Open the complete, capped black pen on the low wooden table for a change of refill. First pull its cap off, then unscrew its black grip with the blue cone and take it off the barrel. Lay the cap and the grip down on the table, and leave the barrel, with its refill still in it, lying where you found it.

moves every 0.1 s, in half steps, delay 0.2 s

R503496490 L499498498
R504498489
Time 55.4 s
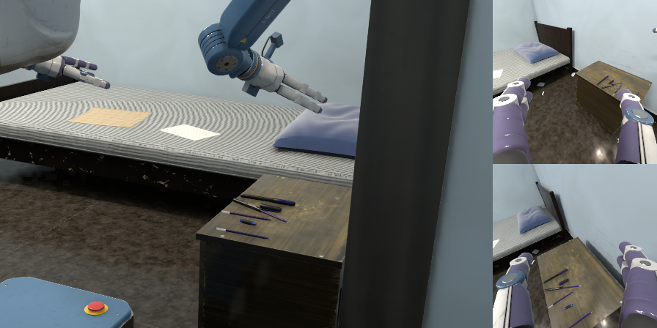C517 R525560578561543566568514428126t500425646i512574647m488574647e524472500 L412567631585533542543504410126t500575645i512426647m488426647e355467606

hold
hold
hold
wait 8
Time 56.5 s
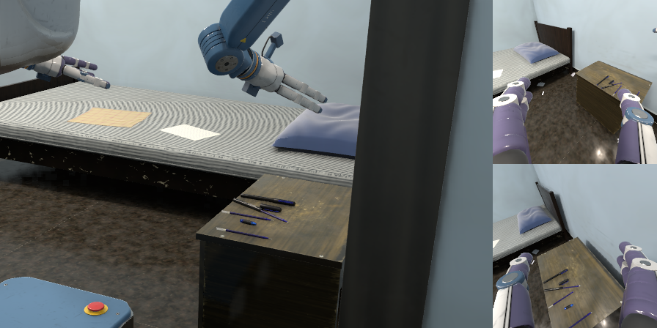C517 R525560578561543566568513428126t500425646i512574647m488574647e524472500 L412567631585533541543504410126t500575645i512426647m488426647e355467606

hold
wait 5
R504500492 L499500498
R504508492e485490546 L499510498e510524503
R503518490e488504537 L498522497e510536503
R503528490e488516537 L499530496e510546503
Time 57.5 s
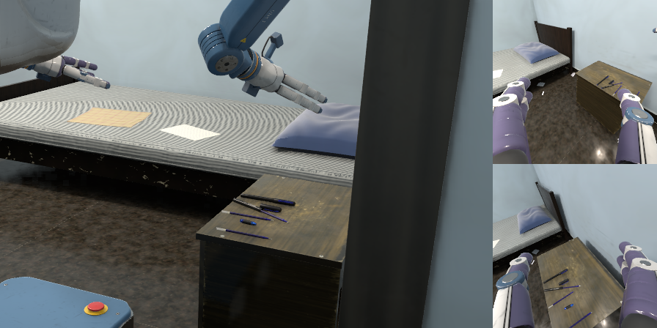C517 R525561578561543566568513428126t500425646i512574647m488574647e524472502 L412567631585533541543504410126t500575645i512426647m488426647e355467606

R506538491e485520546 L500538497e512554503
R504546492e482520559 L499548498e514564505
R504548492e481522562 L499552498e512566506
R502542493e483524550 L499546498e511560504
R504540492e485526544 L498542497e510558503
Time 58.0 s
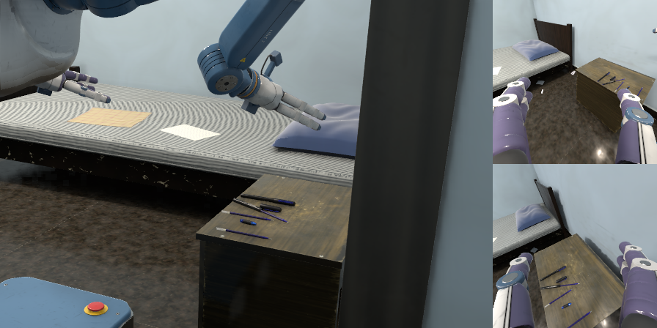C517 R525571578561543566568513428126t500425646i512574647m488574647e523480503 L412577631585533542543504410126t500575645i512426647m488426647e356477606

R504536492e486524538 L499538496e510554503
R502534493e486524538 L499538498e510552503
R501536492e486526538 L499540498e510554503
R501536492e486526535 L498538497e508552501
R504536492e488526534 L499536496e508552501
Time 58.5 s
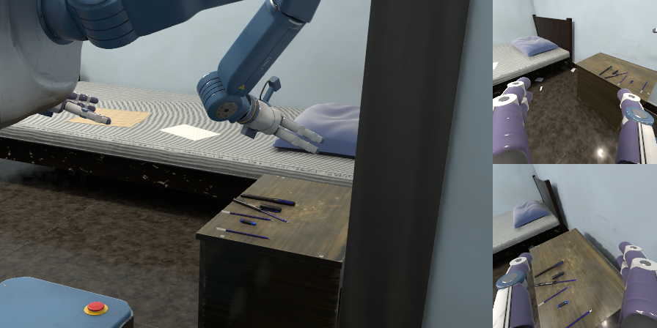C517 R525583578561543566568513428126t500425646i512574647m488574647e523491505 L412590631585533541543504410126t500575645i512426647m488426647e356489606

R504536492e488526537 L499538498e510552503
R502538493e486526538 L499540498e510554503
R502538493e486528538 L499542498e508556504
R502538493e488528537 L499540498e510556503
R504540492e488528537 L499540498e510556503
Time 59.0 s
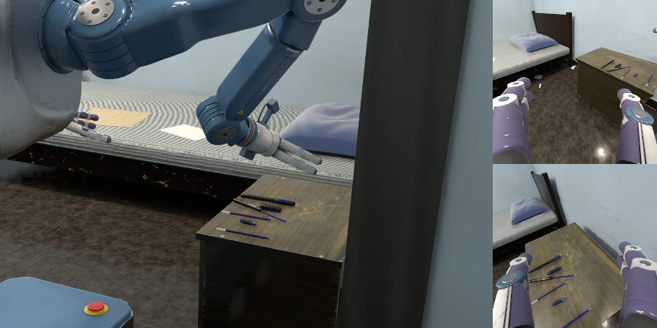C517 R525594578561543566568513428126t500425646i512574647m488574647e523503505 L412601631585533541543504410126t500575645i512426647m488426647e356500606

R504538492e488528537 L498540497e510554503
R502534493e488526534 L499538496e510552503
R502530493e489526526 L499532498e507546500
R502524493e494526512 L499524498e504540499
R502512493e492512516 L499512498
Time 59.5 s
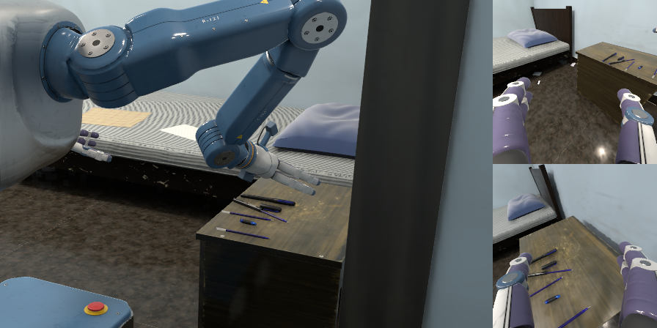C517 R525605578561543566568513428126t500425646i512574647m488574647e523514505 L412612631585533541543504410126t500575645i512426647m488426647e356512606

Re490494527
hold
hold
hold
hold
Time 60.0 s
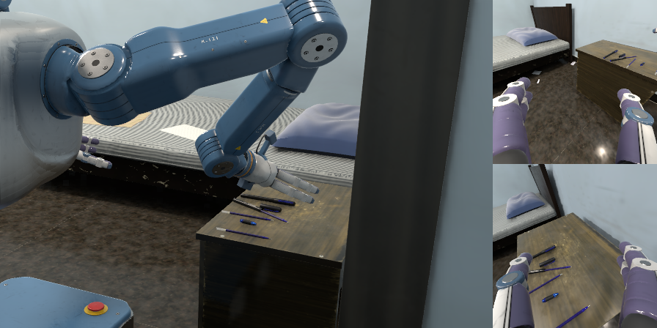C517 R525609578561543566568513428126t500425646i512574647m488574647e523520502 L412616631585533541543504410126t500575645i512426647m488426647e355515606

R506502508496492501500t500509500i500491500m500491500 L504498499509506506500t500491500i500510500m500510500
R508510524488482501500t500512500i500488500m500488500 L508496501517514512500t500488500i500512500m500512500
R508516534481474502500t500511500i500489500m500489500 L512492503523520518500t500489500i500511500m500511500
R508520541476466501500t500509499i500490499m500490499 L515490504530524523500t500491499i500511499m500511499
R509522546469456496500t500507500i500489500m500489500 L521490504535530526500t500493500i500511500m500511500
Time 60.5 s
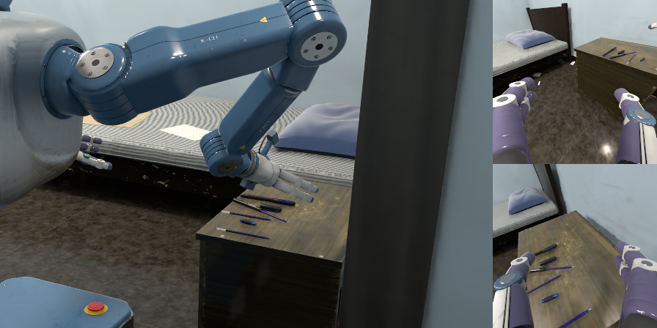C517 R525611581557546568572511432117t500432646i512566647m488566647e523519502 L413616631585534539538511408116t500568646i512434647m488434647e356514605

R507522550463450490500t500506500i500489500m500489500 L524488505540536527500t500494500i500511500m500511500
R501516552460446487500t500506500i500488500m500488500 L525486506543540528500t500494500i500512500m500512500
R497510550458442484500t500507499i500489497m500489497 L526486508546544528500t500493500i500512497m500512497
R496510541456444478500t500507500i500489493m500489493 L528486507549548526500t500493500i500512493m500512493
R491508532458446477500t500508500i500488487m500488487 L528486507547548522500t500492500i500513486m500513486
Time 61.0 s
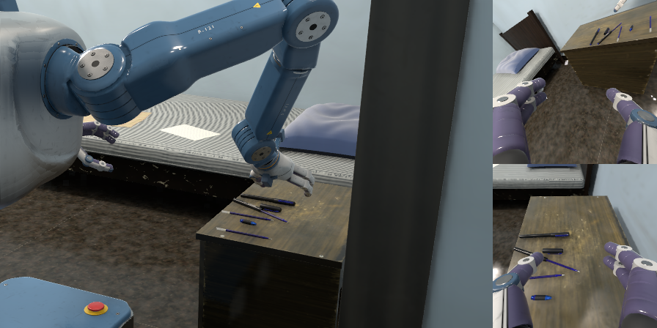C517 R526618596532565569594490466090t500444646i512550647m488550647e518511510 L419613632586543527503548412089t500557646i512450647m488450647e359508601

R478500541459442478500t500508498i500488487m500488487 L526486508547548520500t500491498i500512487m500512487
R470492547466440481500t500509494i500489490m500489490 L525486506544546519500t500491494i500510490m500510490
R472494543475452486500t500509491i500489495m500489495 L519490506535538514500t500491491i500510496m500510496
R477496530485470494500t500510488i500490498m500490498 L514492502522526506500t500490488i500509499m500509499
R482492519490478497500t500511489 L510494500515518504500t500489489i500505500m500505500
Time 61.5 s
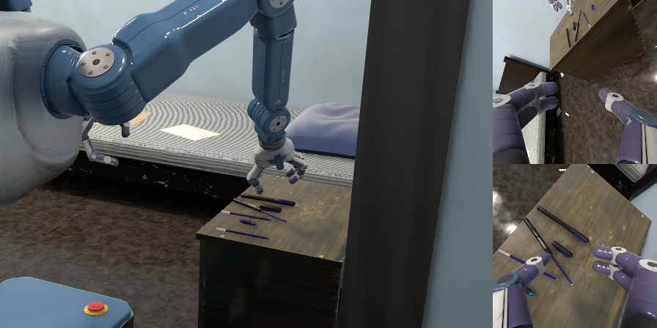C517 R521621609514584552591469527058t500456644i512531632m488531632e503503532 L426610635584553510458576451057t500544644i512470632m488470632e364503597

R484488515493478498500t500510492i500495500m500495500 L510494500515518504500t500490492i500505500m500505500
R486492518492480496500t500508496i500495500m500495500 L510494500515518504500t500492496
R484498522486476495500t500506499 L511494502519522506500t500494499i500503500m500503500
R479500526480468493500t500505500 L517490502529534506500t500495500
R481502524474462489500i500500499m500500499 L524488505536544505500t500496500
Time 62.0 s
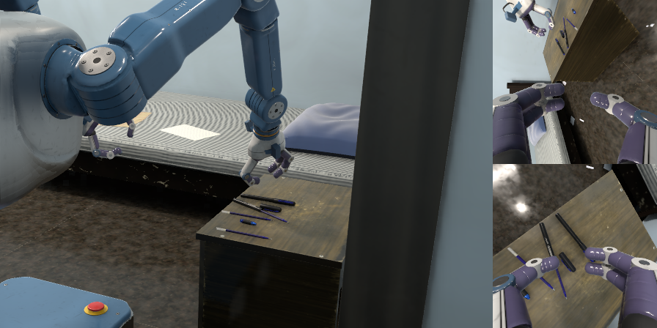C517 R516621616506590544580469551032t500471629i512521631m488520631e495503542 L430609635583556502446581475033t500529629i512479631m488479631e367503596

R493504520473466488500t500505499i500498499m500498499 L522488506536546505500t500495499i500502499m500502499
R501504514473472490500t500505500i500500501m500500501 L521488504534542505500t500498500i500501500m500501500
R504500515475474494500t500503499i500498500m500498500 L520490503530538503500t500497499i500503499m500503499
R504496515479474496500t500501501i500501501m500501501 L517492502526536501500t500499500i500499500m500499500
R507494512482476496500t500501501 L514492502522532499500
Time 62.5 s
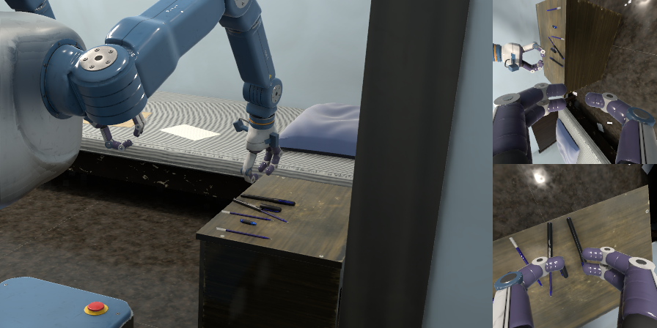C517 R513622622503597523558479579022t500478629i512518630m488518630e486508553 L435606637578561489442578522023t500522629i512481630m488481630e371504595

R509492508484480499500t500501501i500501500m500501500 L513492500519526498500t500499501
R512492506487484500500 L510492500516522498500
R512494503490488500500 L510494500512518499500
R510494500493492500500 L506496498509514498500
R508494497496494501500 L503496498507510500500
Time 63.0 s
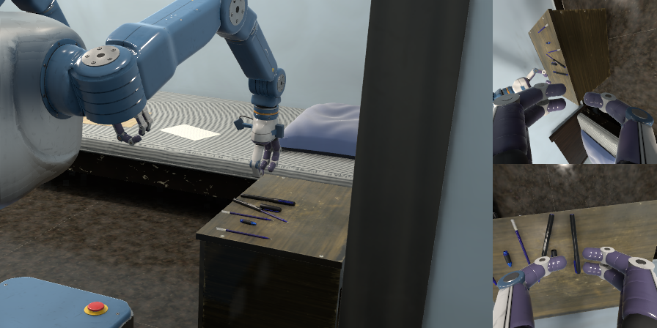C517 R515621626502600507539493592021t500480630i512518631m488518631e484517558 L439605638574564480453571552023t500521629i512480630m488480630e374507595

hold
hold
hold
R499496496500500500500
hold
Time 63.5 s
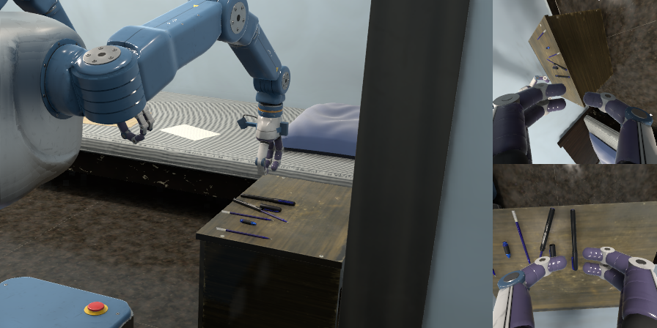C517 R517621626501600503535497594021t500480630i512518631m488518631e484520559 L440604638573565478457568559023t500520630i512480630m488480630e374508596

L499496496
hold
L499496496
hold
hold
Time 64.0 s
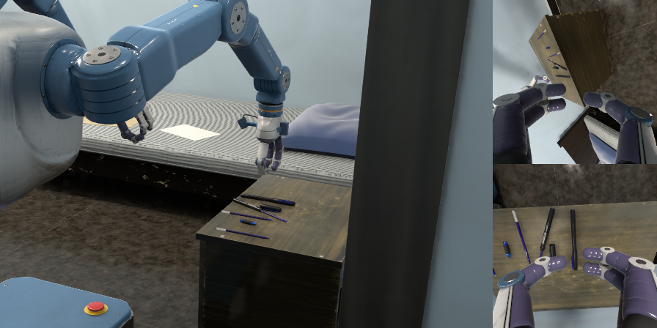C517 R517621626501600502535497594021t500480630i512518631m488518631e484520559 L440604638573565478457568559023t500520630i512480630m488480630e374507595

R511514492 L499498496
R528530487
R538542481
R540546480502502499500
R536546481
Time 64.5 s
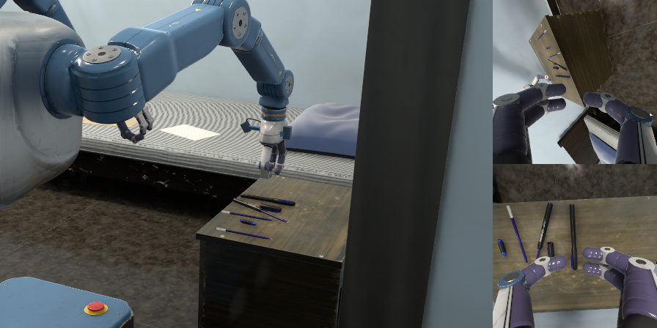C517 R519623626501600502535497594021t500480630i512518631m488518631e486523559 L440604638573565478457568559023t500520630i512480630m488480630e374507595

R528542484
R516536488
R504530492
R498522494
R495514494
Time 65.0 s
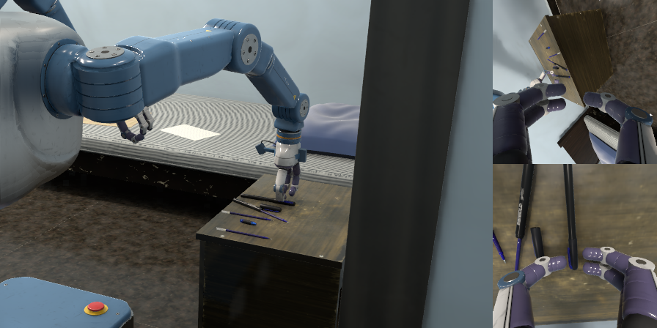C517 R529637622501600503536497593021t500480630i512518631m488518631e491535559 L440604638573565478457568559023t500520630i512480630m488480630e374507595

R495506494
hold
hold
Rt500505500i500495500m500495500
hold
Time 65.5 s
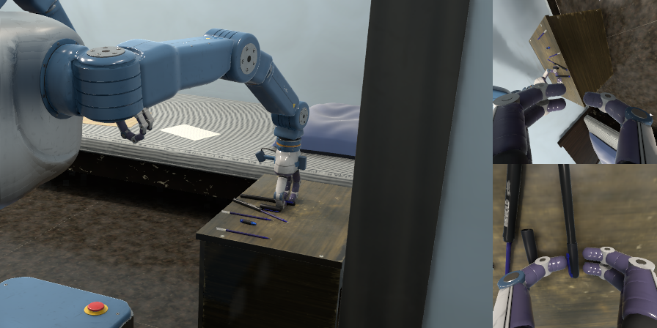C517 R529641623501600503535497593020t500481629i512518631m488518631e491539559 L440604638573565478457568559023t500520630i512480630m488480630e374507595

Ri500495500m500495500
Rt500503501i500495500m500495500
Ri500495500m500495500
Rt500498501i500499500m500499500
Rt500504497i500496497m500496497
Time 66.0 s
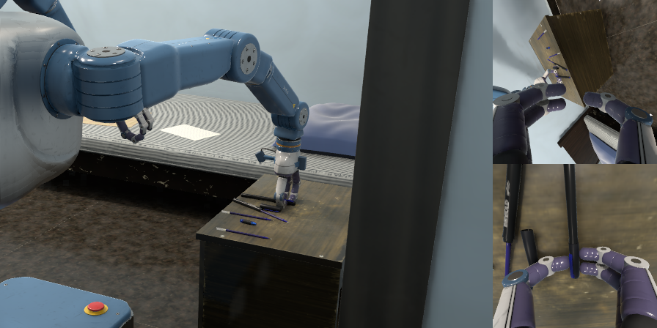C517 R529641623501600503535497593011t500485629i512513631m488513631e491539559 L440604638573565478457568559023t500520630i512480630m488480630e374507595

Rt500510493i500492494m500492494
R497496492t500515490i500488492m500488492
R497482492t500513492i500489494m500489494
R495466494502498499500t500513492i500488494m500488494
R484452499504492502500t500513493
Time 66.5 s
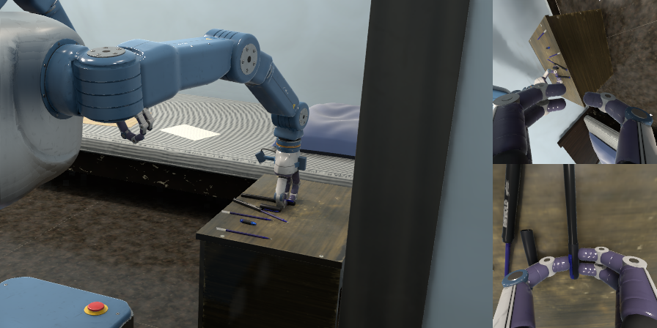C517 R529641623501600503535497593007t500487628i512511630m488511630e491539559 L440604638573565478457568559023t500520630i512480630m488480630e374507595

R470446507509482506500
R446450521517464510500
R423460530524448512500
R409464538530440510500
R403464540534438509500
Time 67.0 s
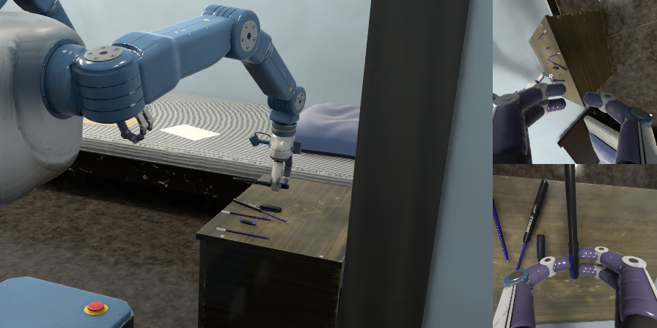C517 R522630626496599510521491597006t500488628i512511630m488511630e490526558 L440604638573565478457568559023t500520630i512480630m488480630e374507595

R404466539538440507500
R404466539539440506500
R410468537538446501500
R418470534537452500500 L500498497
R426472531536458498500 L506504495
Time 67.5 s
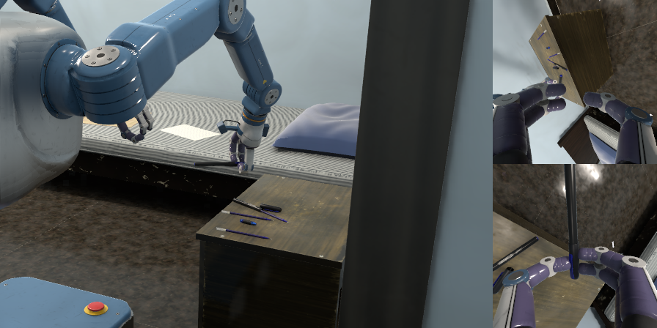C517 R499622637480593532473464589006t500488628i512511630m488511630e482515558 L440604638573565478457568559023t500520630i512480630m488480630e374507595

R433474528534462499500 L514510492
R438478524532466499500 L518514491
R444480522529470496500 L518514491
R449482518526474495500 L516512491
R458484514523480498500 L512510493
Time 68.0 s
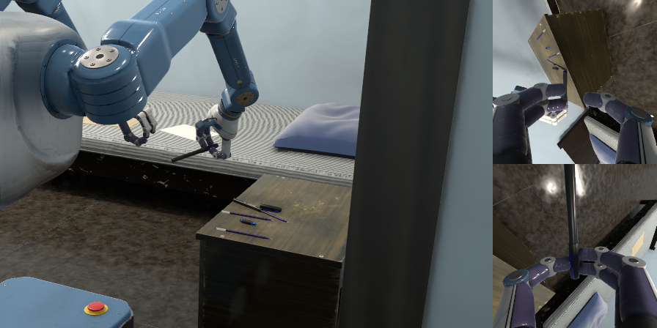C517 R479614647466581549441442556006t500488628i512511630m488511630e475511560 L442606637573565478457568559023t500520630i512480630m488480630e377509595

R464488512520482497500 L512508493
R470490510518486497500 L511506494
R476490505513490498500 L508506494
R484492502509492498500 L505504494
R490494500
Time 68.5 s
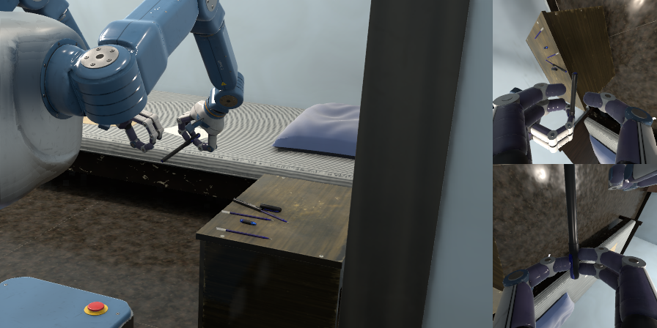C517 R467610653458570558429436527006t500488628i512511630m488511630e470511562 L447610636573565478457568559023t500520630i512480630m488480630e380512595

hold
hold
hold
hold
hold
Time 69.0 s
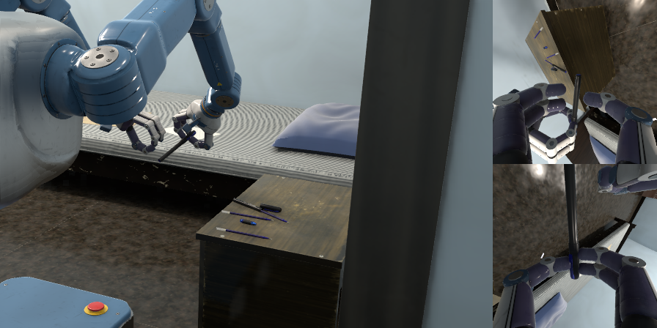C517 R464609654457569559427435522006t500488628i512511630m488511630e469511562 L447611636573565478457568559023t500520630i512480630m488480630e380513595

R498498494
Ri500487493
R498496494
hold
hold
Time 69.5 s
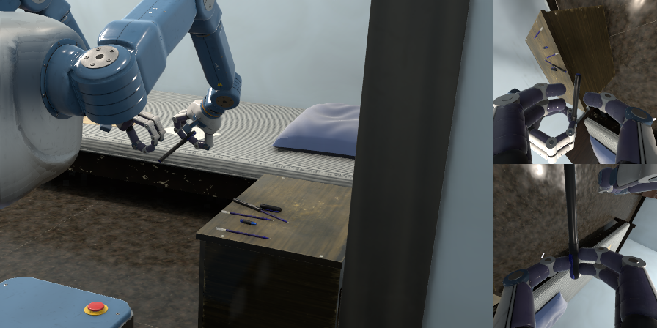C517 R464609654457569559427435522006t500488628i512511630m488511630e469511562 L447610636573565478457568559023t500520630i512480630m488480630e380513595

L511508494500500497500
L524518492
L527520492502500499500
L523518490
L517514492
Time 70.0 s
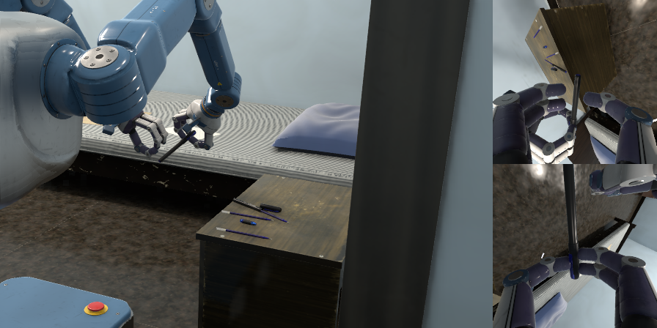C517 R464609654457569559427435522006t500488628i512511630m488511630e469511562 L450613636573564478458569559023t500520630i512480630m488480630e382515595

L512510493502500499500
hold
hold
L499498496
hold
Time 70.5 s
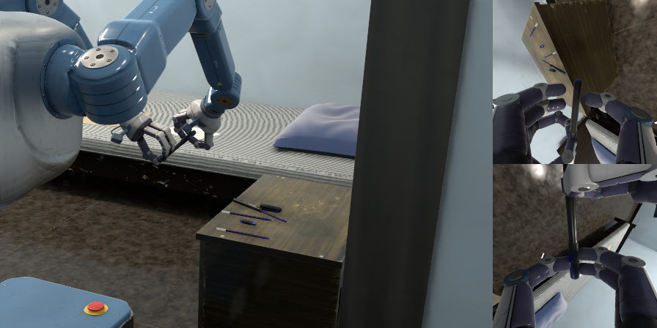C517 R465609654457569559427435522006t500488628i512511630m488511630e469511562 L454617635574564478458568560023t500520630i512480630m488480630e385519595

Lt500495500i500505500m500505500
hold
Lt500495500
Lt500497500i500505500m500505500
Lt500497500i500505500m500505500
Li500505500m500505500
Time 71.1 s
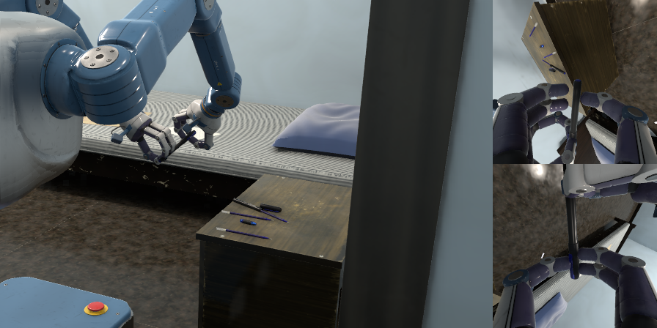C517 R464609654457569559427435522006t500488628i512511630m488511630e469511562 L454617635574564479458568560014t500516630i512484630m488484630e385519595

Lt500497500i500505500m500505500
Lt500501500i500505500m500505500
Lt500498498i500502499m500502499
Lt500492494i500506496m500506496
Lt500485490i500509493m500510493
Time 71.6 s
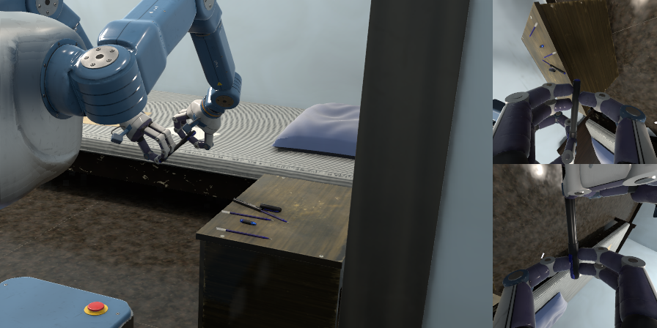C517 R464609654457569559427435522006t500488628i512511630m488511630e469511562 L454617635574564479458568560006t500514630i512490631m488490631e385519595

Lt500484490i500510493m500511493
R499498498 Lt500485491i500511494m500512493
R504494505 Li500512494
R511488514
R521480532 Li500512493
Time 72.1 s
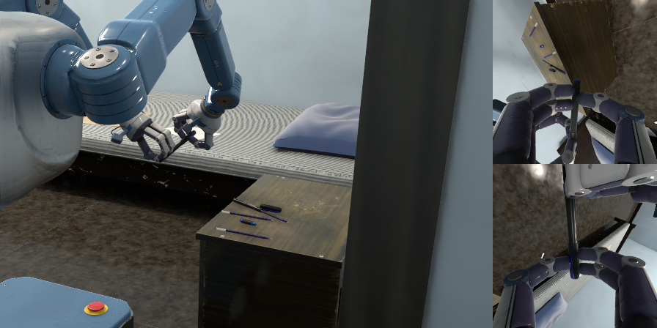C517 R464609654457569559427435522006t500488628i512511630m488511630e469511562 L454617635574564479458568560003t500511628i512491629m488491630e385519595

R530480537
R544484522500494493500
R560490500495488484500
R568504464492484476500
R571518432490480470500
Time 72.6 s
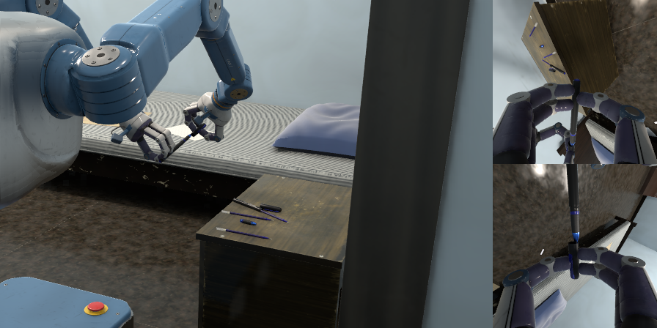C517 R472606662457570557425437521006t500488628i512511630m488511630e473517563 L454617635574564479458568560002t500511629i512491630m488491630e385519595

R572524416489474468500
R571526412489472468500
R571528412488472471500
R572526413487470472500
R572526413487470472500
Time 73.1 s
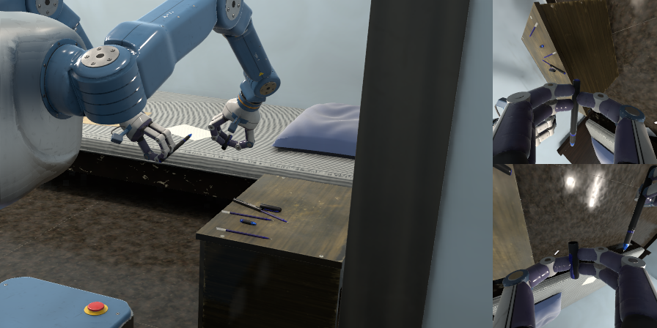C517 R492611645467584543409460509006t500488628i512511630m488511630e483513557 L454617635574564479458568560002t500511629i512491630m488491630e385519595

R571526412488470474500
R572526413488470477500
R572526413486468478500
R571528412486468478500
R571526414486470478500t500512494i500487492m500487493
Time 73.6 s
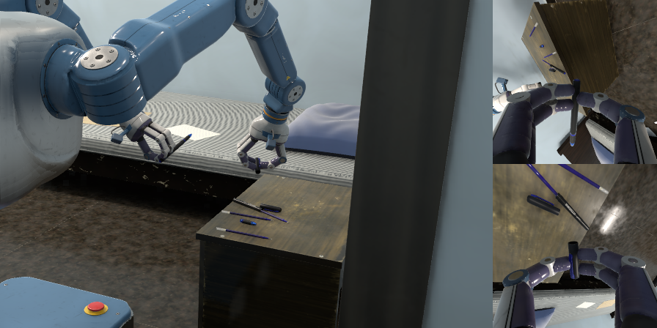C517 R512618622478594525403481485006t500488628i512511630m488511630e494511549 L454617635574564479458568560002t500511629i512491630m488491630e385519595

R569524418488472481500
R563522420488472484500
R559522426488472484500
R554520432489476486500
R546516438490480487500
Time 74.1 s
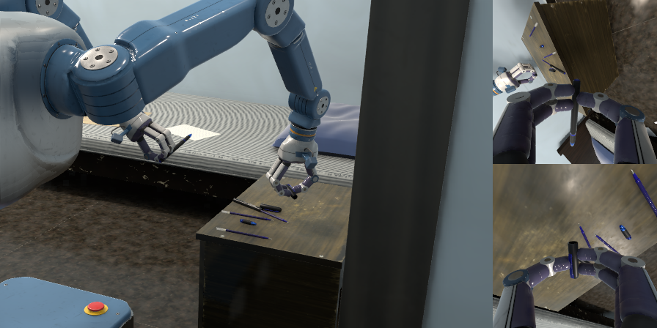C517 R529626601488599512408494462006t500487629i512510630m488510630e504513539 L454617635574564479458568560002t500511629i512491630m488491630e385519595

R541516444492480489500
R529524458494486492500
R518532471494492495500t500513492m500488493
R508534484
R501530492499498498500
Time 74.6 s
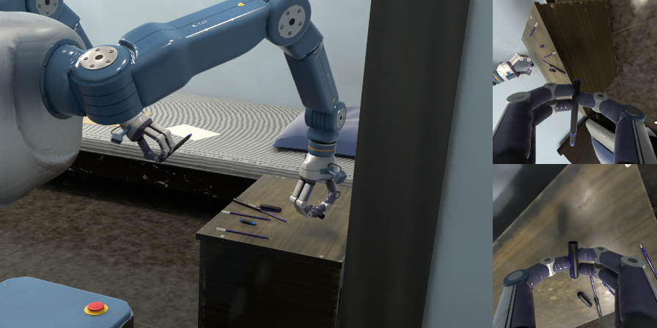C517 R543631585498600502417499444006t500487629i512510630m488510630e511516533 L454617635574564479458568560002t500511629i512491630m488491630e385519595

R499522496
R499514496
hold
hold
hold
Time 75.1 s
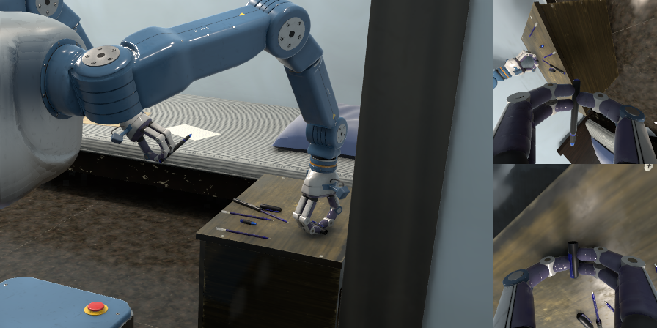C517 R545640583499600500419499441006t500487629i512510630m488510630e511522536 L454617635574564479458568560002t500511629i512491630m488491630e385519595

Rt500507496i500494496m500494496
Rt500499500i500499500m500499500
Rt500498500i500502500m500502500
Rt500496500i500504500m500504500
Rt500495501i500507500m500507500
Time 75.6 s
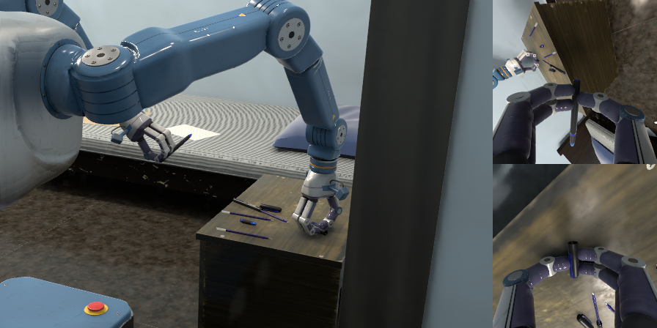C517 R545641583499600500419499441008t500486629i512511630m488511630e511522536 L454617635574564479458568560002t500511629i512491630m488491630e385519595

Rt500495501i500507500m500507500
Rt500498500i500504500m500504500
hold
R499488496
R499472496 Li500513492m500513493
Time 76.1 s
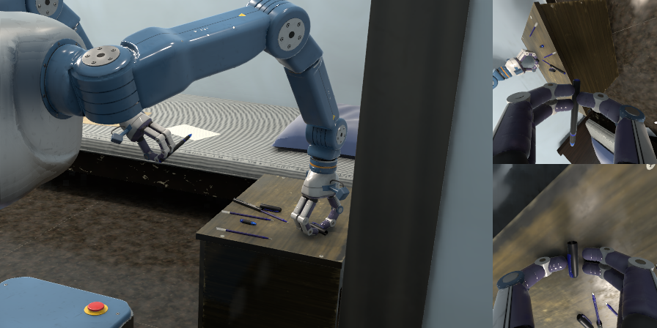C517 R545641583499600500419499441021t500480629i512518630m488518631e511522536 L454617635574564479458568560002t500511629i512491630m488491630e385519595

R491456502503504500500
R477448510505508504500
R459450526508516507500
R438456544512526513500
R424460555518532517500
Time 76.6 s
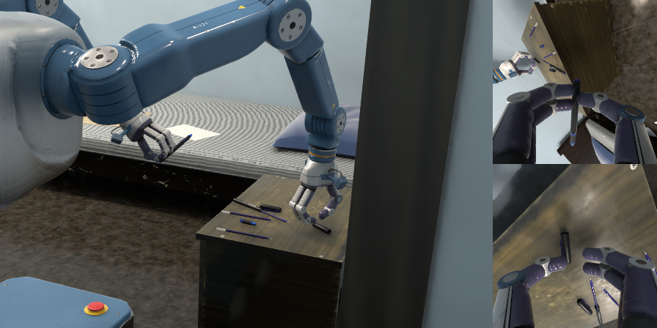C517 R543634584499600502418500443020t500481629i512518630m488518631e511516533 L454617635574564479458568560002t500511629i512492630m488491630e385519595

R418460561520534520500
R417462560518534521500
R414462562518534524500
R415462564516534525500
R415462564516534528500
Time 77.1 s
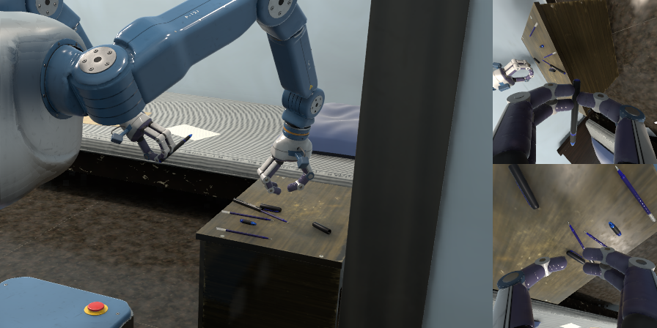C517 R525623599488598518406495466020t500481629i512518630m488518630e504507536 L454617635574564479458568560002t500511629i512492630m488491630e385519595

R415462564516532528500
R416460565516532531500
R416462565514530532500
R420466560513528530500
R425468556512526529500
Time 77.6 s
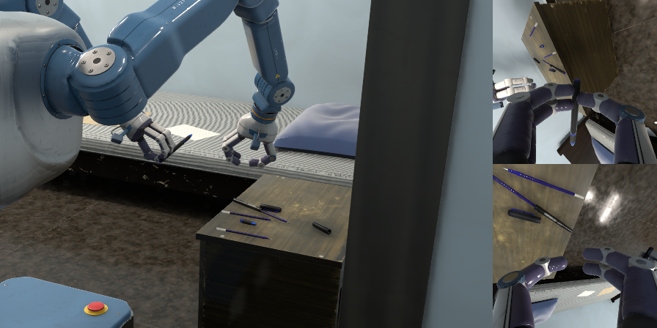C517 R502613618475590536403475494020t500481629i512518630m488518630e492501543 L454617635574564479458568560002t500511629i512492630m488491630e385519595

R430468553512522529500
R438472547509518526500
R444476542508518524500
R449480536507516522500
R454482532506512521500 Lt500486492m500512492
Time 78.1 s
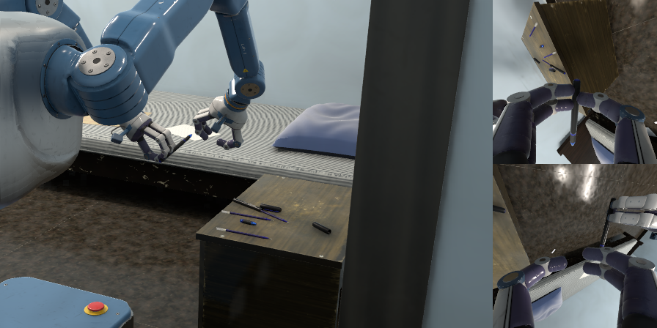C517 R482604635464578552414451513020t500481629i512518630m488518630e480499550 L454617635574564479458568560002t500511629i512492630m488491630e385519595

R463490528504508515500
R471502524504506509500
R479508518
R484510512
R492506506501500502500
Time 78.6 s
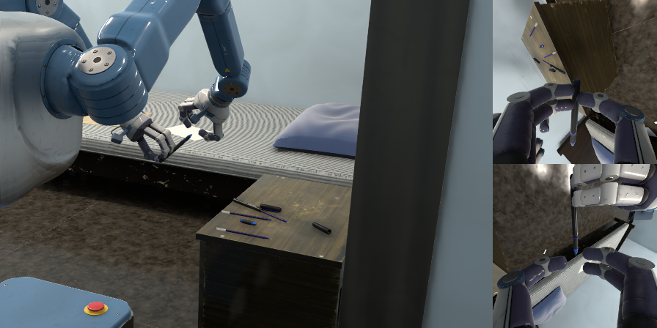C517 R469601645458569560426436521020t500481629i512518630m488518630e473501555 L454617635574564479458568560002t500511629i512492630m488491630e385519595

hold
R498500497
hold
hold
hold
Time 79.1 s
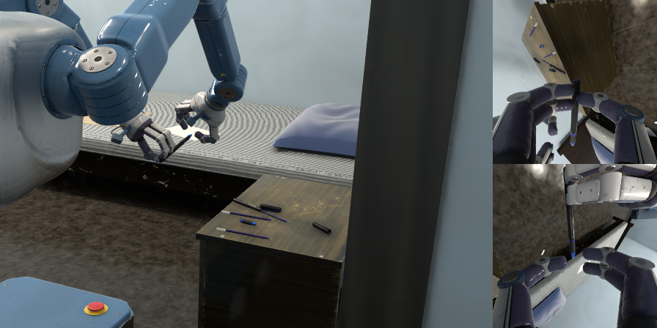C517 R467603648458568560427435521020t500481629i512518630m488518630e471503557 L454617635574564479458568560002t500511629i512492630m488491630e385519595

R492510503
R486520511500502500500
R484522515
R486520511
R488514507
R491510504
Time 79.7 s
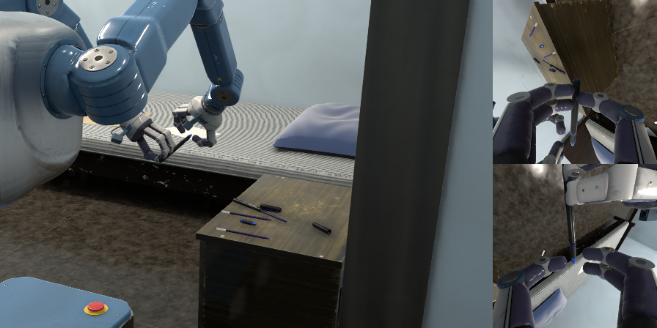C517 R466606650458568560427436522020t500481629i512518630m488518630e470507560 L454617635574564479458568560002t500511629i512492630m488491630e385519595

R496504501
hold
hold
Rt500505500i500495500m500495500
hold
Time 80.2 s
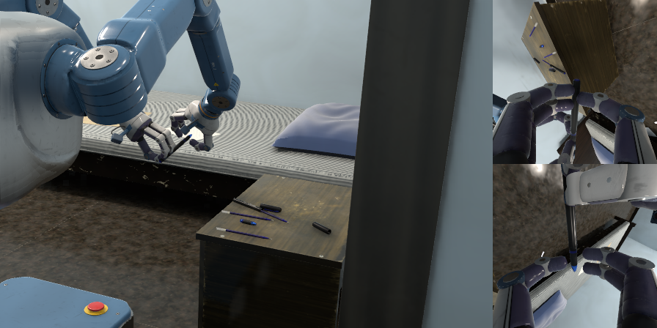C517 R464609652458568561427435522020t500481629i512518630m488518630e469509561 L454617635574564479458568560002t500511629i512492630m488491630e385519595

Rm500495500
Rt500503500i500495500m500495500
Ri500495500m500495500
Rt500503500m500495500
Rt500503500i500495500m500495500
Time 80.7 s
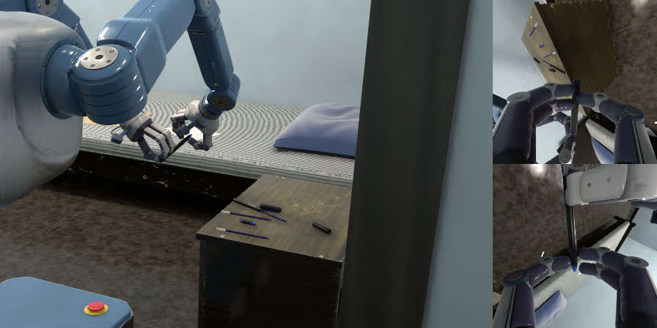C517 R464609652458568561427435522009t500486629i512512630m488512631e469509561 L454617635574564479458568560002t500511629i512492630m488491630e385519595

Rt500504500i500495500m500495500
Rt500499500i500499500m500500499
Rt500505496i500496497m500496497
Rt500511492i500492494m500491494
Rt500515489i500488492m500488492
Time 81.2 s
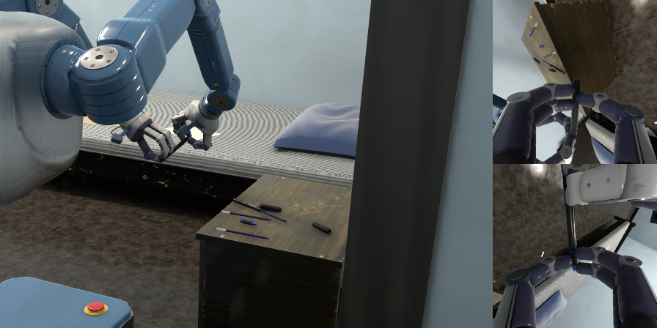C517 R464609652458568561427435522004t500487630i512509631m488508631e469509561 L454617635574564479458568560002t500511629i512491630m488492630e385519595

R498498497501500502500 L499496496499500498500
R498498497506498508500t500516489i500487492m500487492 L498496497496502491500
R499498496511494514500t500516490 L498498497491506484500
R499500496514490522500m500486492 L500500497485510476500
R500500497519486528500 L498498497481514472500
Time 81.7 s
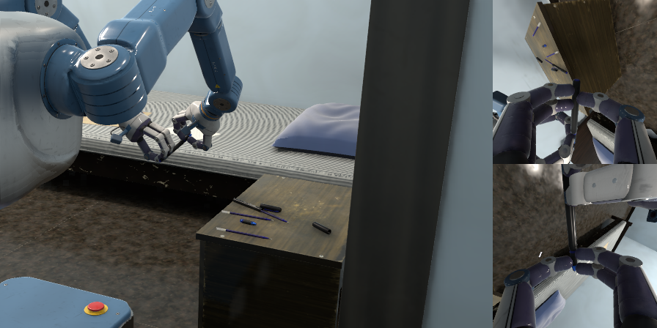C517 R464609652456566562428433520003t500488629i512508630m488508630e470510561 L454616635575562477460570559002t500511629i512491630m488491630e384520596

R499500496523486530500 L498498497480514470500
R501500494522486529500 L498498497480514470500
R499498496516488525500 L496498495482512473500t500487492i500514490m500513492
R499500496513492520500 L495498494487508480500
R499498496508496511500 L495496494493504488500
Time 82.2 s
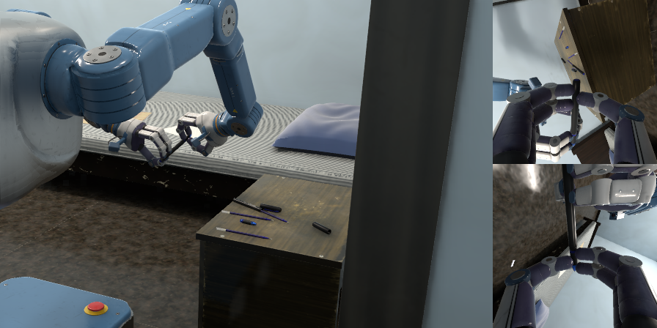C517 R464608652436542565445416500003t500489630i512508631m488508631e480522562 L455616634583537459486586549002t500511629i512491630m488491630e379538603

hold
hold
hold
hold
hold
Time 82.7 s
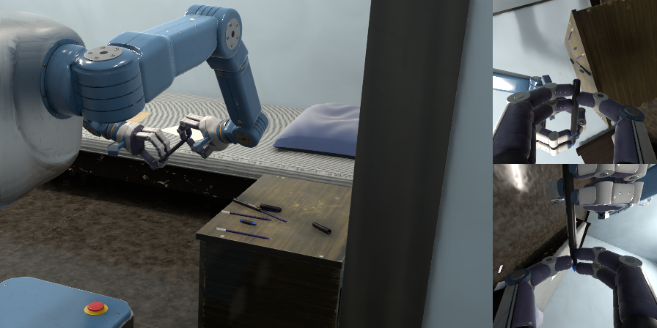C517 R464609652430531564454412492002t500489630i512508631m488508631e482528563 L454616634585526453496590543002t500511629i512492630m488492630e377547604

hold
R499496498
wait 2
R498496497t500512492i500490494m500489494
Rt500504497i500496498m500496498
Rt500499500i500501500m500501500
Rt500497500i500503500m500503500
Rt500495500i500506500m500506500
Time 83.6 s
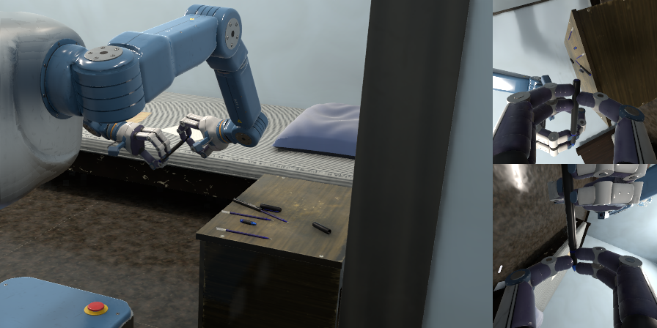C517 R464608652430531564453412492003t500488630i512508631m488508631e482528563 L454616634585526454496590543002t500511629i512492630m488492630e377546604

Rt500489501i500511499m500511499
Rt500492500i500508500m500509500
Rt500496500m500506500
Rt500501499m500502500
hold
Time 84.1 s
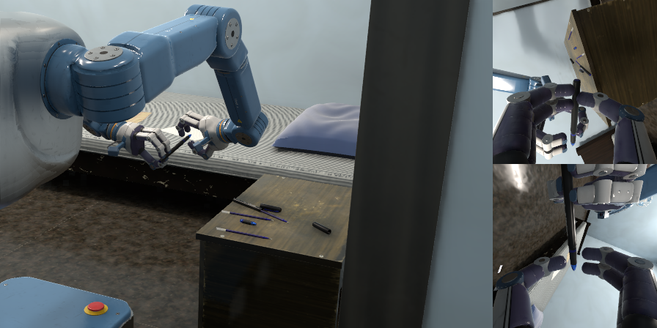C517 R464608652430531564453412492022t500479630i512518631m488518631e482528563 L454616634585526454496590543002t500511629i512492630m488492630e377546604

R501496494t500501500
R510492487
R520488477498500501500
R527484470487504510500
R528484467474512519500
R516488471457520532500
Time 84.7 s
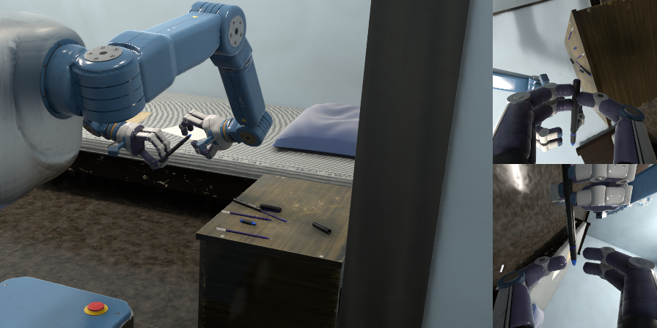C517 R467607649430532564455411494021t500480630i512519631m488519631e484527562 L454616634585526453496590543002t500511629i512492630m488492630e377546604

R502490479444528545500
R498490481436532551500 L498496494
R497492480431534552500
R497492480431536554500
R497492480432538553500
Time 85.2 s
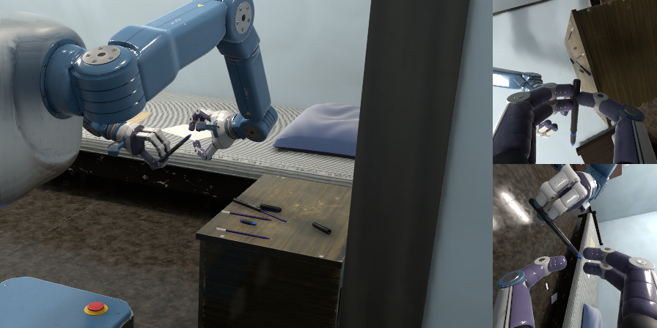C517 R470604643432536564495411545021t500480630i512519631m488519631e487519558 L454616634585526453496590543002t500511629i512492630m488492630e377547604

R497492480432538553500
R496492481432540553500
R496492481434542555500
R497492480435542554500
R498492481435544554500
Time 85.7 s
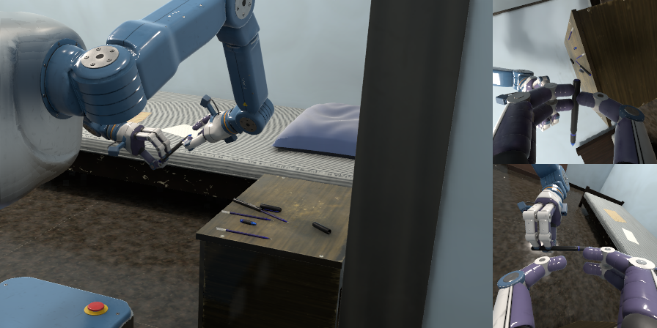C517 R469603638436543564554467577021t500480630i512519631m488519631e487512554 L454616634585526453496590543002t500511629i512492630m488492630e377547604

R498492481435546554500
R497490480436546555500
R497492480438546554500
R497492480438548551500
R497492480438550554500
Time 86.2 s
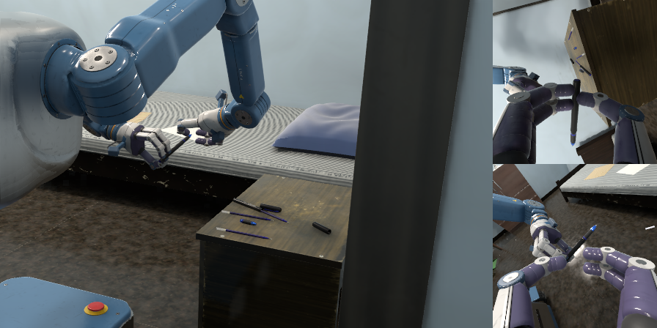C517 R468601633439548563579543544021t500480630i512519631m488519631e487506551 L454616634585526453496590543002t500511629i512492630m488492630e377547604

R498492481440550553500
R497492480438552554500
R497492480441554554500 L498496494510500497500
R497492482444554552500 L498496494525500494500
R497492480442556553500 L500496493534502492500
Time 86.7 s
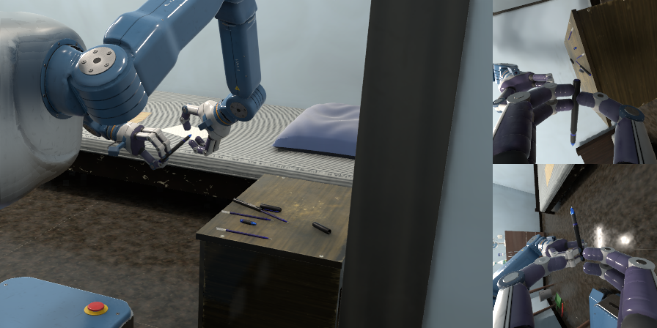C517 R468600629443554562548583472021t500480630i512519631m488519631e486500547 L454616634585526454497590544002t500511629i512492630m488492630e377547604

R497492480444556552500 L499496496540502490500
R497492480444556552500 L499496496546502488500
R498492481444558552500 L499498496552504489500
R497494480447560552500 L499498496557506490500
R496492481447560552500 L500496493561508492500
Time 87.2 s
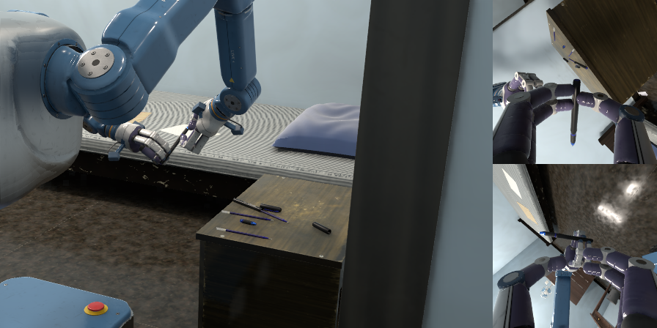C517 R467599624448559562479561424021t500480630i512519631m488519631e485495543 L454616634587533463505568573002t500511629i512492630m488492630e378538603

R497492482452556549500 L500496493560508493500
R497492482454556545500 L501498494561508494500
R497494482457554542500 L501498494560510497500
R498494484462550539500 L501496494560512497500
R499496486466544535500 L501498494557512500500
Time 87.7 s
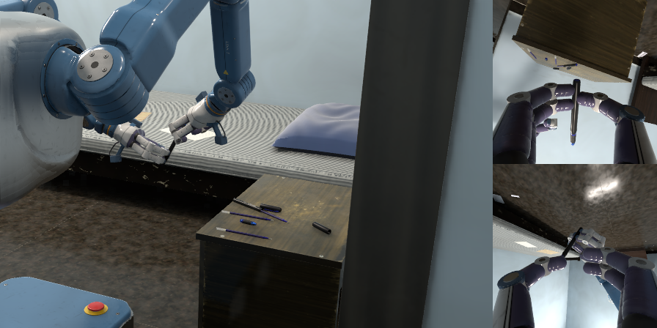C517 R467597619453564561422502437021t500480630i512519631m488519631e484490540 L455617634588543478515518597002t500511629i512492630m488492630e380527600

R498496487470540533500 L501498494554512502500
R497496490475534526500 L500498493547512502500
R497496490478530524500 L498498494540510503500
R497496490482526519500 L499498496532508503500
R498496491486522515500 L501498494528508504500
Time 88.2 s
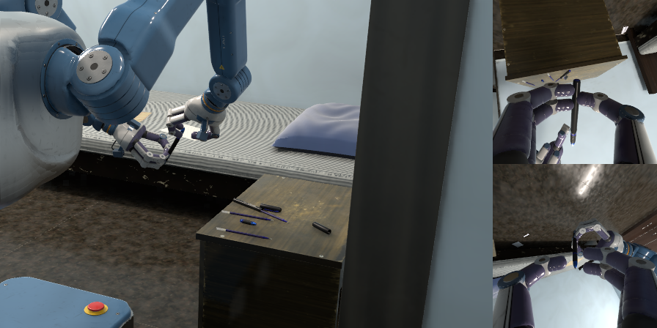C517 R467596616456567559410463475021t500480630i512519631m488519631e482487537 L455617634586550492526470592002t500511629i512492630m488492630e384520596

R498496494491516512500 L501496494522506503500
R499498496493510508500 L499498496516504501500
R499498496495506504500 L500498497508502501500
L499498496503502500500
hold
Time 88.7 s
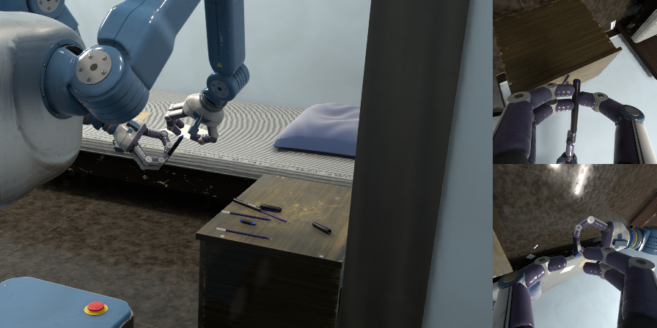C517 R467596615457568559413451494021t500480630i512519631m488519631e481486536 L455617634585553498532452582002t500511629i512492630m488492630e387517593

hold
hold
hold
R500500497
hold
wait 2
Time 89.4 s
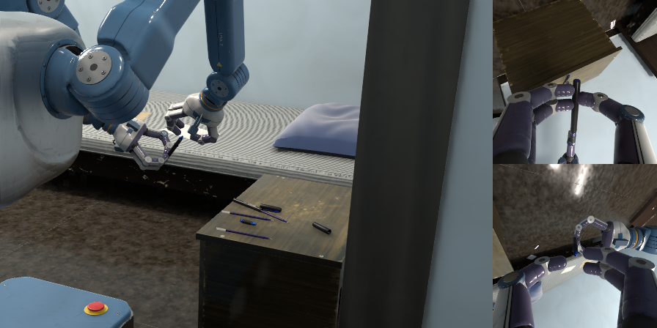C517 R467596615457569559413451495021t500480630i512519631m488519631e481486536 L455617634585553498532452581002t500511629i512492630m488492630e387516593

R489512508498504504500t500501499i500499499m500499499
R480524517495510506500t500504498i500497499m500497499
R477528522495508504500t500501499i500499499m500499499
R480526520t500504499i500497499m500497499
R485520516t500505498i500495498m500495498
R490514510501500502500t500500501i500500501m500500501
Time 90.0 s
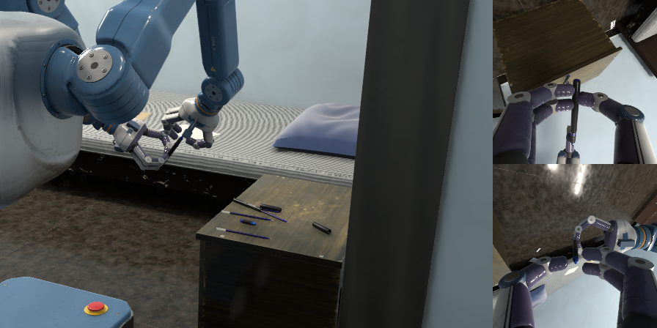C517 R464600618458569559415448500018t500482629i512517630m488517630e476488543 L455617634585553498532452581002t500511629i512492630m488492630e387516593

R494506502t500502500i500498500m500498500
R497500500t500498502i500501502m500501502
hold
Ri500501501m500501501
hold
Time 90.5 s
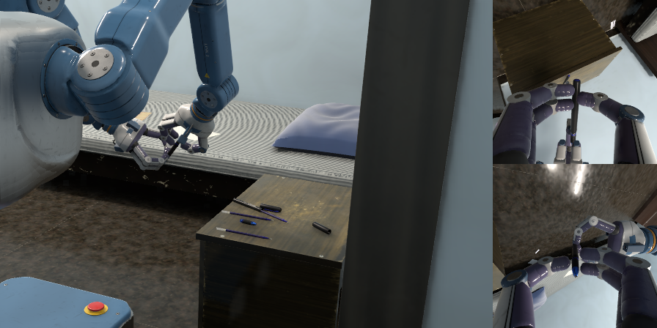C517 R461604622458569559415447500014t500484629i512515631m488515630e473492548 L455617634585553498532452581002t500511629i512492630m488492630e387516593

hold
Rt500505500i500495500m500495500
hold
Rt500505500i500495500m500495500 Lt500487493i500514490m500513491
Rt500504500i500495500m500495500
Rt500503500i500495500m500495500
Rt500498500i500495500m500500499
Rt500500499i500499499m500498499
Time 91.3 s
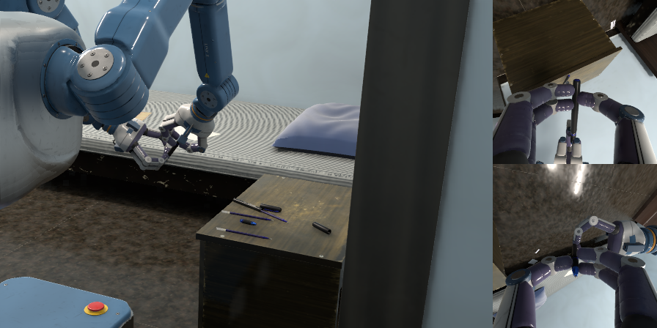C517 R461604622458569559415447500005t500489630i512510631m488511631e473492547 L455617634585553498532452581002t500511629i512492630m488492630e387517593

Rt500504497i500498498m500496497
Rt500507496i500497497m500494497
Rt500504498i500499499m500496498
R500500497507488490500i500499499m500495498
R500500497520468473500i500501500 L500498497498502501500
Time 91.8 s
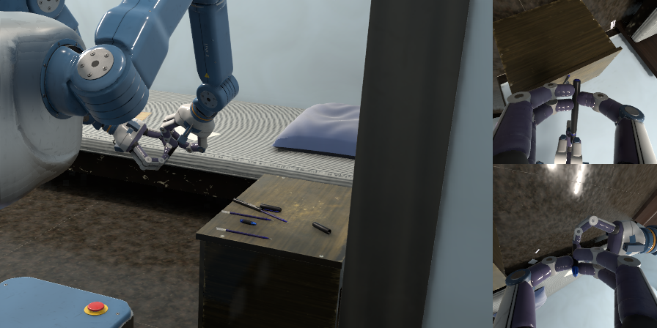C517 R461604622458569559415447500001t500489629i512506629m488510631e473492547 L455617634585553498532452581002t500511629i512492630m488492630e387517593

R502500499532450456500 L500498497496504505500
R503500498542434443500 L500496497496506505500
R504500499548422434500t500504498i500499500 L499496496496508505500
R503500500551418432500t500505497m500494497 L499496496495508506500
R501498502550420433500i500498500m500493497 L500496497495508506500
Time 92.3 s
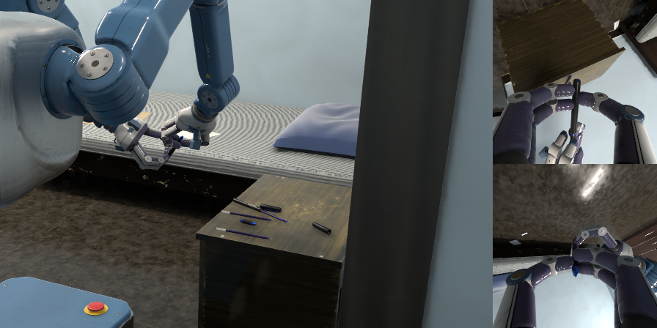C517 R462604622458569559411479460001t500489629i512505629m488510631e473492547 L455617634583555495536454581002t500511629i512492630m488491630e386517593

R501496502551420432500t500506496i500498499m500493496 L499496496495508506500
R501496502551420432500t500507496i500498499m500492496 L499498496496506505500
R500496503551420432500 L499498496496506505500
R498496501550422433500i500498499m500491496 L499498496495508506500
R498494501551420432500t500507496 L499496496495508506500
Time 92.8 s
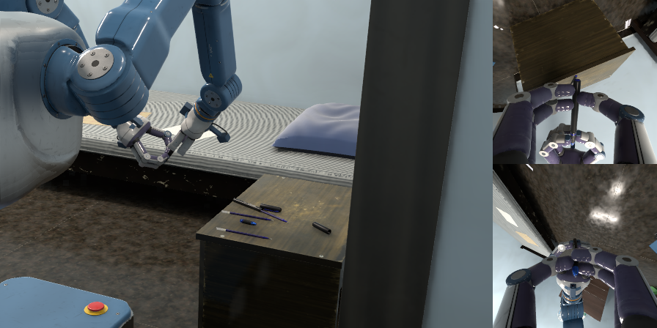C517 R463604623457569559475553419000t500490629i512503628m488510631e474492547 L455617634579560487544460580002t500511629i512492630m488492630e386517594

R496494501551420432500 L498496497496506505500
R496494501551420432500 L499496498496506505500
R494494499550420433500 L500496497495508506500
R493494498551418432500 L499496496495508506500
R492496496551418432500 L499498496496508505500
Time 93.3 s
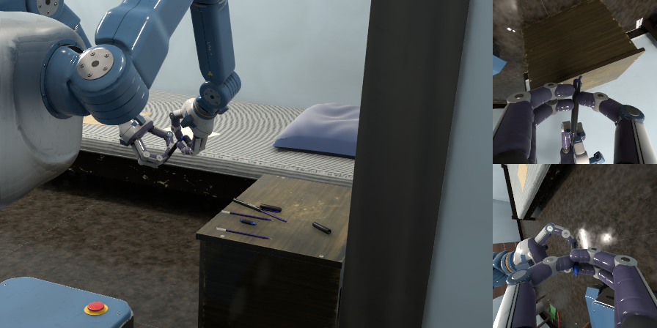C517 R463603624458569559566568467000t500490629i512502628m488510631e473491547 L455617634574564479552466579002t500511629i512492630m488492630e385519595

R492498496551420432500t500507496i500499500m500490495 L499498496496508505500
R494498495551420432500 L499496496495506506500
R495498494551418432500 L499496496495506506500
R495500494551418432500 L501498494496508505500
R495500494551418432500 L499498496496508505500
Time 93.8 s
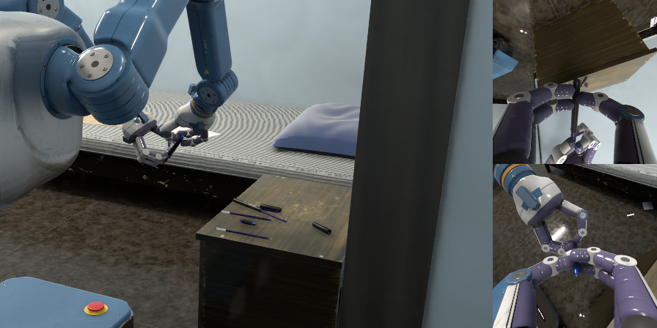C517 R461602624459569559586508551000t500490630i512502628m488511632e471491547 L455617634568567471559473576002t500511629i512492630m488492630e385522596

R495502494550420433500 L499496496496508505500
R497502492551418432500 L499496496496508505500
R498502491550420433500 L500496493495506506500
R500502493550420433500 L498496494495506506500
R499502496544426439500 L498496494496508505500
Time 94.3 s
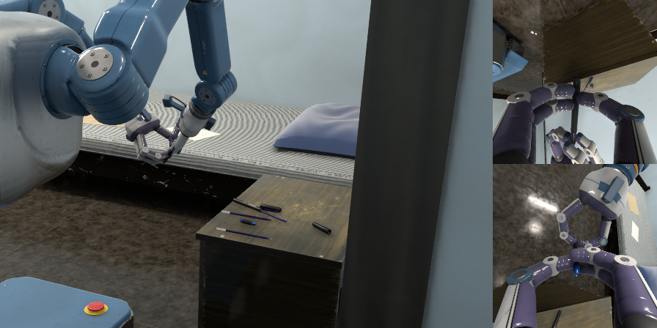C517 R461602622458569559510438578000t500491630i512501628m488511632e471491547 L455617633562569463566479572002t500511629i512492630m488492630e385526597

R499502496537440450500 L499496496498506504500
R499502496525462466500
R499500496511482484500 L498496494
R498500497502496496500
Rt500506496 L498496494500500500500
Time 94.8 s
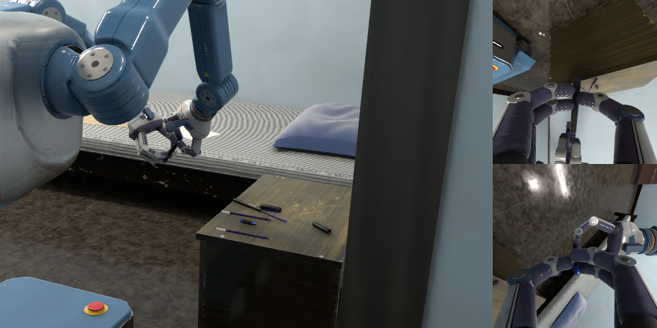C517 R461603622458569559438430537000t500491630i512501628m488511632e472491547 L454617633557571458570485570002t500511629i512492630m488491630e386529598

Rt500503498i500502501m500492496
Rt500502499i500501501m500496498
Rt500501500i500499500m500499500
Rt500498500i500501500m500502500
Rt500496500i500504500m500505500
Rt500493500i500510500m500507499
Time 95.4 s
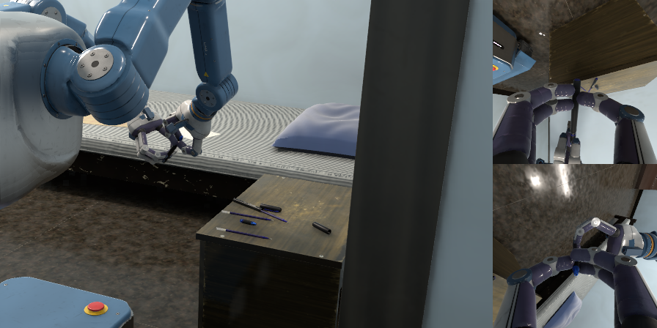C517 R461603621458569559437431535000t500490630i512502628m488510632e472491547 L454617633557571458570485570002t500511629i512492630m488491630e386529598

R499498498i500510501
Rt500497500i500508502m500501500 L498498494
Ri500505502m500498500
R498498497494510509500t500501500
R498496497480530527500 L498496494500498497500
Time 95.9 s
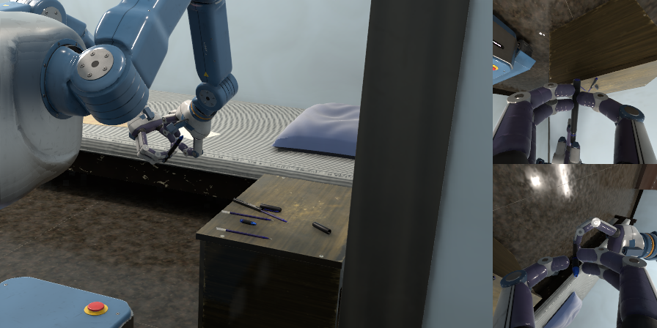C517 R461603622458569559437431535013t500484630i512510629m488517631e472491547 L454617633557571458570485570002t500511629i512492630m488492630e386529597

R497496500468552544500 L498496494502496496500
R497494502456570558500 L498496494505494494500
R496494501454578565500 L499498496505492494500
R498494501452582569500 L499496496505492494500
R500496500450580570500 L499498496505494494500
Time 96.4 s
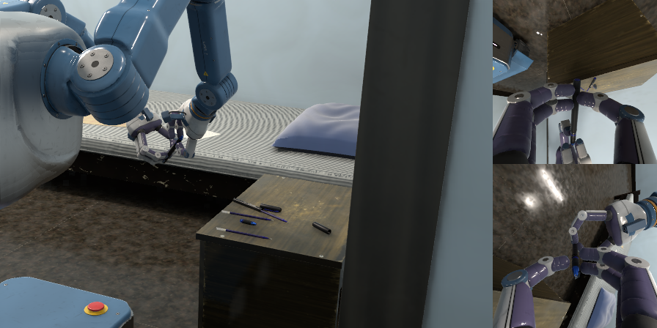C517 R461603622458569559477429567013t500484630i512514630m488514631e471491547 L454617633560570461568482571002t500511629i512492630m488492630e385527597

R501496502449580568500 L499498496505494494500
R501498502449580568500 L498498494504492492500
R501498502449582568500 L498496494504492492500
R503498500450582567500 L499496496504494495500
R503498500450582570500 L499496496505494494500
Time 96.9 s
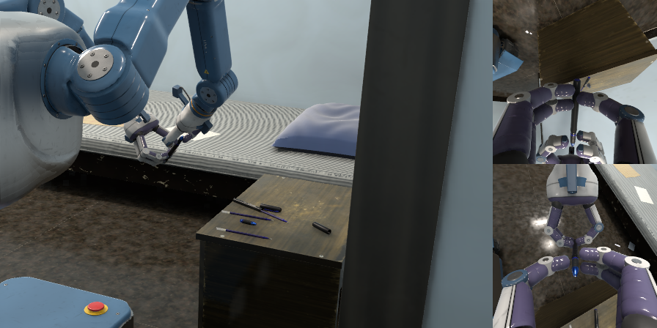C517 R461602623458569559568481571013t500484630i512514630m488514631e471491547 L455617633567567468561475575002t500511629i512492630m488492630e385523596

R504500499452580569500 L498498494505492494500
R504502499450580567500 L499498496505492494500
R503502498450580567500 L499496496505494494500
R502502496450580567500 L499498496504494495500
R504502495449582568500 L499498496504492495500
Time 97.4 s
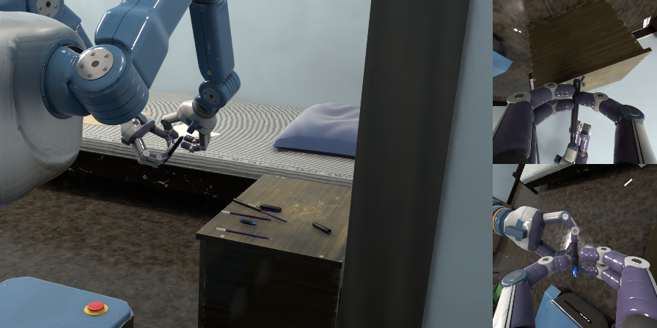C517 R462602624458569559584554497013t500484630i512514630m488514631e472491547 L455617634573564476554468578002t500511629i512492630m488492630e385520595

R501502494450580567500 L499498496505492494500
R500502493449582568500 L499498496505494494500
R500502493450580567500 L499498496505494494500
R498502494450580567500 L499496496504492492500
R497502492449580568500 L498496494504492492500
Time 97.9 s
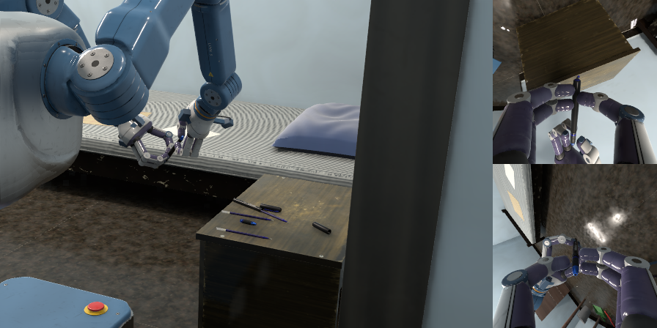C517 R463603623458569559517570430013t500484630i512514630m488514631e474492547 L455617634577562483547463580002t500511629i512492630m488492630e385518594

R495500494449582568500 L498498494505494494500
R495500494452580566500 L499498496504494495500
R494498492452582569500 L499498496504492495500
R492498493450580570500 L501498494505492494500
R494498495454572562500 L501498494505494494500
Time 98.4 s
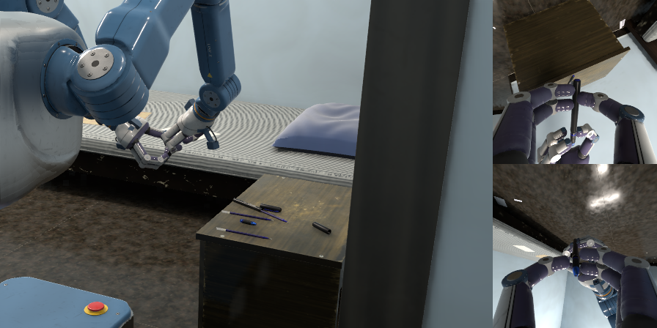C517 R463604622458569559422506437013t500484630i512514630m488514631e474492547 L455617634582557492539456581002t500511629i512492630m488492630e386517593

R495498496463560550500 L499498496504496495500
R496496498475540534500 L498498497502496496500
R499498498489516516500
L499498496500500500500
hold
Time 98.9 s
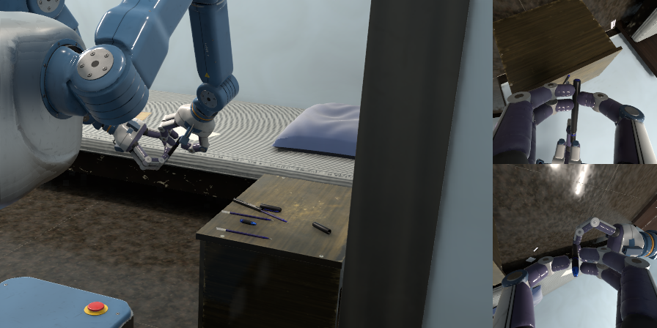C517 R462604621458569559414449499013t500484630i512514630m488514631e473491547 L455617634585553498532452581002t500511629i512492630m488492630e387517593

R498498497502500499500
hold
hold
Rt500505499i500495500m500494499
hold
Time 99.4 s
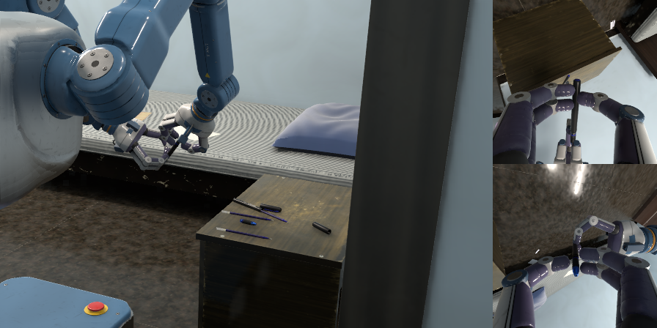C517 R462604621458569559415447500013t500484630i512514630m488514631e473491547 L455617634585553498532452581002t500511629i512492630m488492630e387517593

Rt500505500
Rt500504500i500495500m500495500
Rt500498500i500495500m500501500
hold
Rt500502498i500500499m500498498
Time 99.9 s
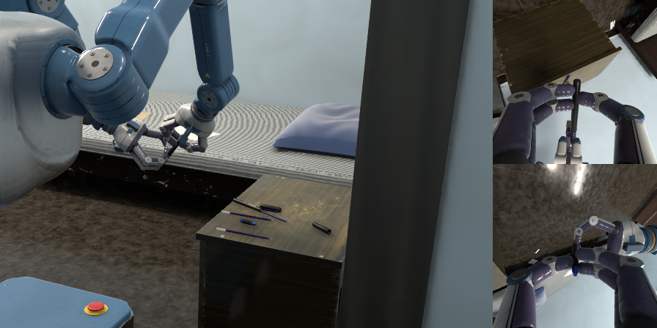C517 R462604621458569559415447500003t500489630i512509630m488510631e473491547 L455617634585553498532452581002t500511629i512492630m488492630e387517593

Rt500506497i500499498m500495497
Rt500507497i500499498m500494498
Rt500503499i500500499m500496499
R499498498507490490500 L500498497500502500500
R500500497520470473500i500501501m500495498 L500496497498504501500
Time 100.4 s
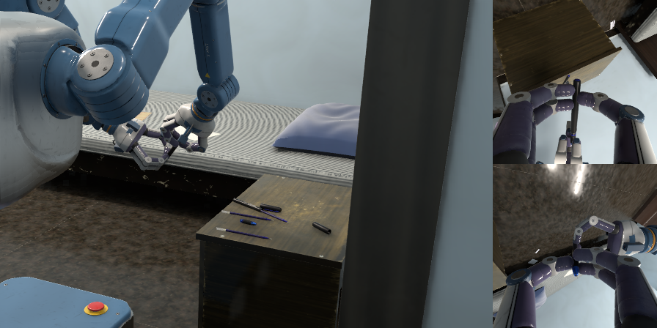C517 R462604621458569559415447500001t500490629i512505629m488511631e473491547 L455617634585553498532452581002t500511629i512492630m488492630e387517593

R502500499532448456500 L499496496496504505500
R503500498542430443500 L499496496496506505500
R504500499548422434500t500503498i500499500 L500496497496508505500
R503500500550422433500t500504497i500498499m500494497 L500498497495508506500
R501498502551420432500t500505497 L499498496495506506500
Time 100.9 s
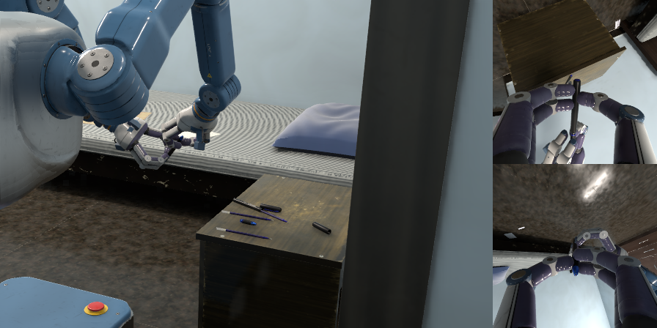C517 R462604622457569559413487452001t500490629i512506629m488510631e474492547 L455617634583556493537454581002t500511629i512492630m488492630e386517593

R501496502551418432500t500506496i500498498m500493496 L499496496495506506500
R501496502550420433500i500498499m500492496 L500496497496508505500
R500496503551420432500 L499498496496508505500
R498496501553420430500t500507496i500498500m500491496 L499498496495506506500
R498494501553420430500 L499496496495506506500
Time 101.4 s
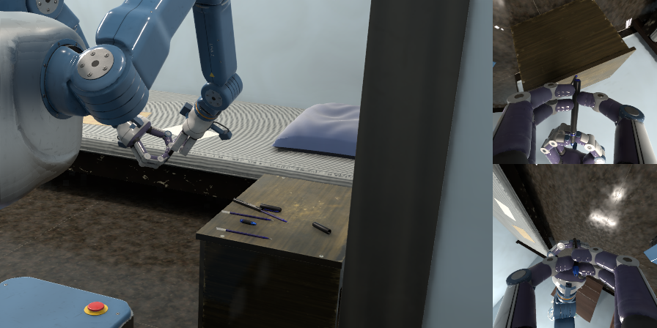C517 R463603623457569558483557420000t500490629i512504628m488510631e474492547 L455617634579560486545460580002t500511629i512492630m488492630e386518594

R496494501551420432500 L499496496495508506500
R496494501551420432500 L500496497496508505500
R494494499551418432500 L499496496496508505500
R493494498550418430500 L499496496495508506500
R493496498551420432500 L499498496495506506500
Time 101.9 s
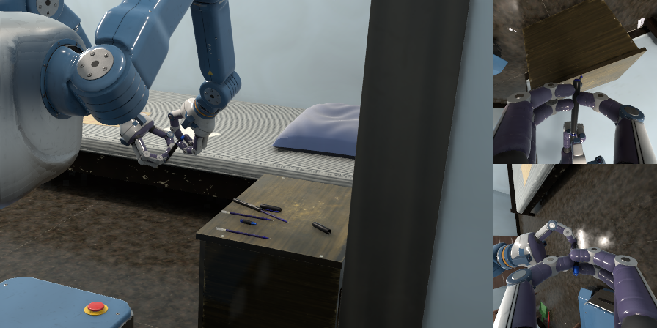C517 R463602624458569559572565476000t500490629i512502628m488511631e473491547 L455617634574564478553466578002t500511629i512492630m488492630e385519595

R492498496551420432500 L499498496496506505500
R494498495551418432500 L499496496496508505500
R494498495550420433500 L499496496496508505500
R495500494550420433500 L499498496496508505500
R494502492550418433500 L499498496495508506500
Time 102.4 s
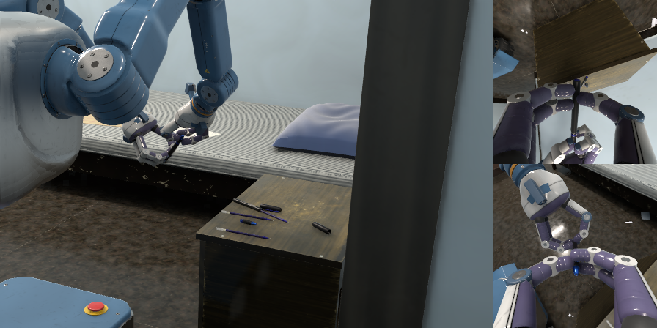C517 R462602623458569559581499558000t500490629i512502628m488511631e471490547 L455617634568567470560473576002t500511629i512492630m488492630e385522596

R495502494550418433500t500507496i500499500m500489495 L499496496495508506500
R497502492550420433500 L499496496496506505500
R498502491551420432500 L501496494496506505500
R500502493551418432500 L500496493496508505500
R501504494546426438500 L498496494496508505500
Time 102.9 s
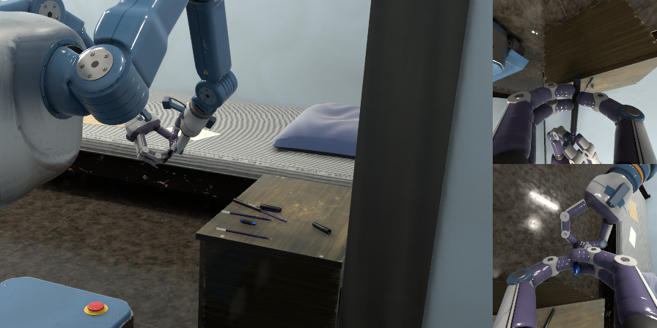C517 R461602622458569559501435576000t500490630i512502628m488510632e471490547 L454617633562569463566480573002t500511629i512492630m488492630e385526597

R499504496537440450500 L498496494496506505500
R499502496525460466500 L498496494
R498500497511482484500
R499498498502496496500m500490495
Rt500505497i500501500m500491495
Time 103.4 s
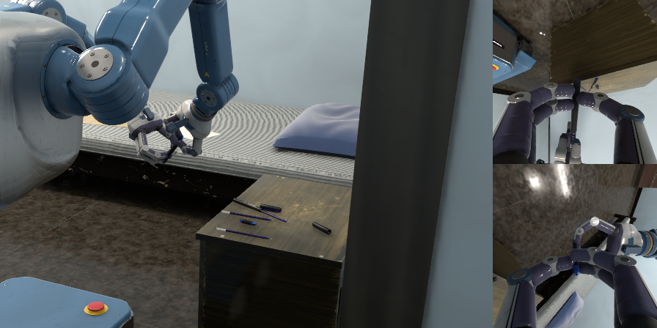C517 R461603621458569559438430536000t500490630i512502628m488510632e473491547 L454617633557570458570485570002t500511629i512492630m488492630e386530598

hold
R498500497t500503498i500503501m500493496
Rt500502499i500501501m500494497
Rt500501500m500498499
Rt500499500i500500499m500501500
Rt500497500i500502499m500504500
Rt500495500i500504500m500506500
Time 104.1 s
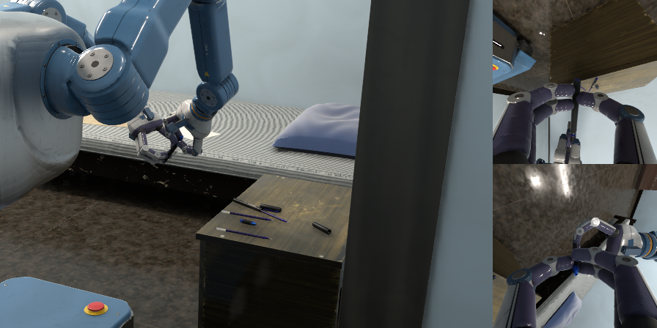C517 R461603621458569559436431535000t500490630i512503629m488510632e472491547 L454617633557570458570485570002t500511629i512492630m488492630e386529598

Rt500493500i500509501m500506499
Rt500496500i500509502m500502499
Rt500499499
R499498498498504504500
R499498498488522517500i500502501m500499500 L498496494502498499500
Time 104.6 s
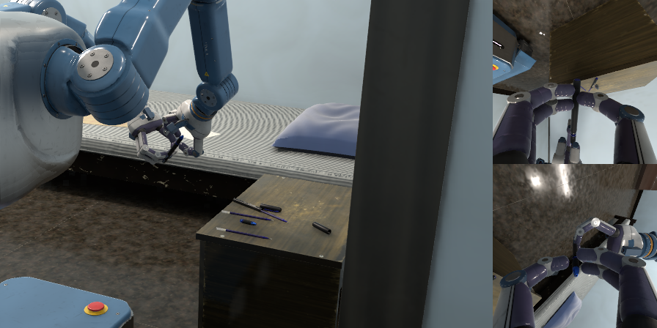C517 R461603621458569559436431535013t500483630i512511629m488516631e472491547 L454617633557570458570485570002t500511629i512492630m488492630e386529598

R496496498474542535500 L498496494502496496500
R494494499462560553500 L498496494504494495500
R496494501455574564500 L499498496505494494500
R498496501452580566500 L499498496505494494500
R500494503449580568500 L499498496505492494500
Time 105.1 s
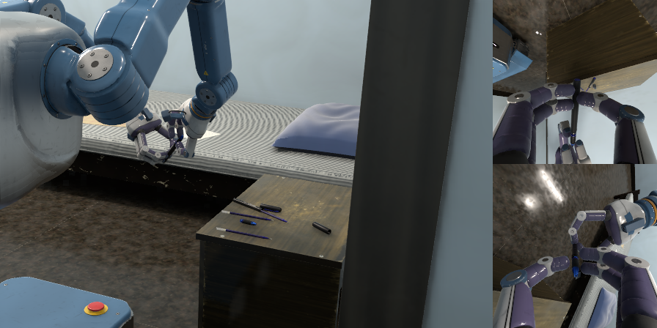C517 R461602622458569559477429567013t500484629i512514630m488515631e472490547 L454617633560570461567482572002t500511629i512492630m488492630e385527597

R501494502449580568500 L499496496505492494500
R501496502450580567500 L499496496505494494500
R501498502452580566500 L498498494505494494500
R503500500450582567500 L498496494502492493500
R504500499450580567500 L499496496502492493500
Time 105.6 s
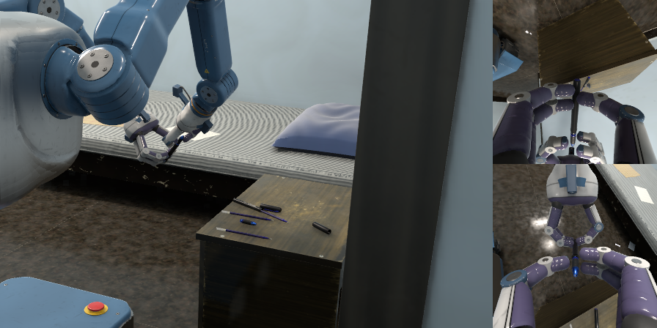C517 R461602623458569559568481571013t500484629i512514630m488515631e471490547 L455617633567568469561474575002t500511629i512492630m488492630e385523596

R504500499450582570500 L499498496505494494500
R504500499450582570500 L499498496505494494500
R503500498450580567500 L499496496505492494500
R503500498449582568500 L499496496505492494500
R502502496449582568500 L499498496505494494500
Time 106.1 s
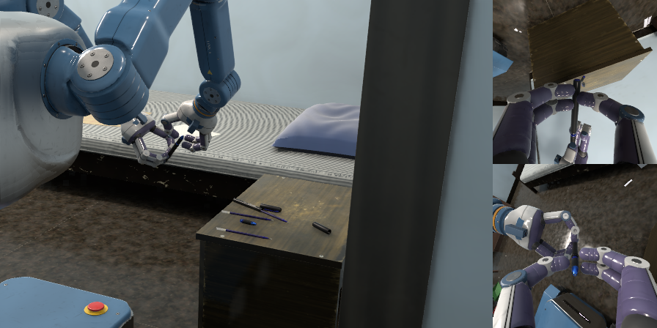C517 R463602624458569559584554497013t500484629i512514630m488515631e473491547 L455617634572565476554468578002t500511629i512492630m488492630e385520595

R501504494450582567500 L498498494504494495500
R501502494450582567500 L498498494504492495500
R500500493452580569500 L499498496504492492500
R498502494450578567500 L499498496504494492500
R498502494450580567500 L499498496505494494500
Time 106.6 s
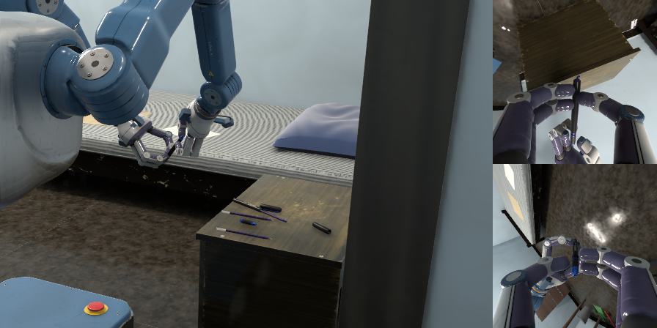C517 R463603623458569559506567426013t500484629i512514630m488515631e474491547 L455617634577561484547462580002t500511629i512492630m488492630e385518594

R497502492450582567500 L499496496505492494500
R494500492450582570500 L501498494505492494500
R495500494450578567500 L499498496504494495500
R495498494449580568500 L499498496504494495500
R494496495452578566500 L499498496505492494500
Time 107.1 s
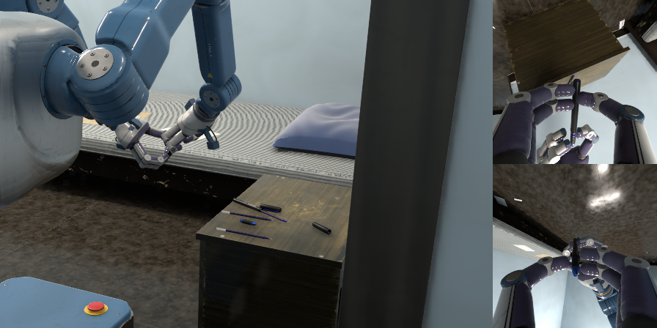C517 R463604622458569559422506438013t500484629i512514630m488515631e474492547 L455617634582557492539456581002t500511629i512492630m488492630e386517593

R494496495458568557500 L499498496505494494500
R495498496468552544500 L499498496502496496500
R496498498484528525500
hold
L499498496502500499500
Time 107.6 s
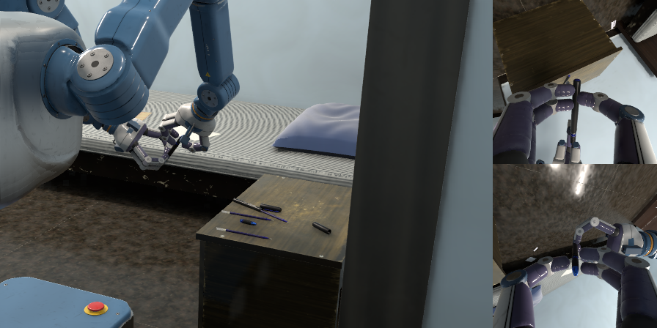C517 R462603621458569559414449499013t500484629i512514630m488515631e473491547 L455617634585553498532452582002t500511629i512492630m488492630e387517593

R499500498500500500500
hold
hold
Rt500505500i500495500m500495500
hold
R499498496i500495500m500495500
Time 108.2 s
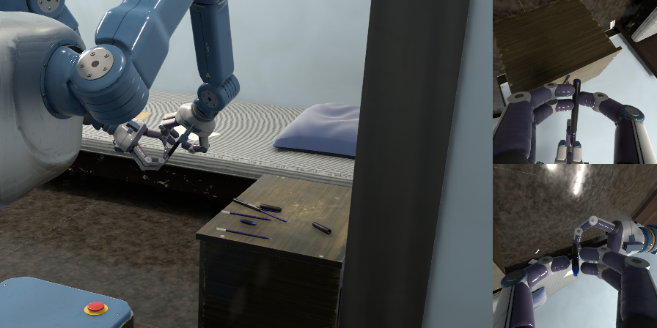C517 R462604621458569559415447500013t500484629i512514630m488515631e473491547 L455617634585553498532451581002t500511629i512492630m488492630e387517593

Rt500503501i500495500m500495500
Rt500498500i500495500m500499499
Rt500499500i500498500m500499499
Rt500502498i500499499m500497498
Rt500506496i500498497m500495497
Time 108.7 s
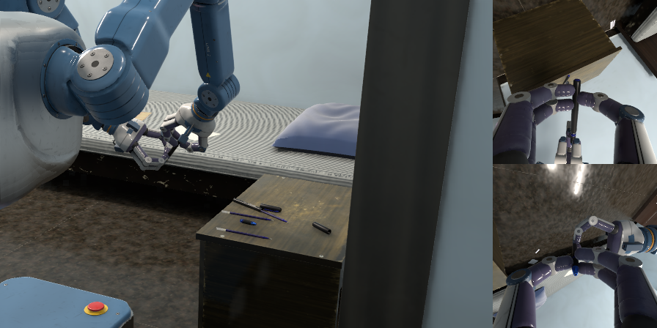C517 R462603621458569559415447500003t500489630i512507631m488510631e473491547 L455617634585553498532451581002t500511629i512492630m488492630e387517593

R499498498502498496500t500508496i500496497m500493497
R499498498514480482500t500506496m500493496 L500496497498502501500
R500500497526458465500t500507497i500497499m500492496 L500496497497504502500
R503500498537440450500m500491496 L499498496496506505500
R504500499546426438500 L499498496496506505500
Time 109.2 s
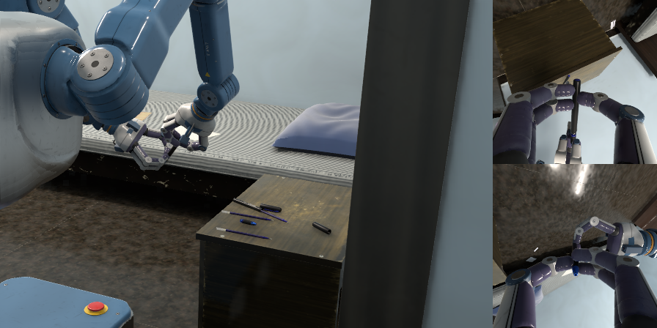C517 R462603621458569559413450497000t500490629i512504628m488510631e473491547 L455617634585553498532452581002t500511629i512492630m488492630e387517593

R503500500551420432500t500507496i500499500m500490495 L499496496495506506500
R503498500551422432500 L500496497495508506500
R501498502550420430500 L500496497495508506500
R500498503550418430500 L499496496496508505500
R500496503551418432500 L499496496496508505500
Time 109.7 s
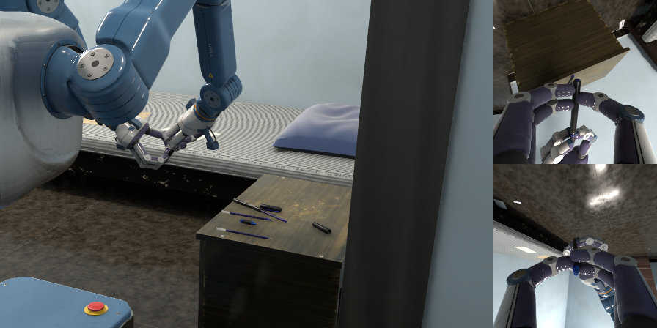C517 R463603622458569559432519429000t500490629i512502628m488510631e475492547 L455617634581558490540457581002t500511629i512492630m488491630e386517593

R500496503550422433500 L499496496495506506500
R498496501551420432500 L499496496495506506500
R496494501551420432500 L499496496496508505500
R496494501551420432500 L500496497496508505500
R496494501551418432500 L499496496495508506500
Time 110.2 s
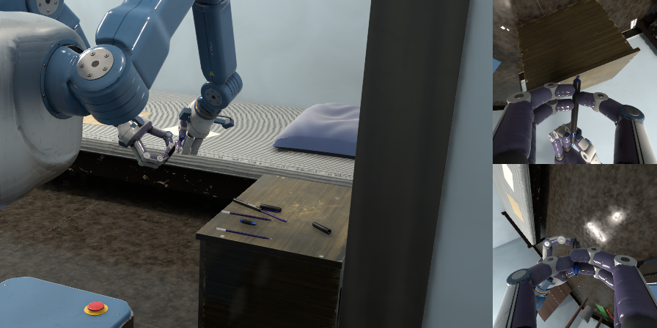C517 R463603623458569558524571433000t500490629i512502628m488510631e474491547 L455617634577562482548463580002t500511629i512492630m488492630e385518594

R494496499551420432500 L499498496495506506500
R493496498551422434500 L499498496496506505500
R492496496551418432500 L499496496496508505500
R494496495551418432500 L499496496495508506500
R495498494550420433500 L499498496495506506500
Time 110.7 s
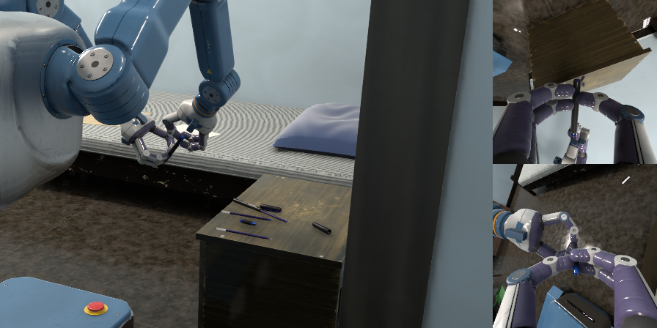C517 R463602623458569559589545510000t500490629i512502628m488510631e472491547 L455617634572565475555469577002t500511629i512492630m488492630e385520595

R495498494550420433500 L499498496496506505500
R496498491551420432500 L499498496496508505500
R496498491550420433500 L499496496496508505500
R498498491551418432500i500499500m500489494 L499496496496508505500
R500500490550420433500 L499498496495508506500
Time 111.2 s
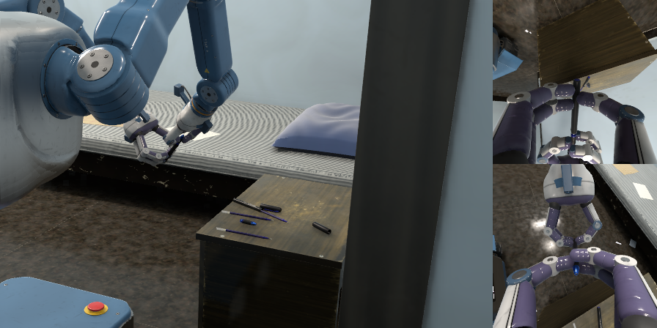C517 R461601622458569559557469576000t500490629i512502628m488510632e471490546 L455617633566568467562476575002t500511629i512492630m488492630e385524596

R500500490551418432500 L499498496495508506500
R501500492550420433500 L496498495496506505500
R502500493541434444500 L498496494498504504500
R501500494532450456500 L499496496498504504500
R499500496516472475500
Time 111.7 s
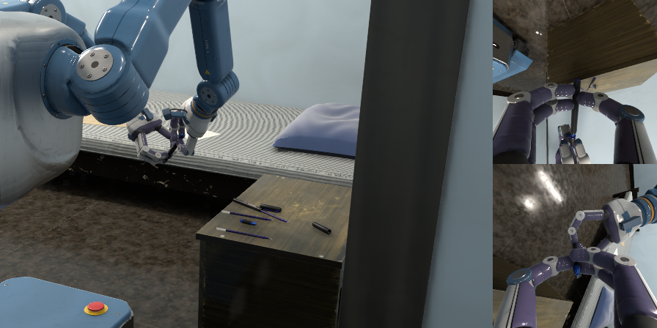C517 R462602621458569559463427558000t500490629i512501628m488510632e473490546 L454617633559570460568483571002t500511630i512492630m488492630e386528597

Rt500507497m500488493 L498496494
hold
hold
Rt500505497m500491494
Rt500502499m500497498
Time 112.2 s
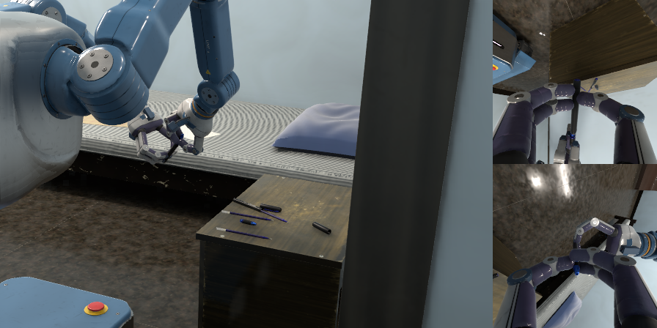C517 R462602620458569559436431535000t500491630i512501628m488510632e473490545 L454617633557571458570485570002t500511630i512492630m488492630e386529598

Rt500499500i500501500m500501500
Rt500496500i500503500m500503500
Rt500494500i500506500m500505500
Rt500487501i500515502m500511499
Rt500492500i500514502m500507499
Ri500511502m500504499
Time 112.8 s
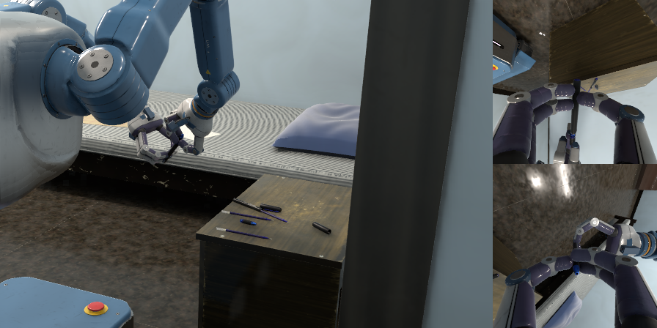C517 R462602620458569559436431535004t500488630i512504628m488513632e473490545 L454617633557571458570485570002t500511630i512492630m488492630e386529598

Ri500506501
hold
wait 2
R499496496
R506488488
R512476479
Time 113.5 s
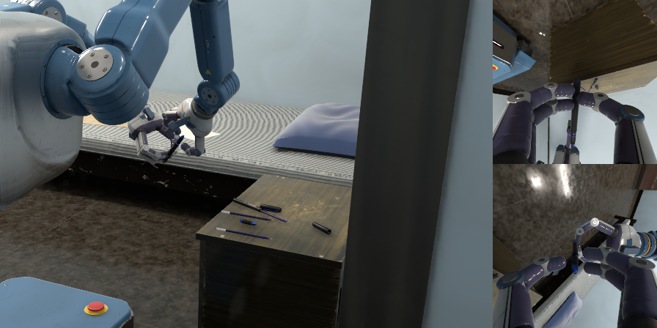C517 R462602620458569559436431535022t500479630i512518630m488519631e473490545 L454617633557571458570485570002t500511630i512492630m488492630e386529598

R518466471
R526462471502500499500 L498496494498498501500
R529464496503496498500 L498496494491486504500
R532472529504492495500 L498498494483470510500
R529482556505490494500 L498498497474458515500
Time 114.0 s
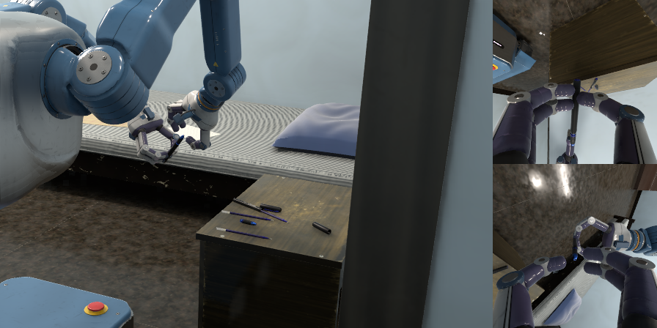C517 R466595615458569559436431535023t500479630i512519630m488519631e480485536 L454617633557571458570486570002t500511630i512492630m488492630e386529598

R526490568507490492500 L500496497466448518500
R522494569507490492500 L499496496460440520500
R518498564507492492500 L499496496454436519500
R506510555505494494500 L499496496452434519500
R491522544 L499498496453436518500
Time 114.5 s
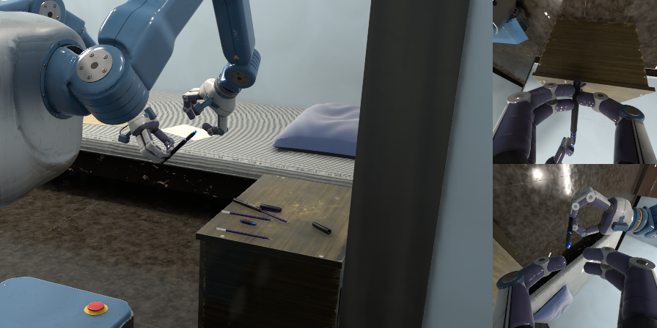C517 R474591628457569559430433527023t500479630i512519630m488519631e481490541 L455617634562570464540512591002t500511630i512492630m488492630e385525597

R481528534 L499496496455442514500
R478530527 L499496496458448511500
R481528522 L500498497464456509500
R483524518503500500500 L499498496470462507500
R485518514 L499496496476472505500
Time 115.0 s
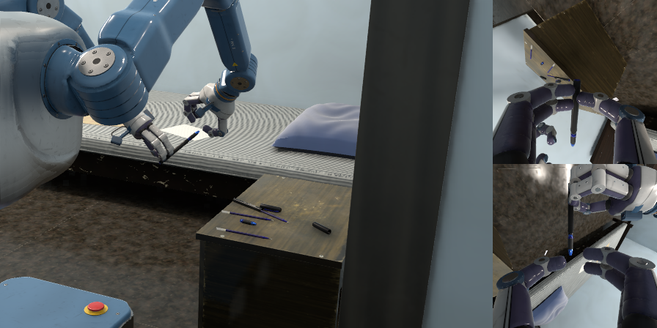C517 R472597642457569558427435522023t500479630i512519630m488519631e476498552 L455617634570566474476556579002t500511630i512492630m488492630e385521595

R487514510 L499496496482480503500
R489512508
R491508504
R496502501 L499498496500500500500
hold
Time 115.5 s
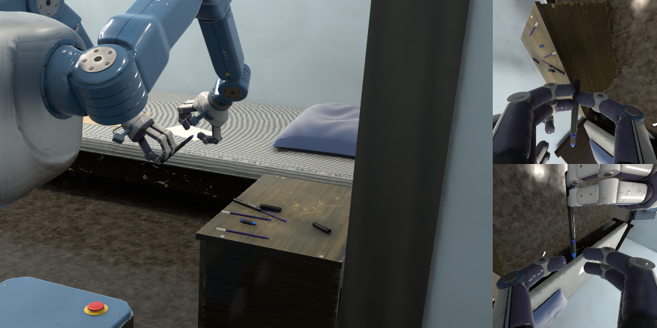C517 R469603647456568559427435522023t500479630i512519630m488519631e473504557 L455617634573565478456568558002t500511630i512492630m488492630e385519595

hold
R492510506
R485520514
R482524516499500498500
R485518516
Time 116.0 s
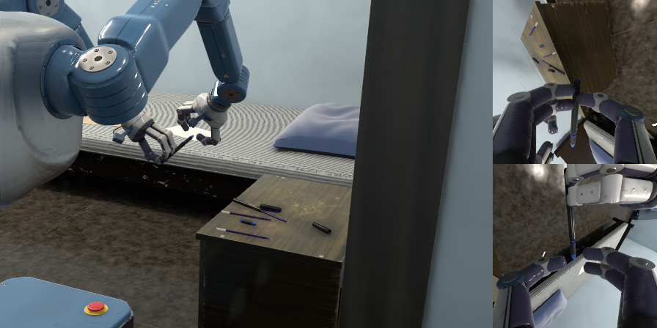C517 R468604648457568559427435522023t500479630i512519630m488519631e472505558 L455617634573565478456568558002t500511630i512492630m488492630e386519595

R488514511
R491510504
R493504500
hold
hold
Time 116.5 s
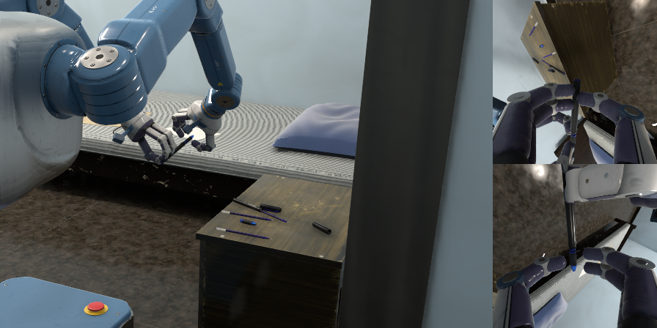C517 R465610653457569558427436522023t500479630i512519630m488519631e470511562 L455617634573565478456568558002t500511630i512492630m488492630e386519595

R499498496
Rt500507499i500495500m500494499
hold
Rt500506500
Rt500503500i500495500m500495500
Rt500502500i500495500m500495500
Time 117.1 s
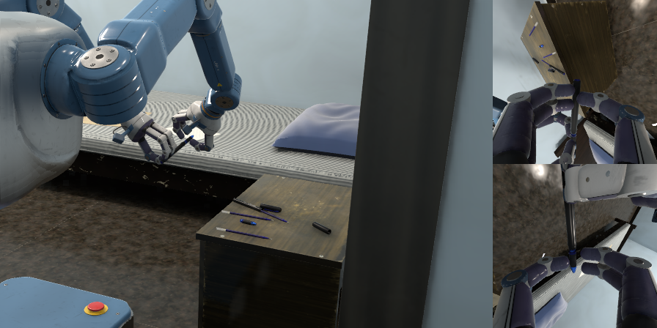C517 R465610653457569558427436522013t500485629i512515630m488515630e469511562 L455617634573565478456568558002t500511630i512492630m488492630e386519595

Rt500502500
Rt500503500i500495500m500495500
Rt500498500i500495500m500495500
Rt500498500i500499500m500495500
Rt500502498i500499499m500499499
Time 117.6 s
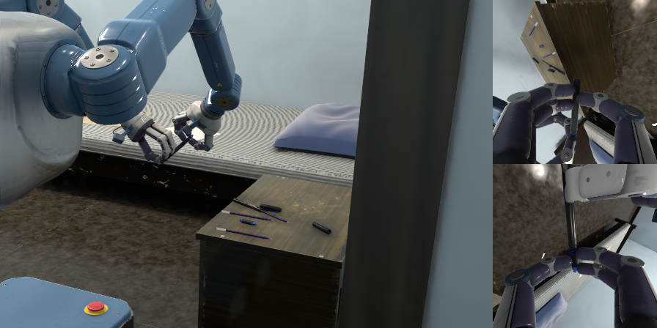C517 R465610653457569558427436522005t500488630i512509631m488509631e469511562 L455617634573565478456568558002t500511630i512492630m488492630e385519595

Rt500508496i500497498m500498498
Rt500512494i500494496m500496496
R499498498i500493496m500494496
R504494505t500510494i500492495m500492495
R511490514t500510494
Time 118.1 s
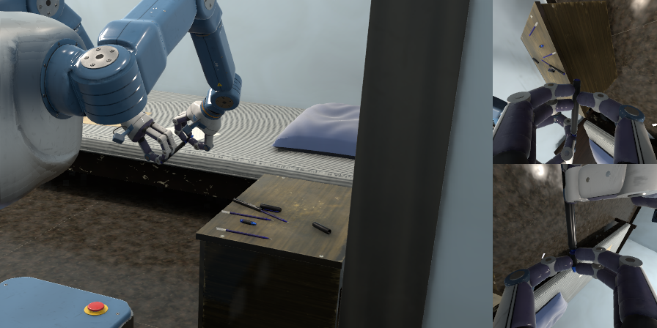C517 R465610653457569558427436522003t500488629i512508630m488508631e469511562 L455617634573565478456568558002t500511630i512492630m488492630e385519595

R519484528
R528482537500498500500
R545486524500494493500
R567496502498488484500
R581508472496482478500
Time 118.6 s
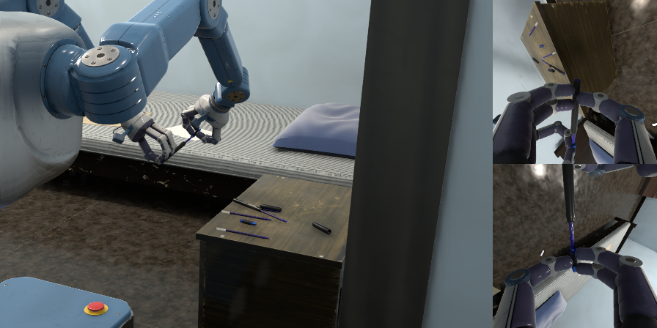C517 R470607660457569557426436521003t500489629i512508630m488508631e472515563 L455617634573565478456568558002t500511630i512492630m488492630e386519595

R589518446495478474500
R589524436494478472500
R590524433493476470500
R587524432492476473500
R587524430491476474500
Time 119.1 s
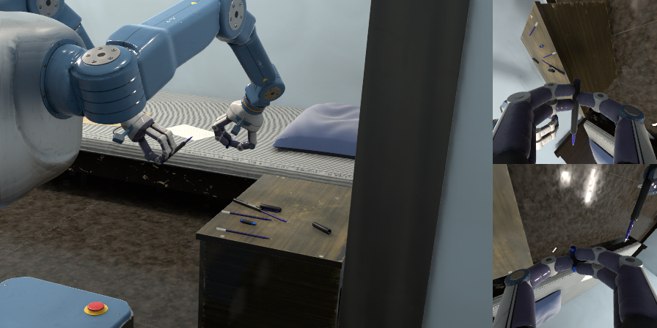C517 R494612650464581547411455508003t500489629i512508630m488508631e483518559 L455617634573565478456568558002t500511630i512492630m488492630e386519595

R588524427490474473500
R584524429490474473500
R584524429488474474500
R585524426485474474500
R580524427484472475500
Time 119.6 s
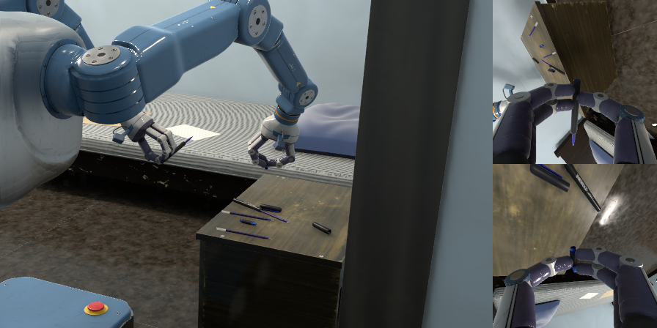C517 R518619631475591532403477489003t500489629i512508630m488508631e494520553 L455617634573565478456568558002t500511630i512492630m488492630e386519595

R572522433485474476500
R566520438483474478500
R557520442482474479500
R549524448483474480500
R540526457484476482500
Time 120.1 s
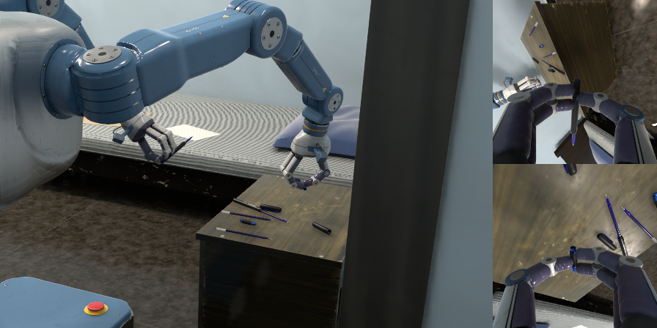C517 R539626613489599513406494466003t500489629i512508630m488508631e502524548 L455617634573565478456568558002t500511630i512492630m488492630e386519595

R526534468488482487500
R513538478491488492500
R505534486495494496500
R498530491498498497500
R495522494
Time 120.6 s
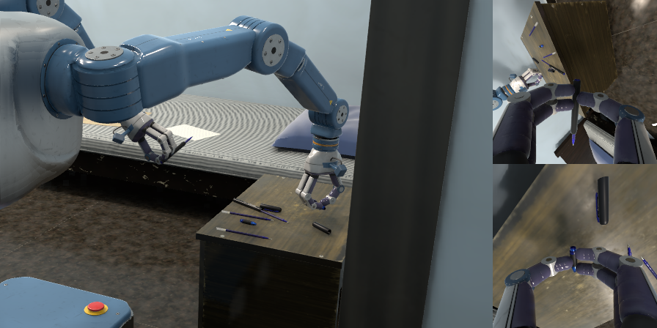C517 R548635604499600500413499451003t500489629i512508630m488508631e503532549 L455617634573565478456568558002t500511630i512492630m488492630e386519595

R495514494
R496504495
hold
hold
R497498492500500500500t500507496i500494497m500493496
Rt500502499i500498499m500498499
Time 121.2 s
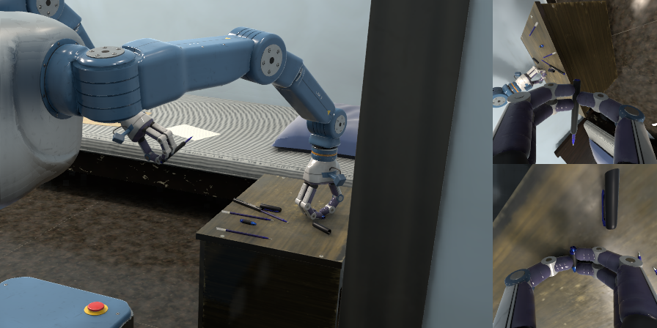C517 R548640604500600500413500450003t500489629i512508630m488508630e502537550 L455617634573565478456568558002t500511630i512492630m488492630e386519595

Rt500499500i500501500m500501500
Rt500497500i500503500m500503500
Rt500495500i500505500m500506500
Rt500490501i500511500m500512500
Rt500491500i500509500m500509500
Rt500495501i500506500
Rt500499500
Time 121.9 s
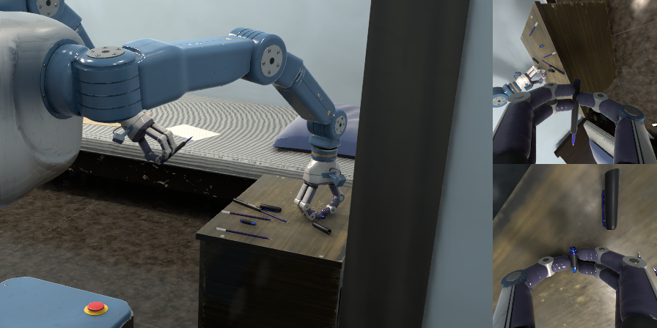C517 R548641604500600500413500450013t500483629i512513630m488514631e503537550 L455617634573565478456568558002t500511630i512492630m488492630e386519595

Rt500501500
R498494494t500502500
R498480494t500501500
R494464495
R482450499504506502500
R465446506508512507500
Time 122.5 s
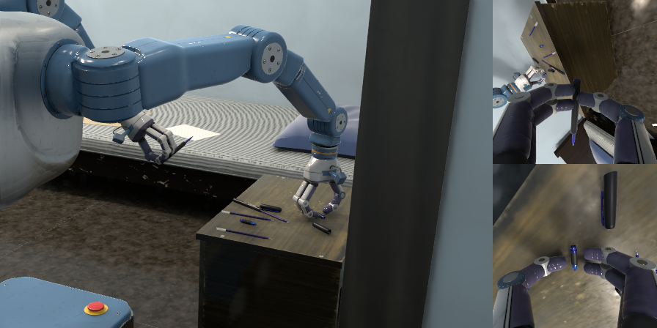C517 R548638604500600500413500450023t500480630i512519630m488519631e503536550 L455617634573565478456568558002t500511630i512492630m488492630e386519595

R439454518511520512500
R416462528518528517500
R403466530520532520500
R400466533520534523500
R398466534516534525500
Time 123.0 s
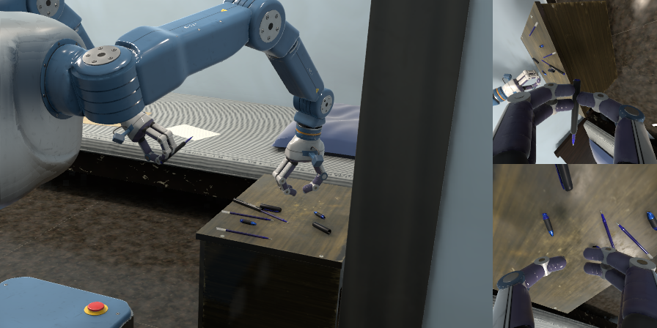C517 R533627611491599512406496466023t500480630i512519630m488519631e501521547 L455617634573565478456569558002t500511630i512492630m488492630e386519595

R398466534516534528500
R394464535517534530500
R396466535516532531500
R398466534514530532500
R398468534514528532500
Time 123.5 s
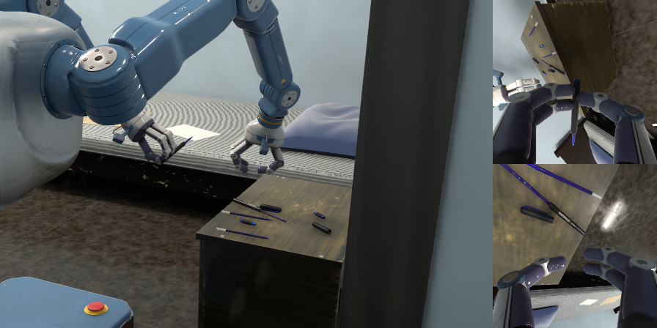C517 R504618622476592532403477495023t500480630i512519630m488519631e493508547 L455617634573565478456568558002t500511630i512492630m488492630e385519595

R402468533514526532500
R407470532511526532500
R414472529510522530500
R419474526510518530500
R429482526509516526500
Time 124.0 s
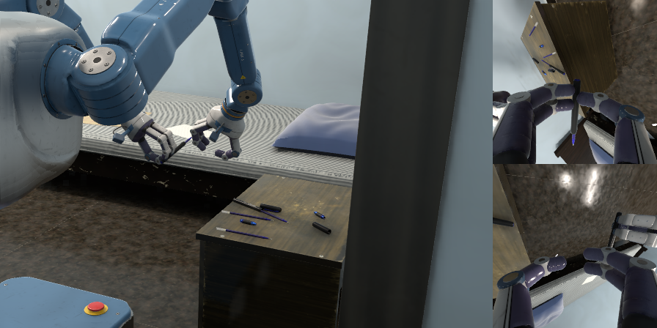C517 R478610632464579549414451516023t500480630i512519630m488519631e481501551 L455617634573565478456568558002t500511630i512492630m488492630e386519595

R439492526507512520500
R452508526505508514500
R468522527
R477526522
R482522516
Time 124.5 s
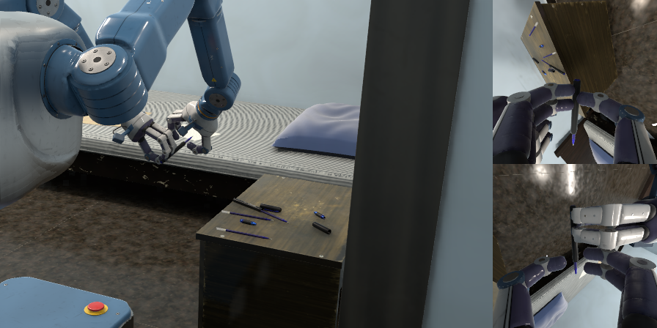C517 R462608640457569558426436522023t500480630i512519630m488519631e470501556 L455617634573565478456568558002t500511630i512492630m488492630e386519595

R486514511
R489510506
R494504502
hold
hold
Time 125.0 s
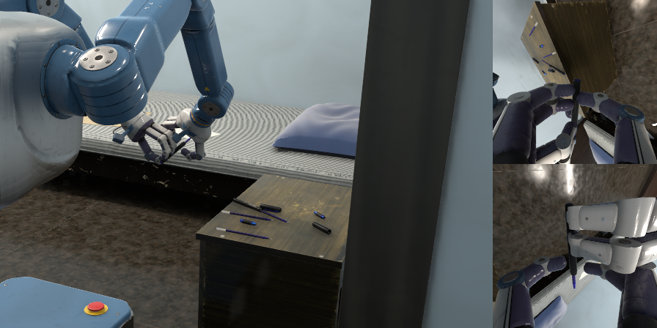C517 R459613644457569558426436522023t500480630i512519630m488519631e466507561 L455617634573565478456568558002t500511630i512492630m488492630e386519595

hold
Rt500505500i500495500m500495500
hold
Rm500495500
Rt500503500i500495500m500495500
Rt500503500i500495500m500495500
Rt500503500i500495500m500495500
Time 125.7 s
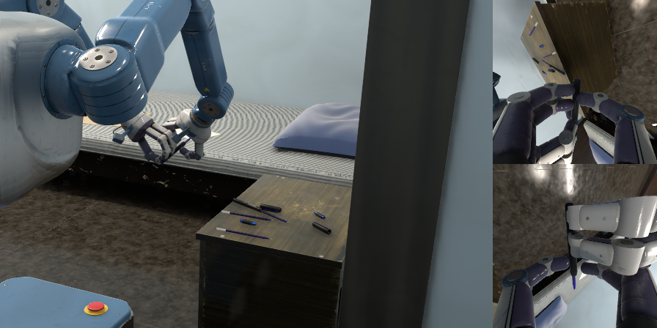C517 R459613645457569558427436522013t500484630i512515630m488515631e466507561 L455617634573565478456568558002t500511630i512492630m488492630e386519595

Rt500498500i500495500m500495500
Ri500495500m500495500
Ri500495500m500495500
Rt500504498i500498499m500498499
Rt500511494i500495496m500495496
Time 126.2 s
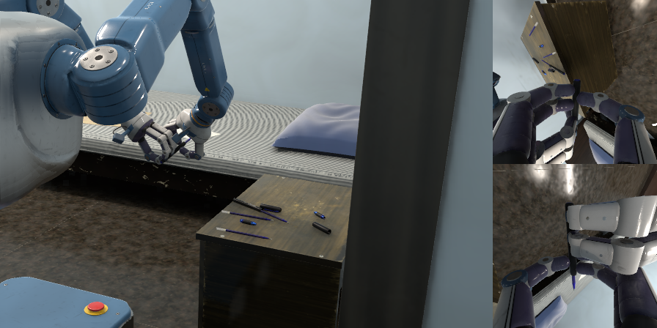C517 R459613645457569558427436522007t500484630i512508631m488508631e466507561 L455617634573565478456568558002t500511630i512492630m488492630e385519595

Rt500517490i500491493m500491493
Rt500516490i500489492m500489492
Rt500516490i500487492m500487492
Rt500516490
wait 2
Lt500493497i500507496m500507496
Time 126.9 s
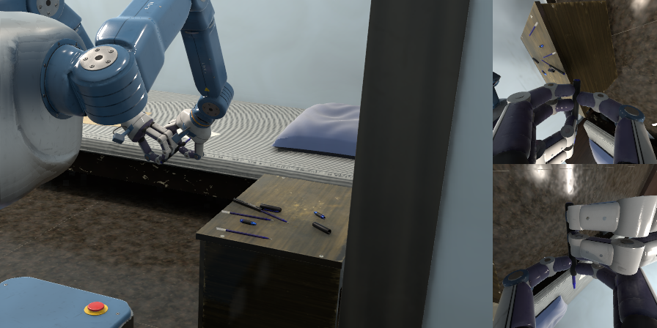C517 R459613645457569558427436522004t500487629i512508630m488508631e466507561 L455617634573565478456568558002t500511630i512492630m488492630e386519595

Lt500500501i500501500m500501500
Lt500502500i500498500m500498500
Lt500504500i500496500m500496500
Lt500510499i500489499m500489499
Lt500511499i500489500m500489500
Lt500507499i500492500m500492500
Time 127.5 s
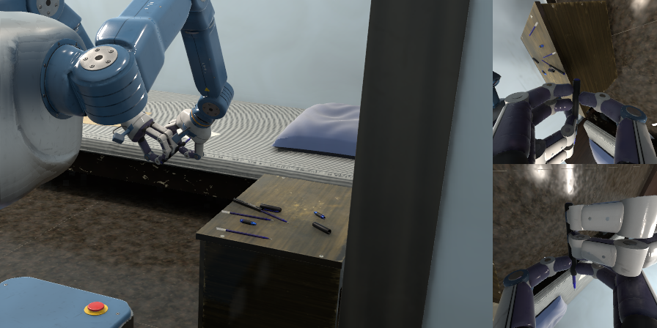C517 R459613645457569558426436522004t500487629i512508630m488508631e466507561 L455617634573565478456568558008t500515630i512489631m488489630e385519595

Lt500501500
hold
hold
L487486500
L468470504
R502500496497500500500 L456454508
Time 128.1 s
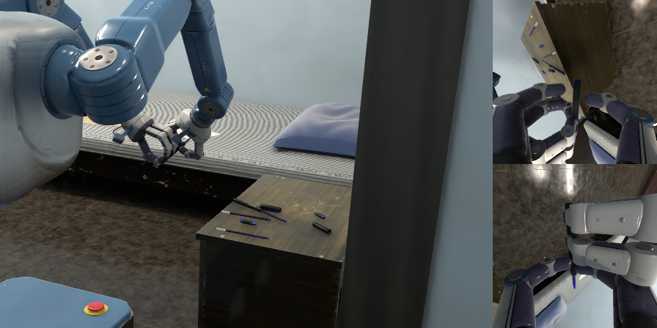C517 R459613645457569558427436522004t500487629i512508630m488508631e466507561 L455617634573565478456568558025t500522630i512480631m488480630e386519595

R508504494493500500500 L453444510
R520508493487504500500 L457444510
R531514492480506497500 L465446506
R543516490476510495500 L471454504
R558520487472516493500 L475460504
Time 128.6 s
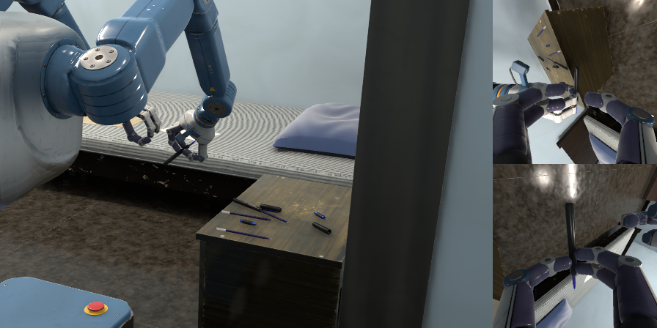C517 R462615644458573554427438528004t500487629i512508631m488508631e468508561 L444604638573565479456568558024t500521630i512480631m488480630e378509595

R566522485470522493500 L483472500
R578524484466530491500
R580522483467536490500
R583520480467542490500
R582516479469548488500
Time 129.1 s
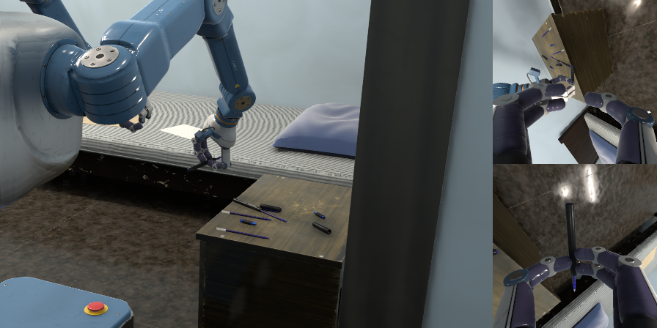C517 R481622640472588538433454558003t500487629i512508631m488508631e474512561 L439597639573565478456568558024t500521630i512480631m488480630e373503593

R580514477472552489500
R574512475473558490500
R570512473474562492500
R562512473478562494500
R551512474482560496500
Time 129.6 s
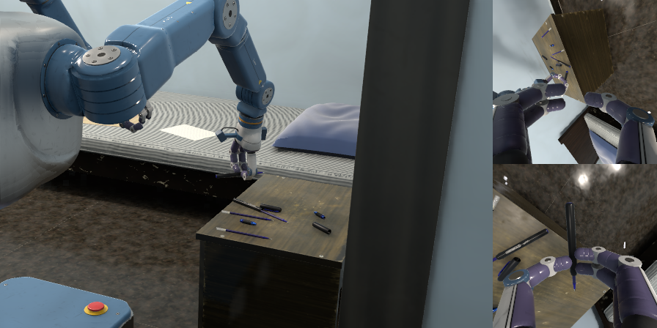C517 R503627635493598520468479592003t500487629i512508631m488508631e480519561 L439597639573565478456568558024t500521630i512480631m488480630e373503594

R541512474483560498500
R535510476487556500500
R523516480490544500500
R512528483493532500500
R504534489497518500500
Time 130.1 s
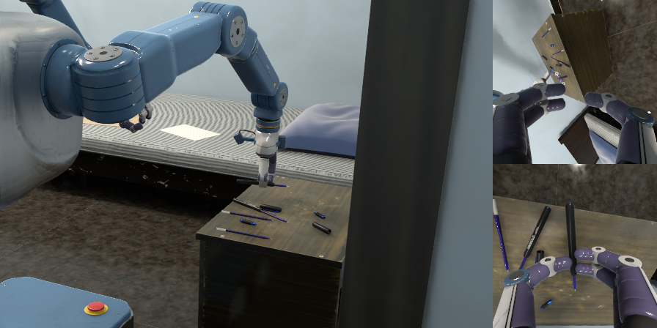C517 R516631629501600506520494598003t500487629i512508631m488508631e484527561 L439597639573565478456568558024t500521630i512480631m488480630e373503594

R500532493500508500500
R498526494500502500500
R498516494
R497508492
R497502492
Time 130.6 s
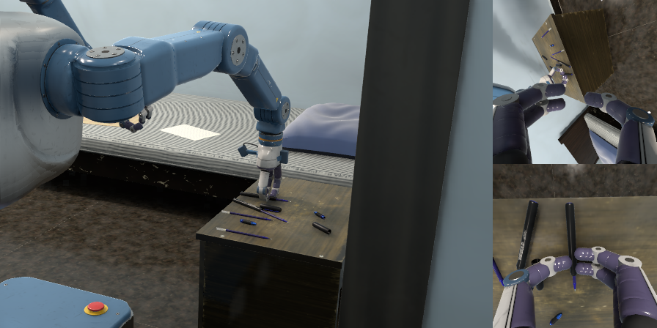C517 R518640627501600503532497595003t500487629i512508631m488508631e485536563 L439597639573565478456568558024t500521630i512480631m488480630e373503594

hold
hold
Rt500508495i500493496m500493496
Rt500500501i500499500m500499500
Rt500498500i500502500m500502500
Rt500496500i500505500m500504500
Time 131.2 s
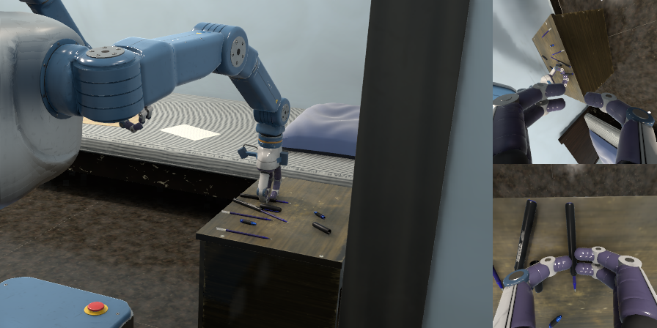C517 R518640627501600503532497595004t500487629i512508631m488508631e485537563 L439597639573565478456568558024t500521630i512480631m488480630e373503594

Rt500494500i500508500m500508500
Rt500494500i500509500m500509500
Rt500497500i500505500m500506500
Rm500502500
R498490494t500501500i500499500
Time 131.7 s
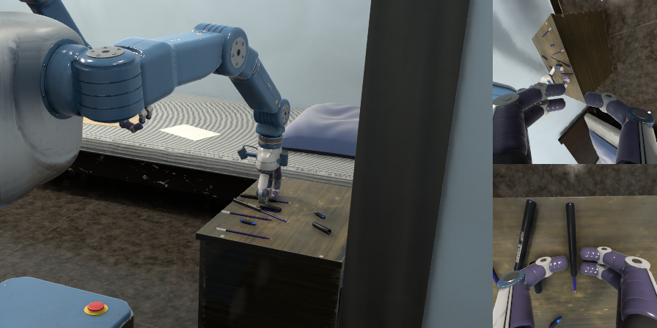C517 R518641627501600503532497595018t500481629i512516631m488516631e485537563 L439597639573565478456568558024t500521630i512480631m488480630e373503594

R498476494i500499500m500499500
R498460494t500502500
R500446493501500502500
R506436488509500508500
R513432478518498517500
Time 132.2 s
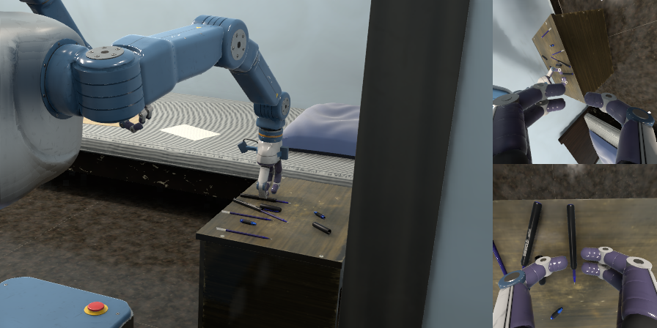C517 R518635627501600503532497595017t500482629i512516631m488516631e485533562 L439597639573565478456568558024t500521630i512480631m488480630e373503594

R517434472524498522500
R518442474527500522500
R516450478526500521500
R513458480522502516500
R510464480520502513500
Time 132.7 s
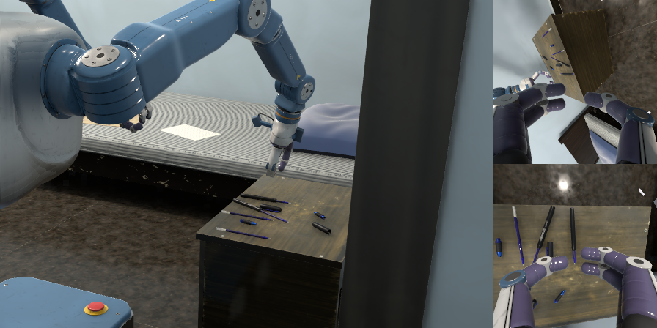C517 R521618623485596523533483593016t500483629i512516631m488516631e494516551 L439597639573565478456569558024t500521630i512480631m488480630e373503594

R508470484517502510500
R506478488510502507500
hold
hold
hold
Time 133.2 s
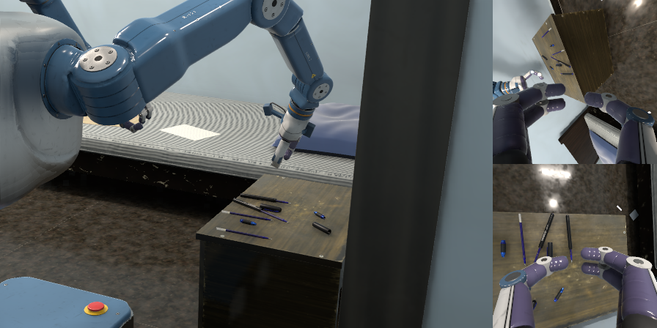C517 R524611620476590537536473589016t500483629i512516631m488516631e502509540 L439597639573565478456568558024t500521630i512480631m488480630e373503594

hold
hold
hold
hold
hold
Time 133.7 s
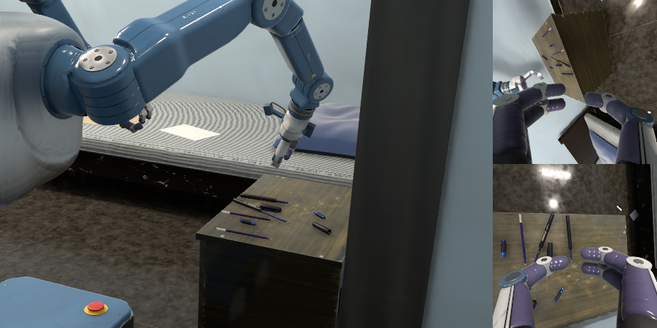C517 R523611620476590537536473589016t500483629i512516631m488516631e502509540 L439597639573565478456568558024t500521630i512480631m488480630e373503594

hold
hold
hold
hold
hold
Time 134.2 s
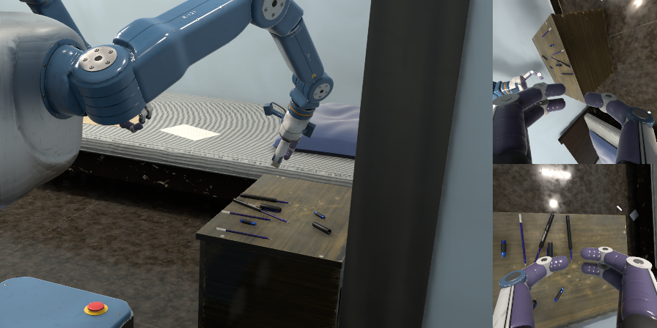C517 R523611620476590537536473589016t500483629i512516631m488516631e502509540 L439597639573565478456568558024t500521630i512480631m488480630e373503594

done
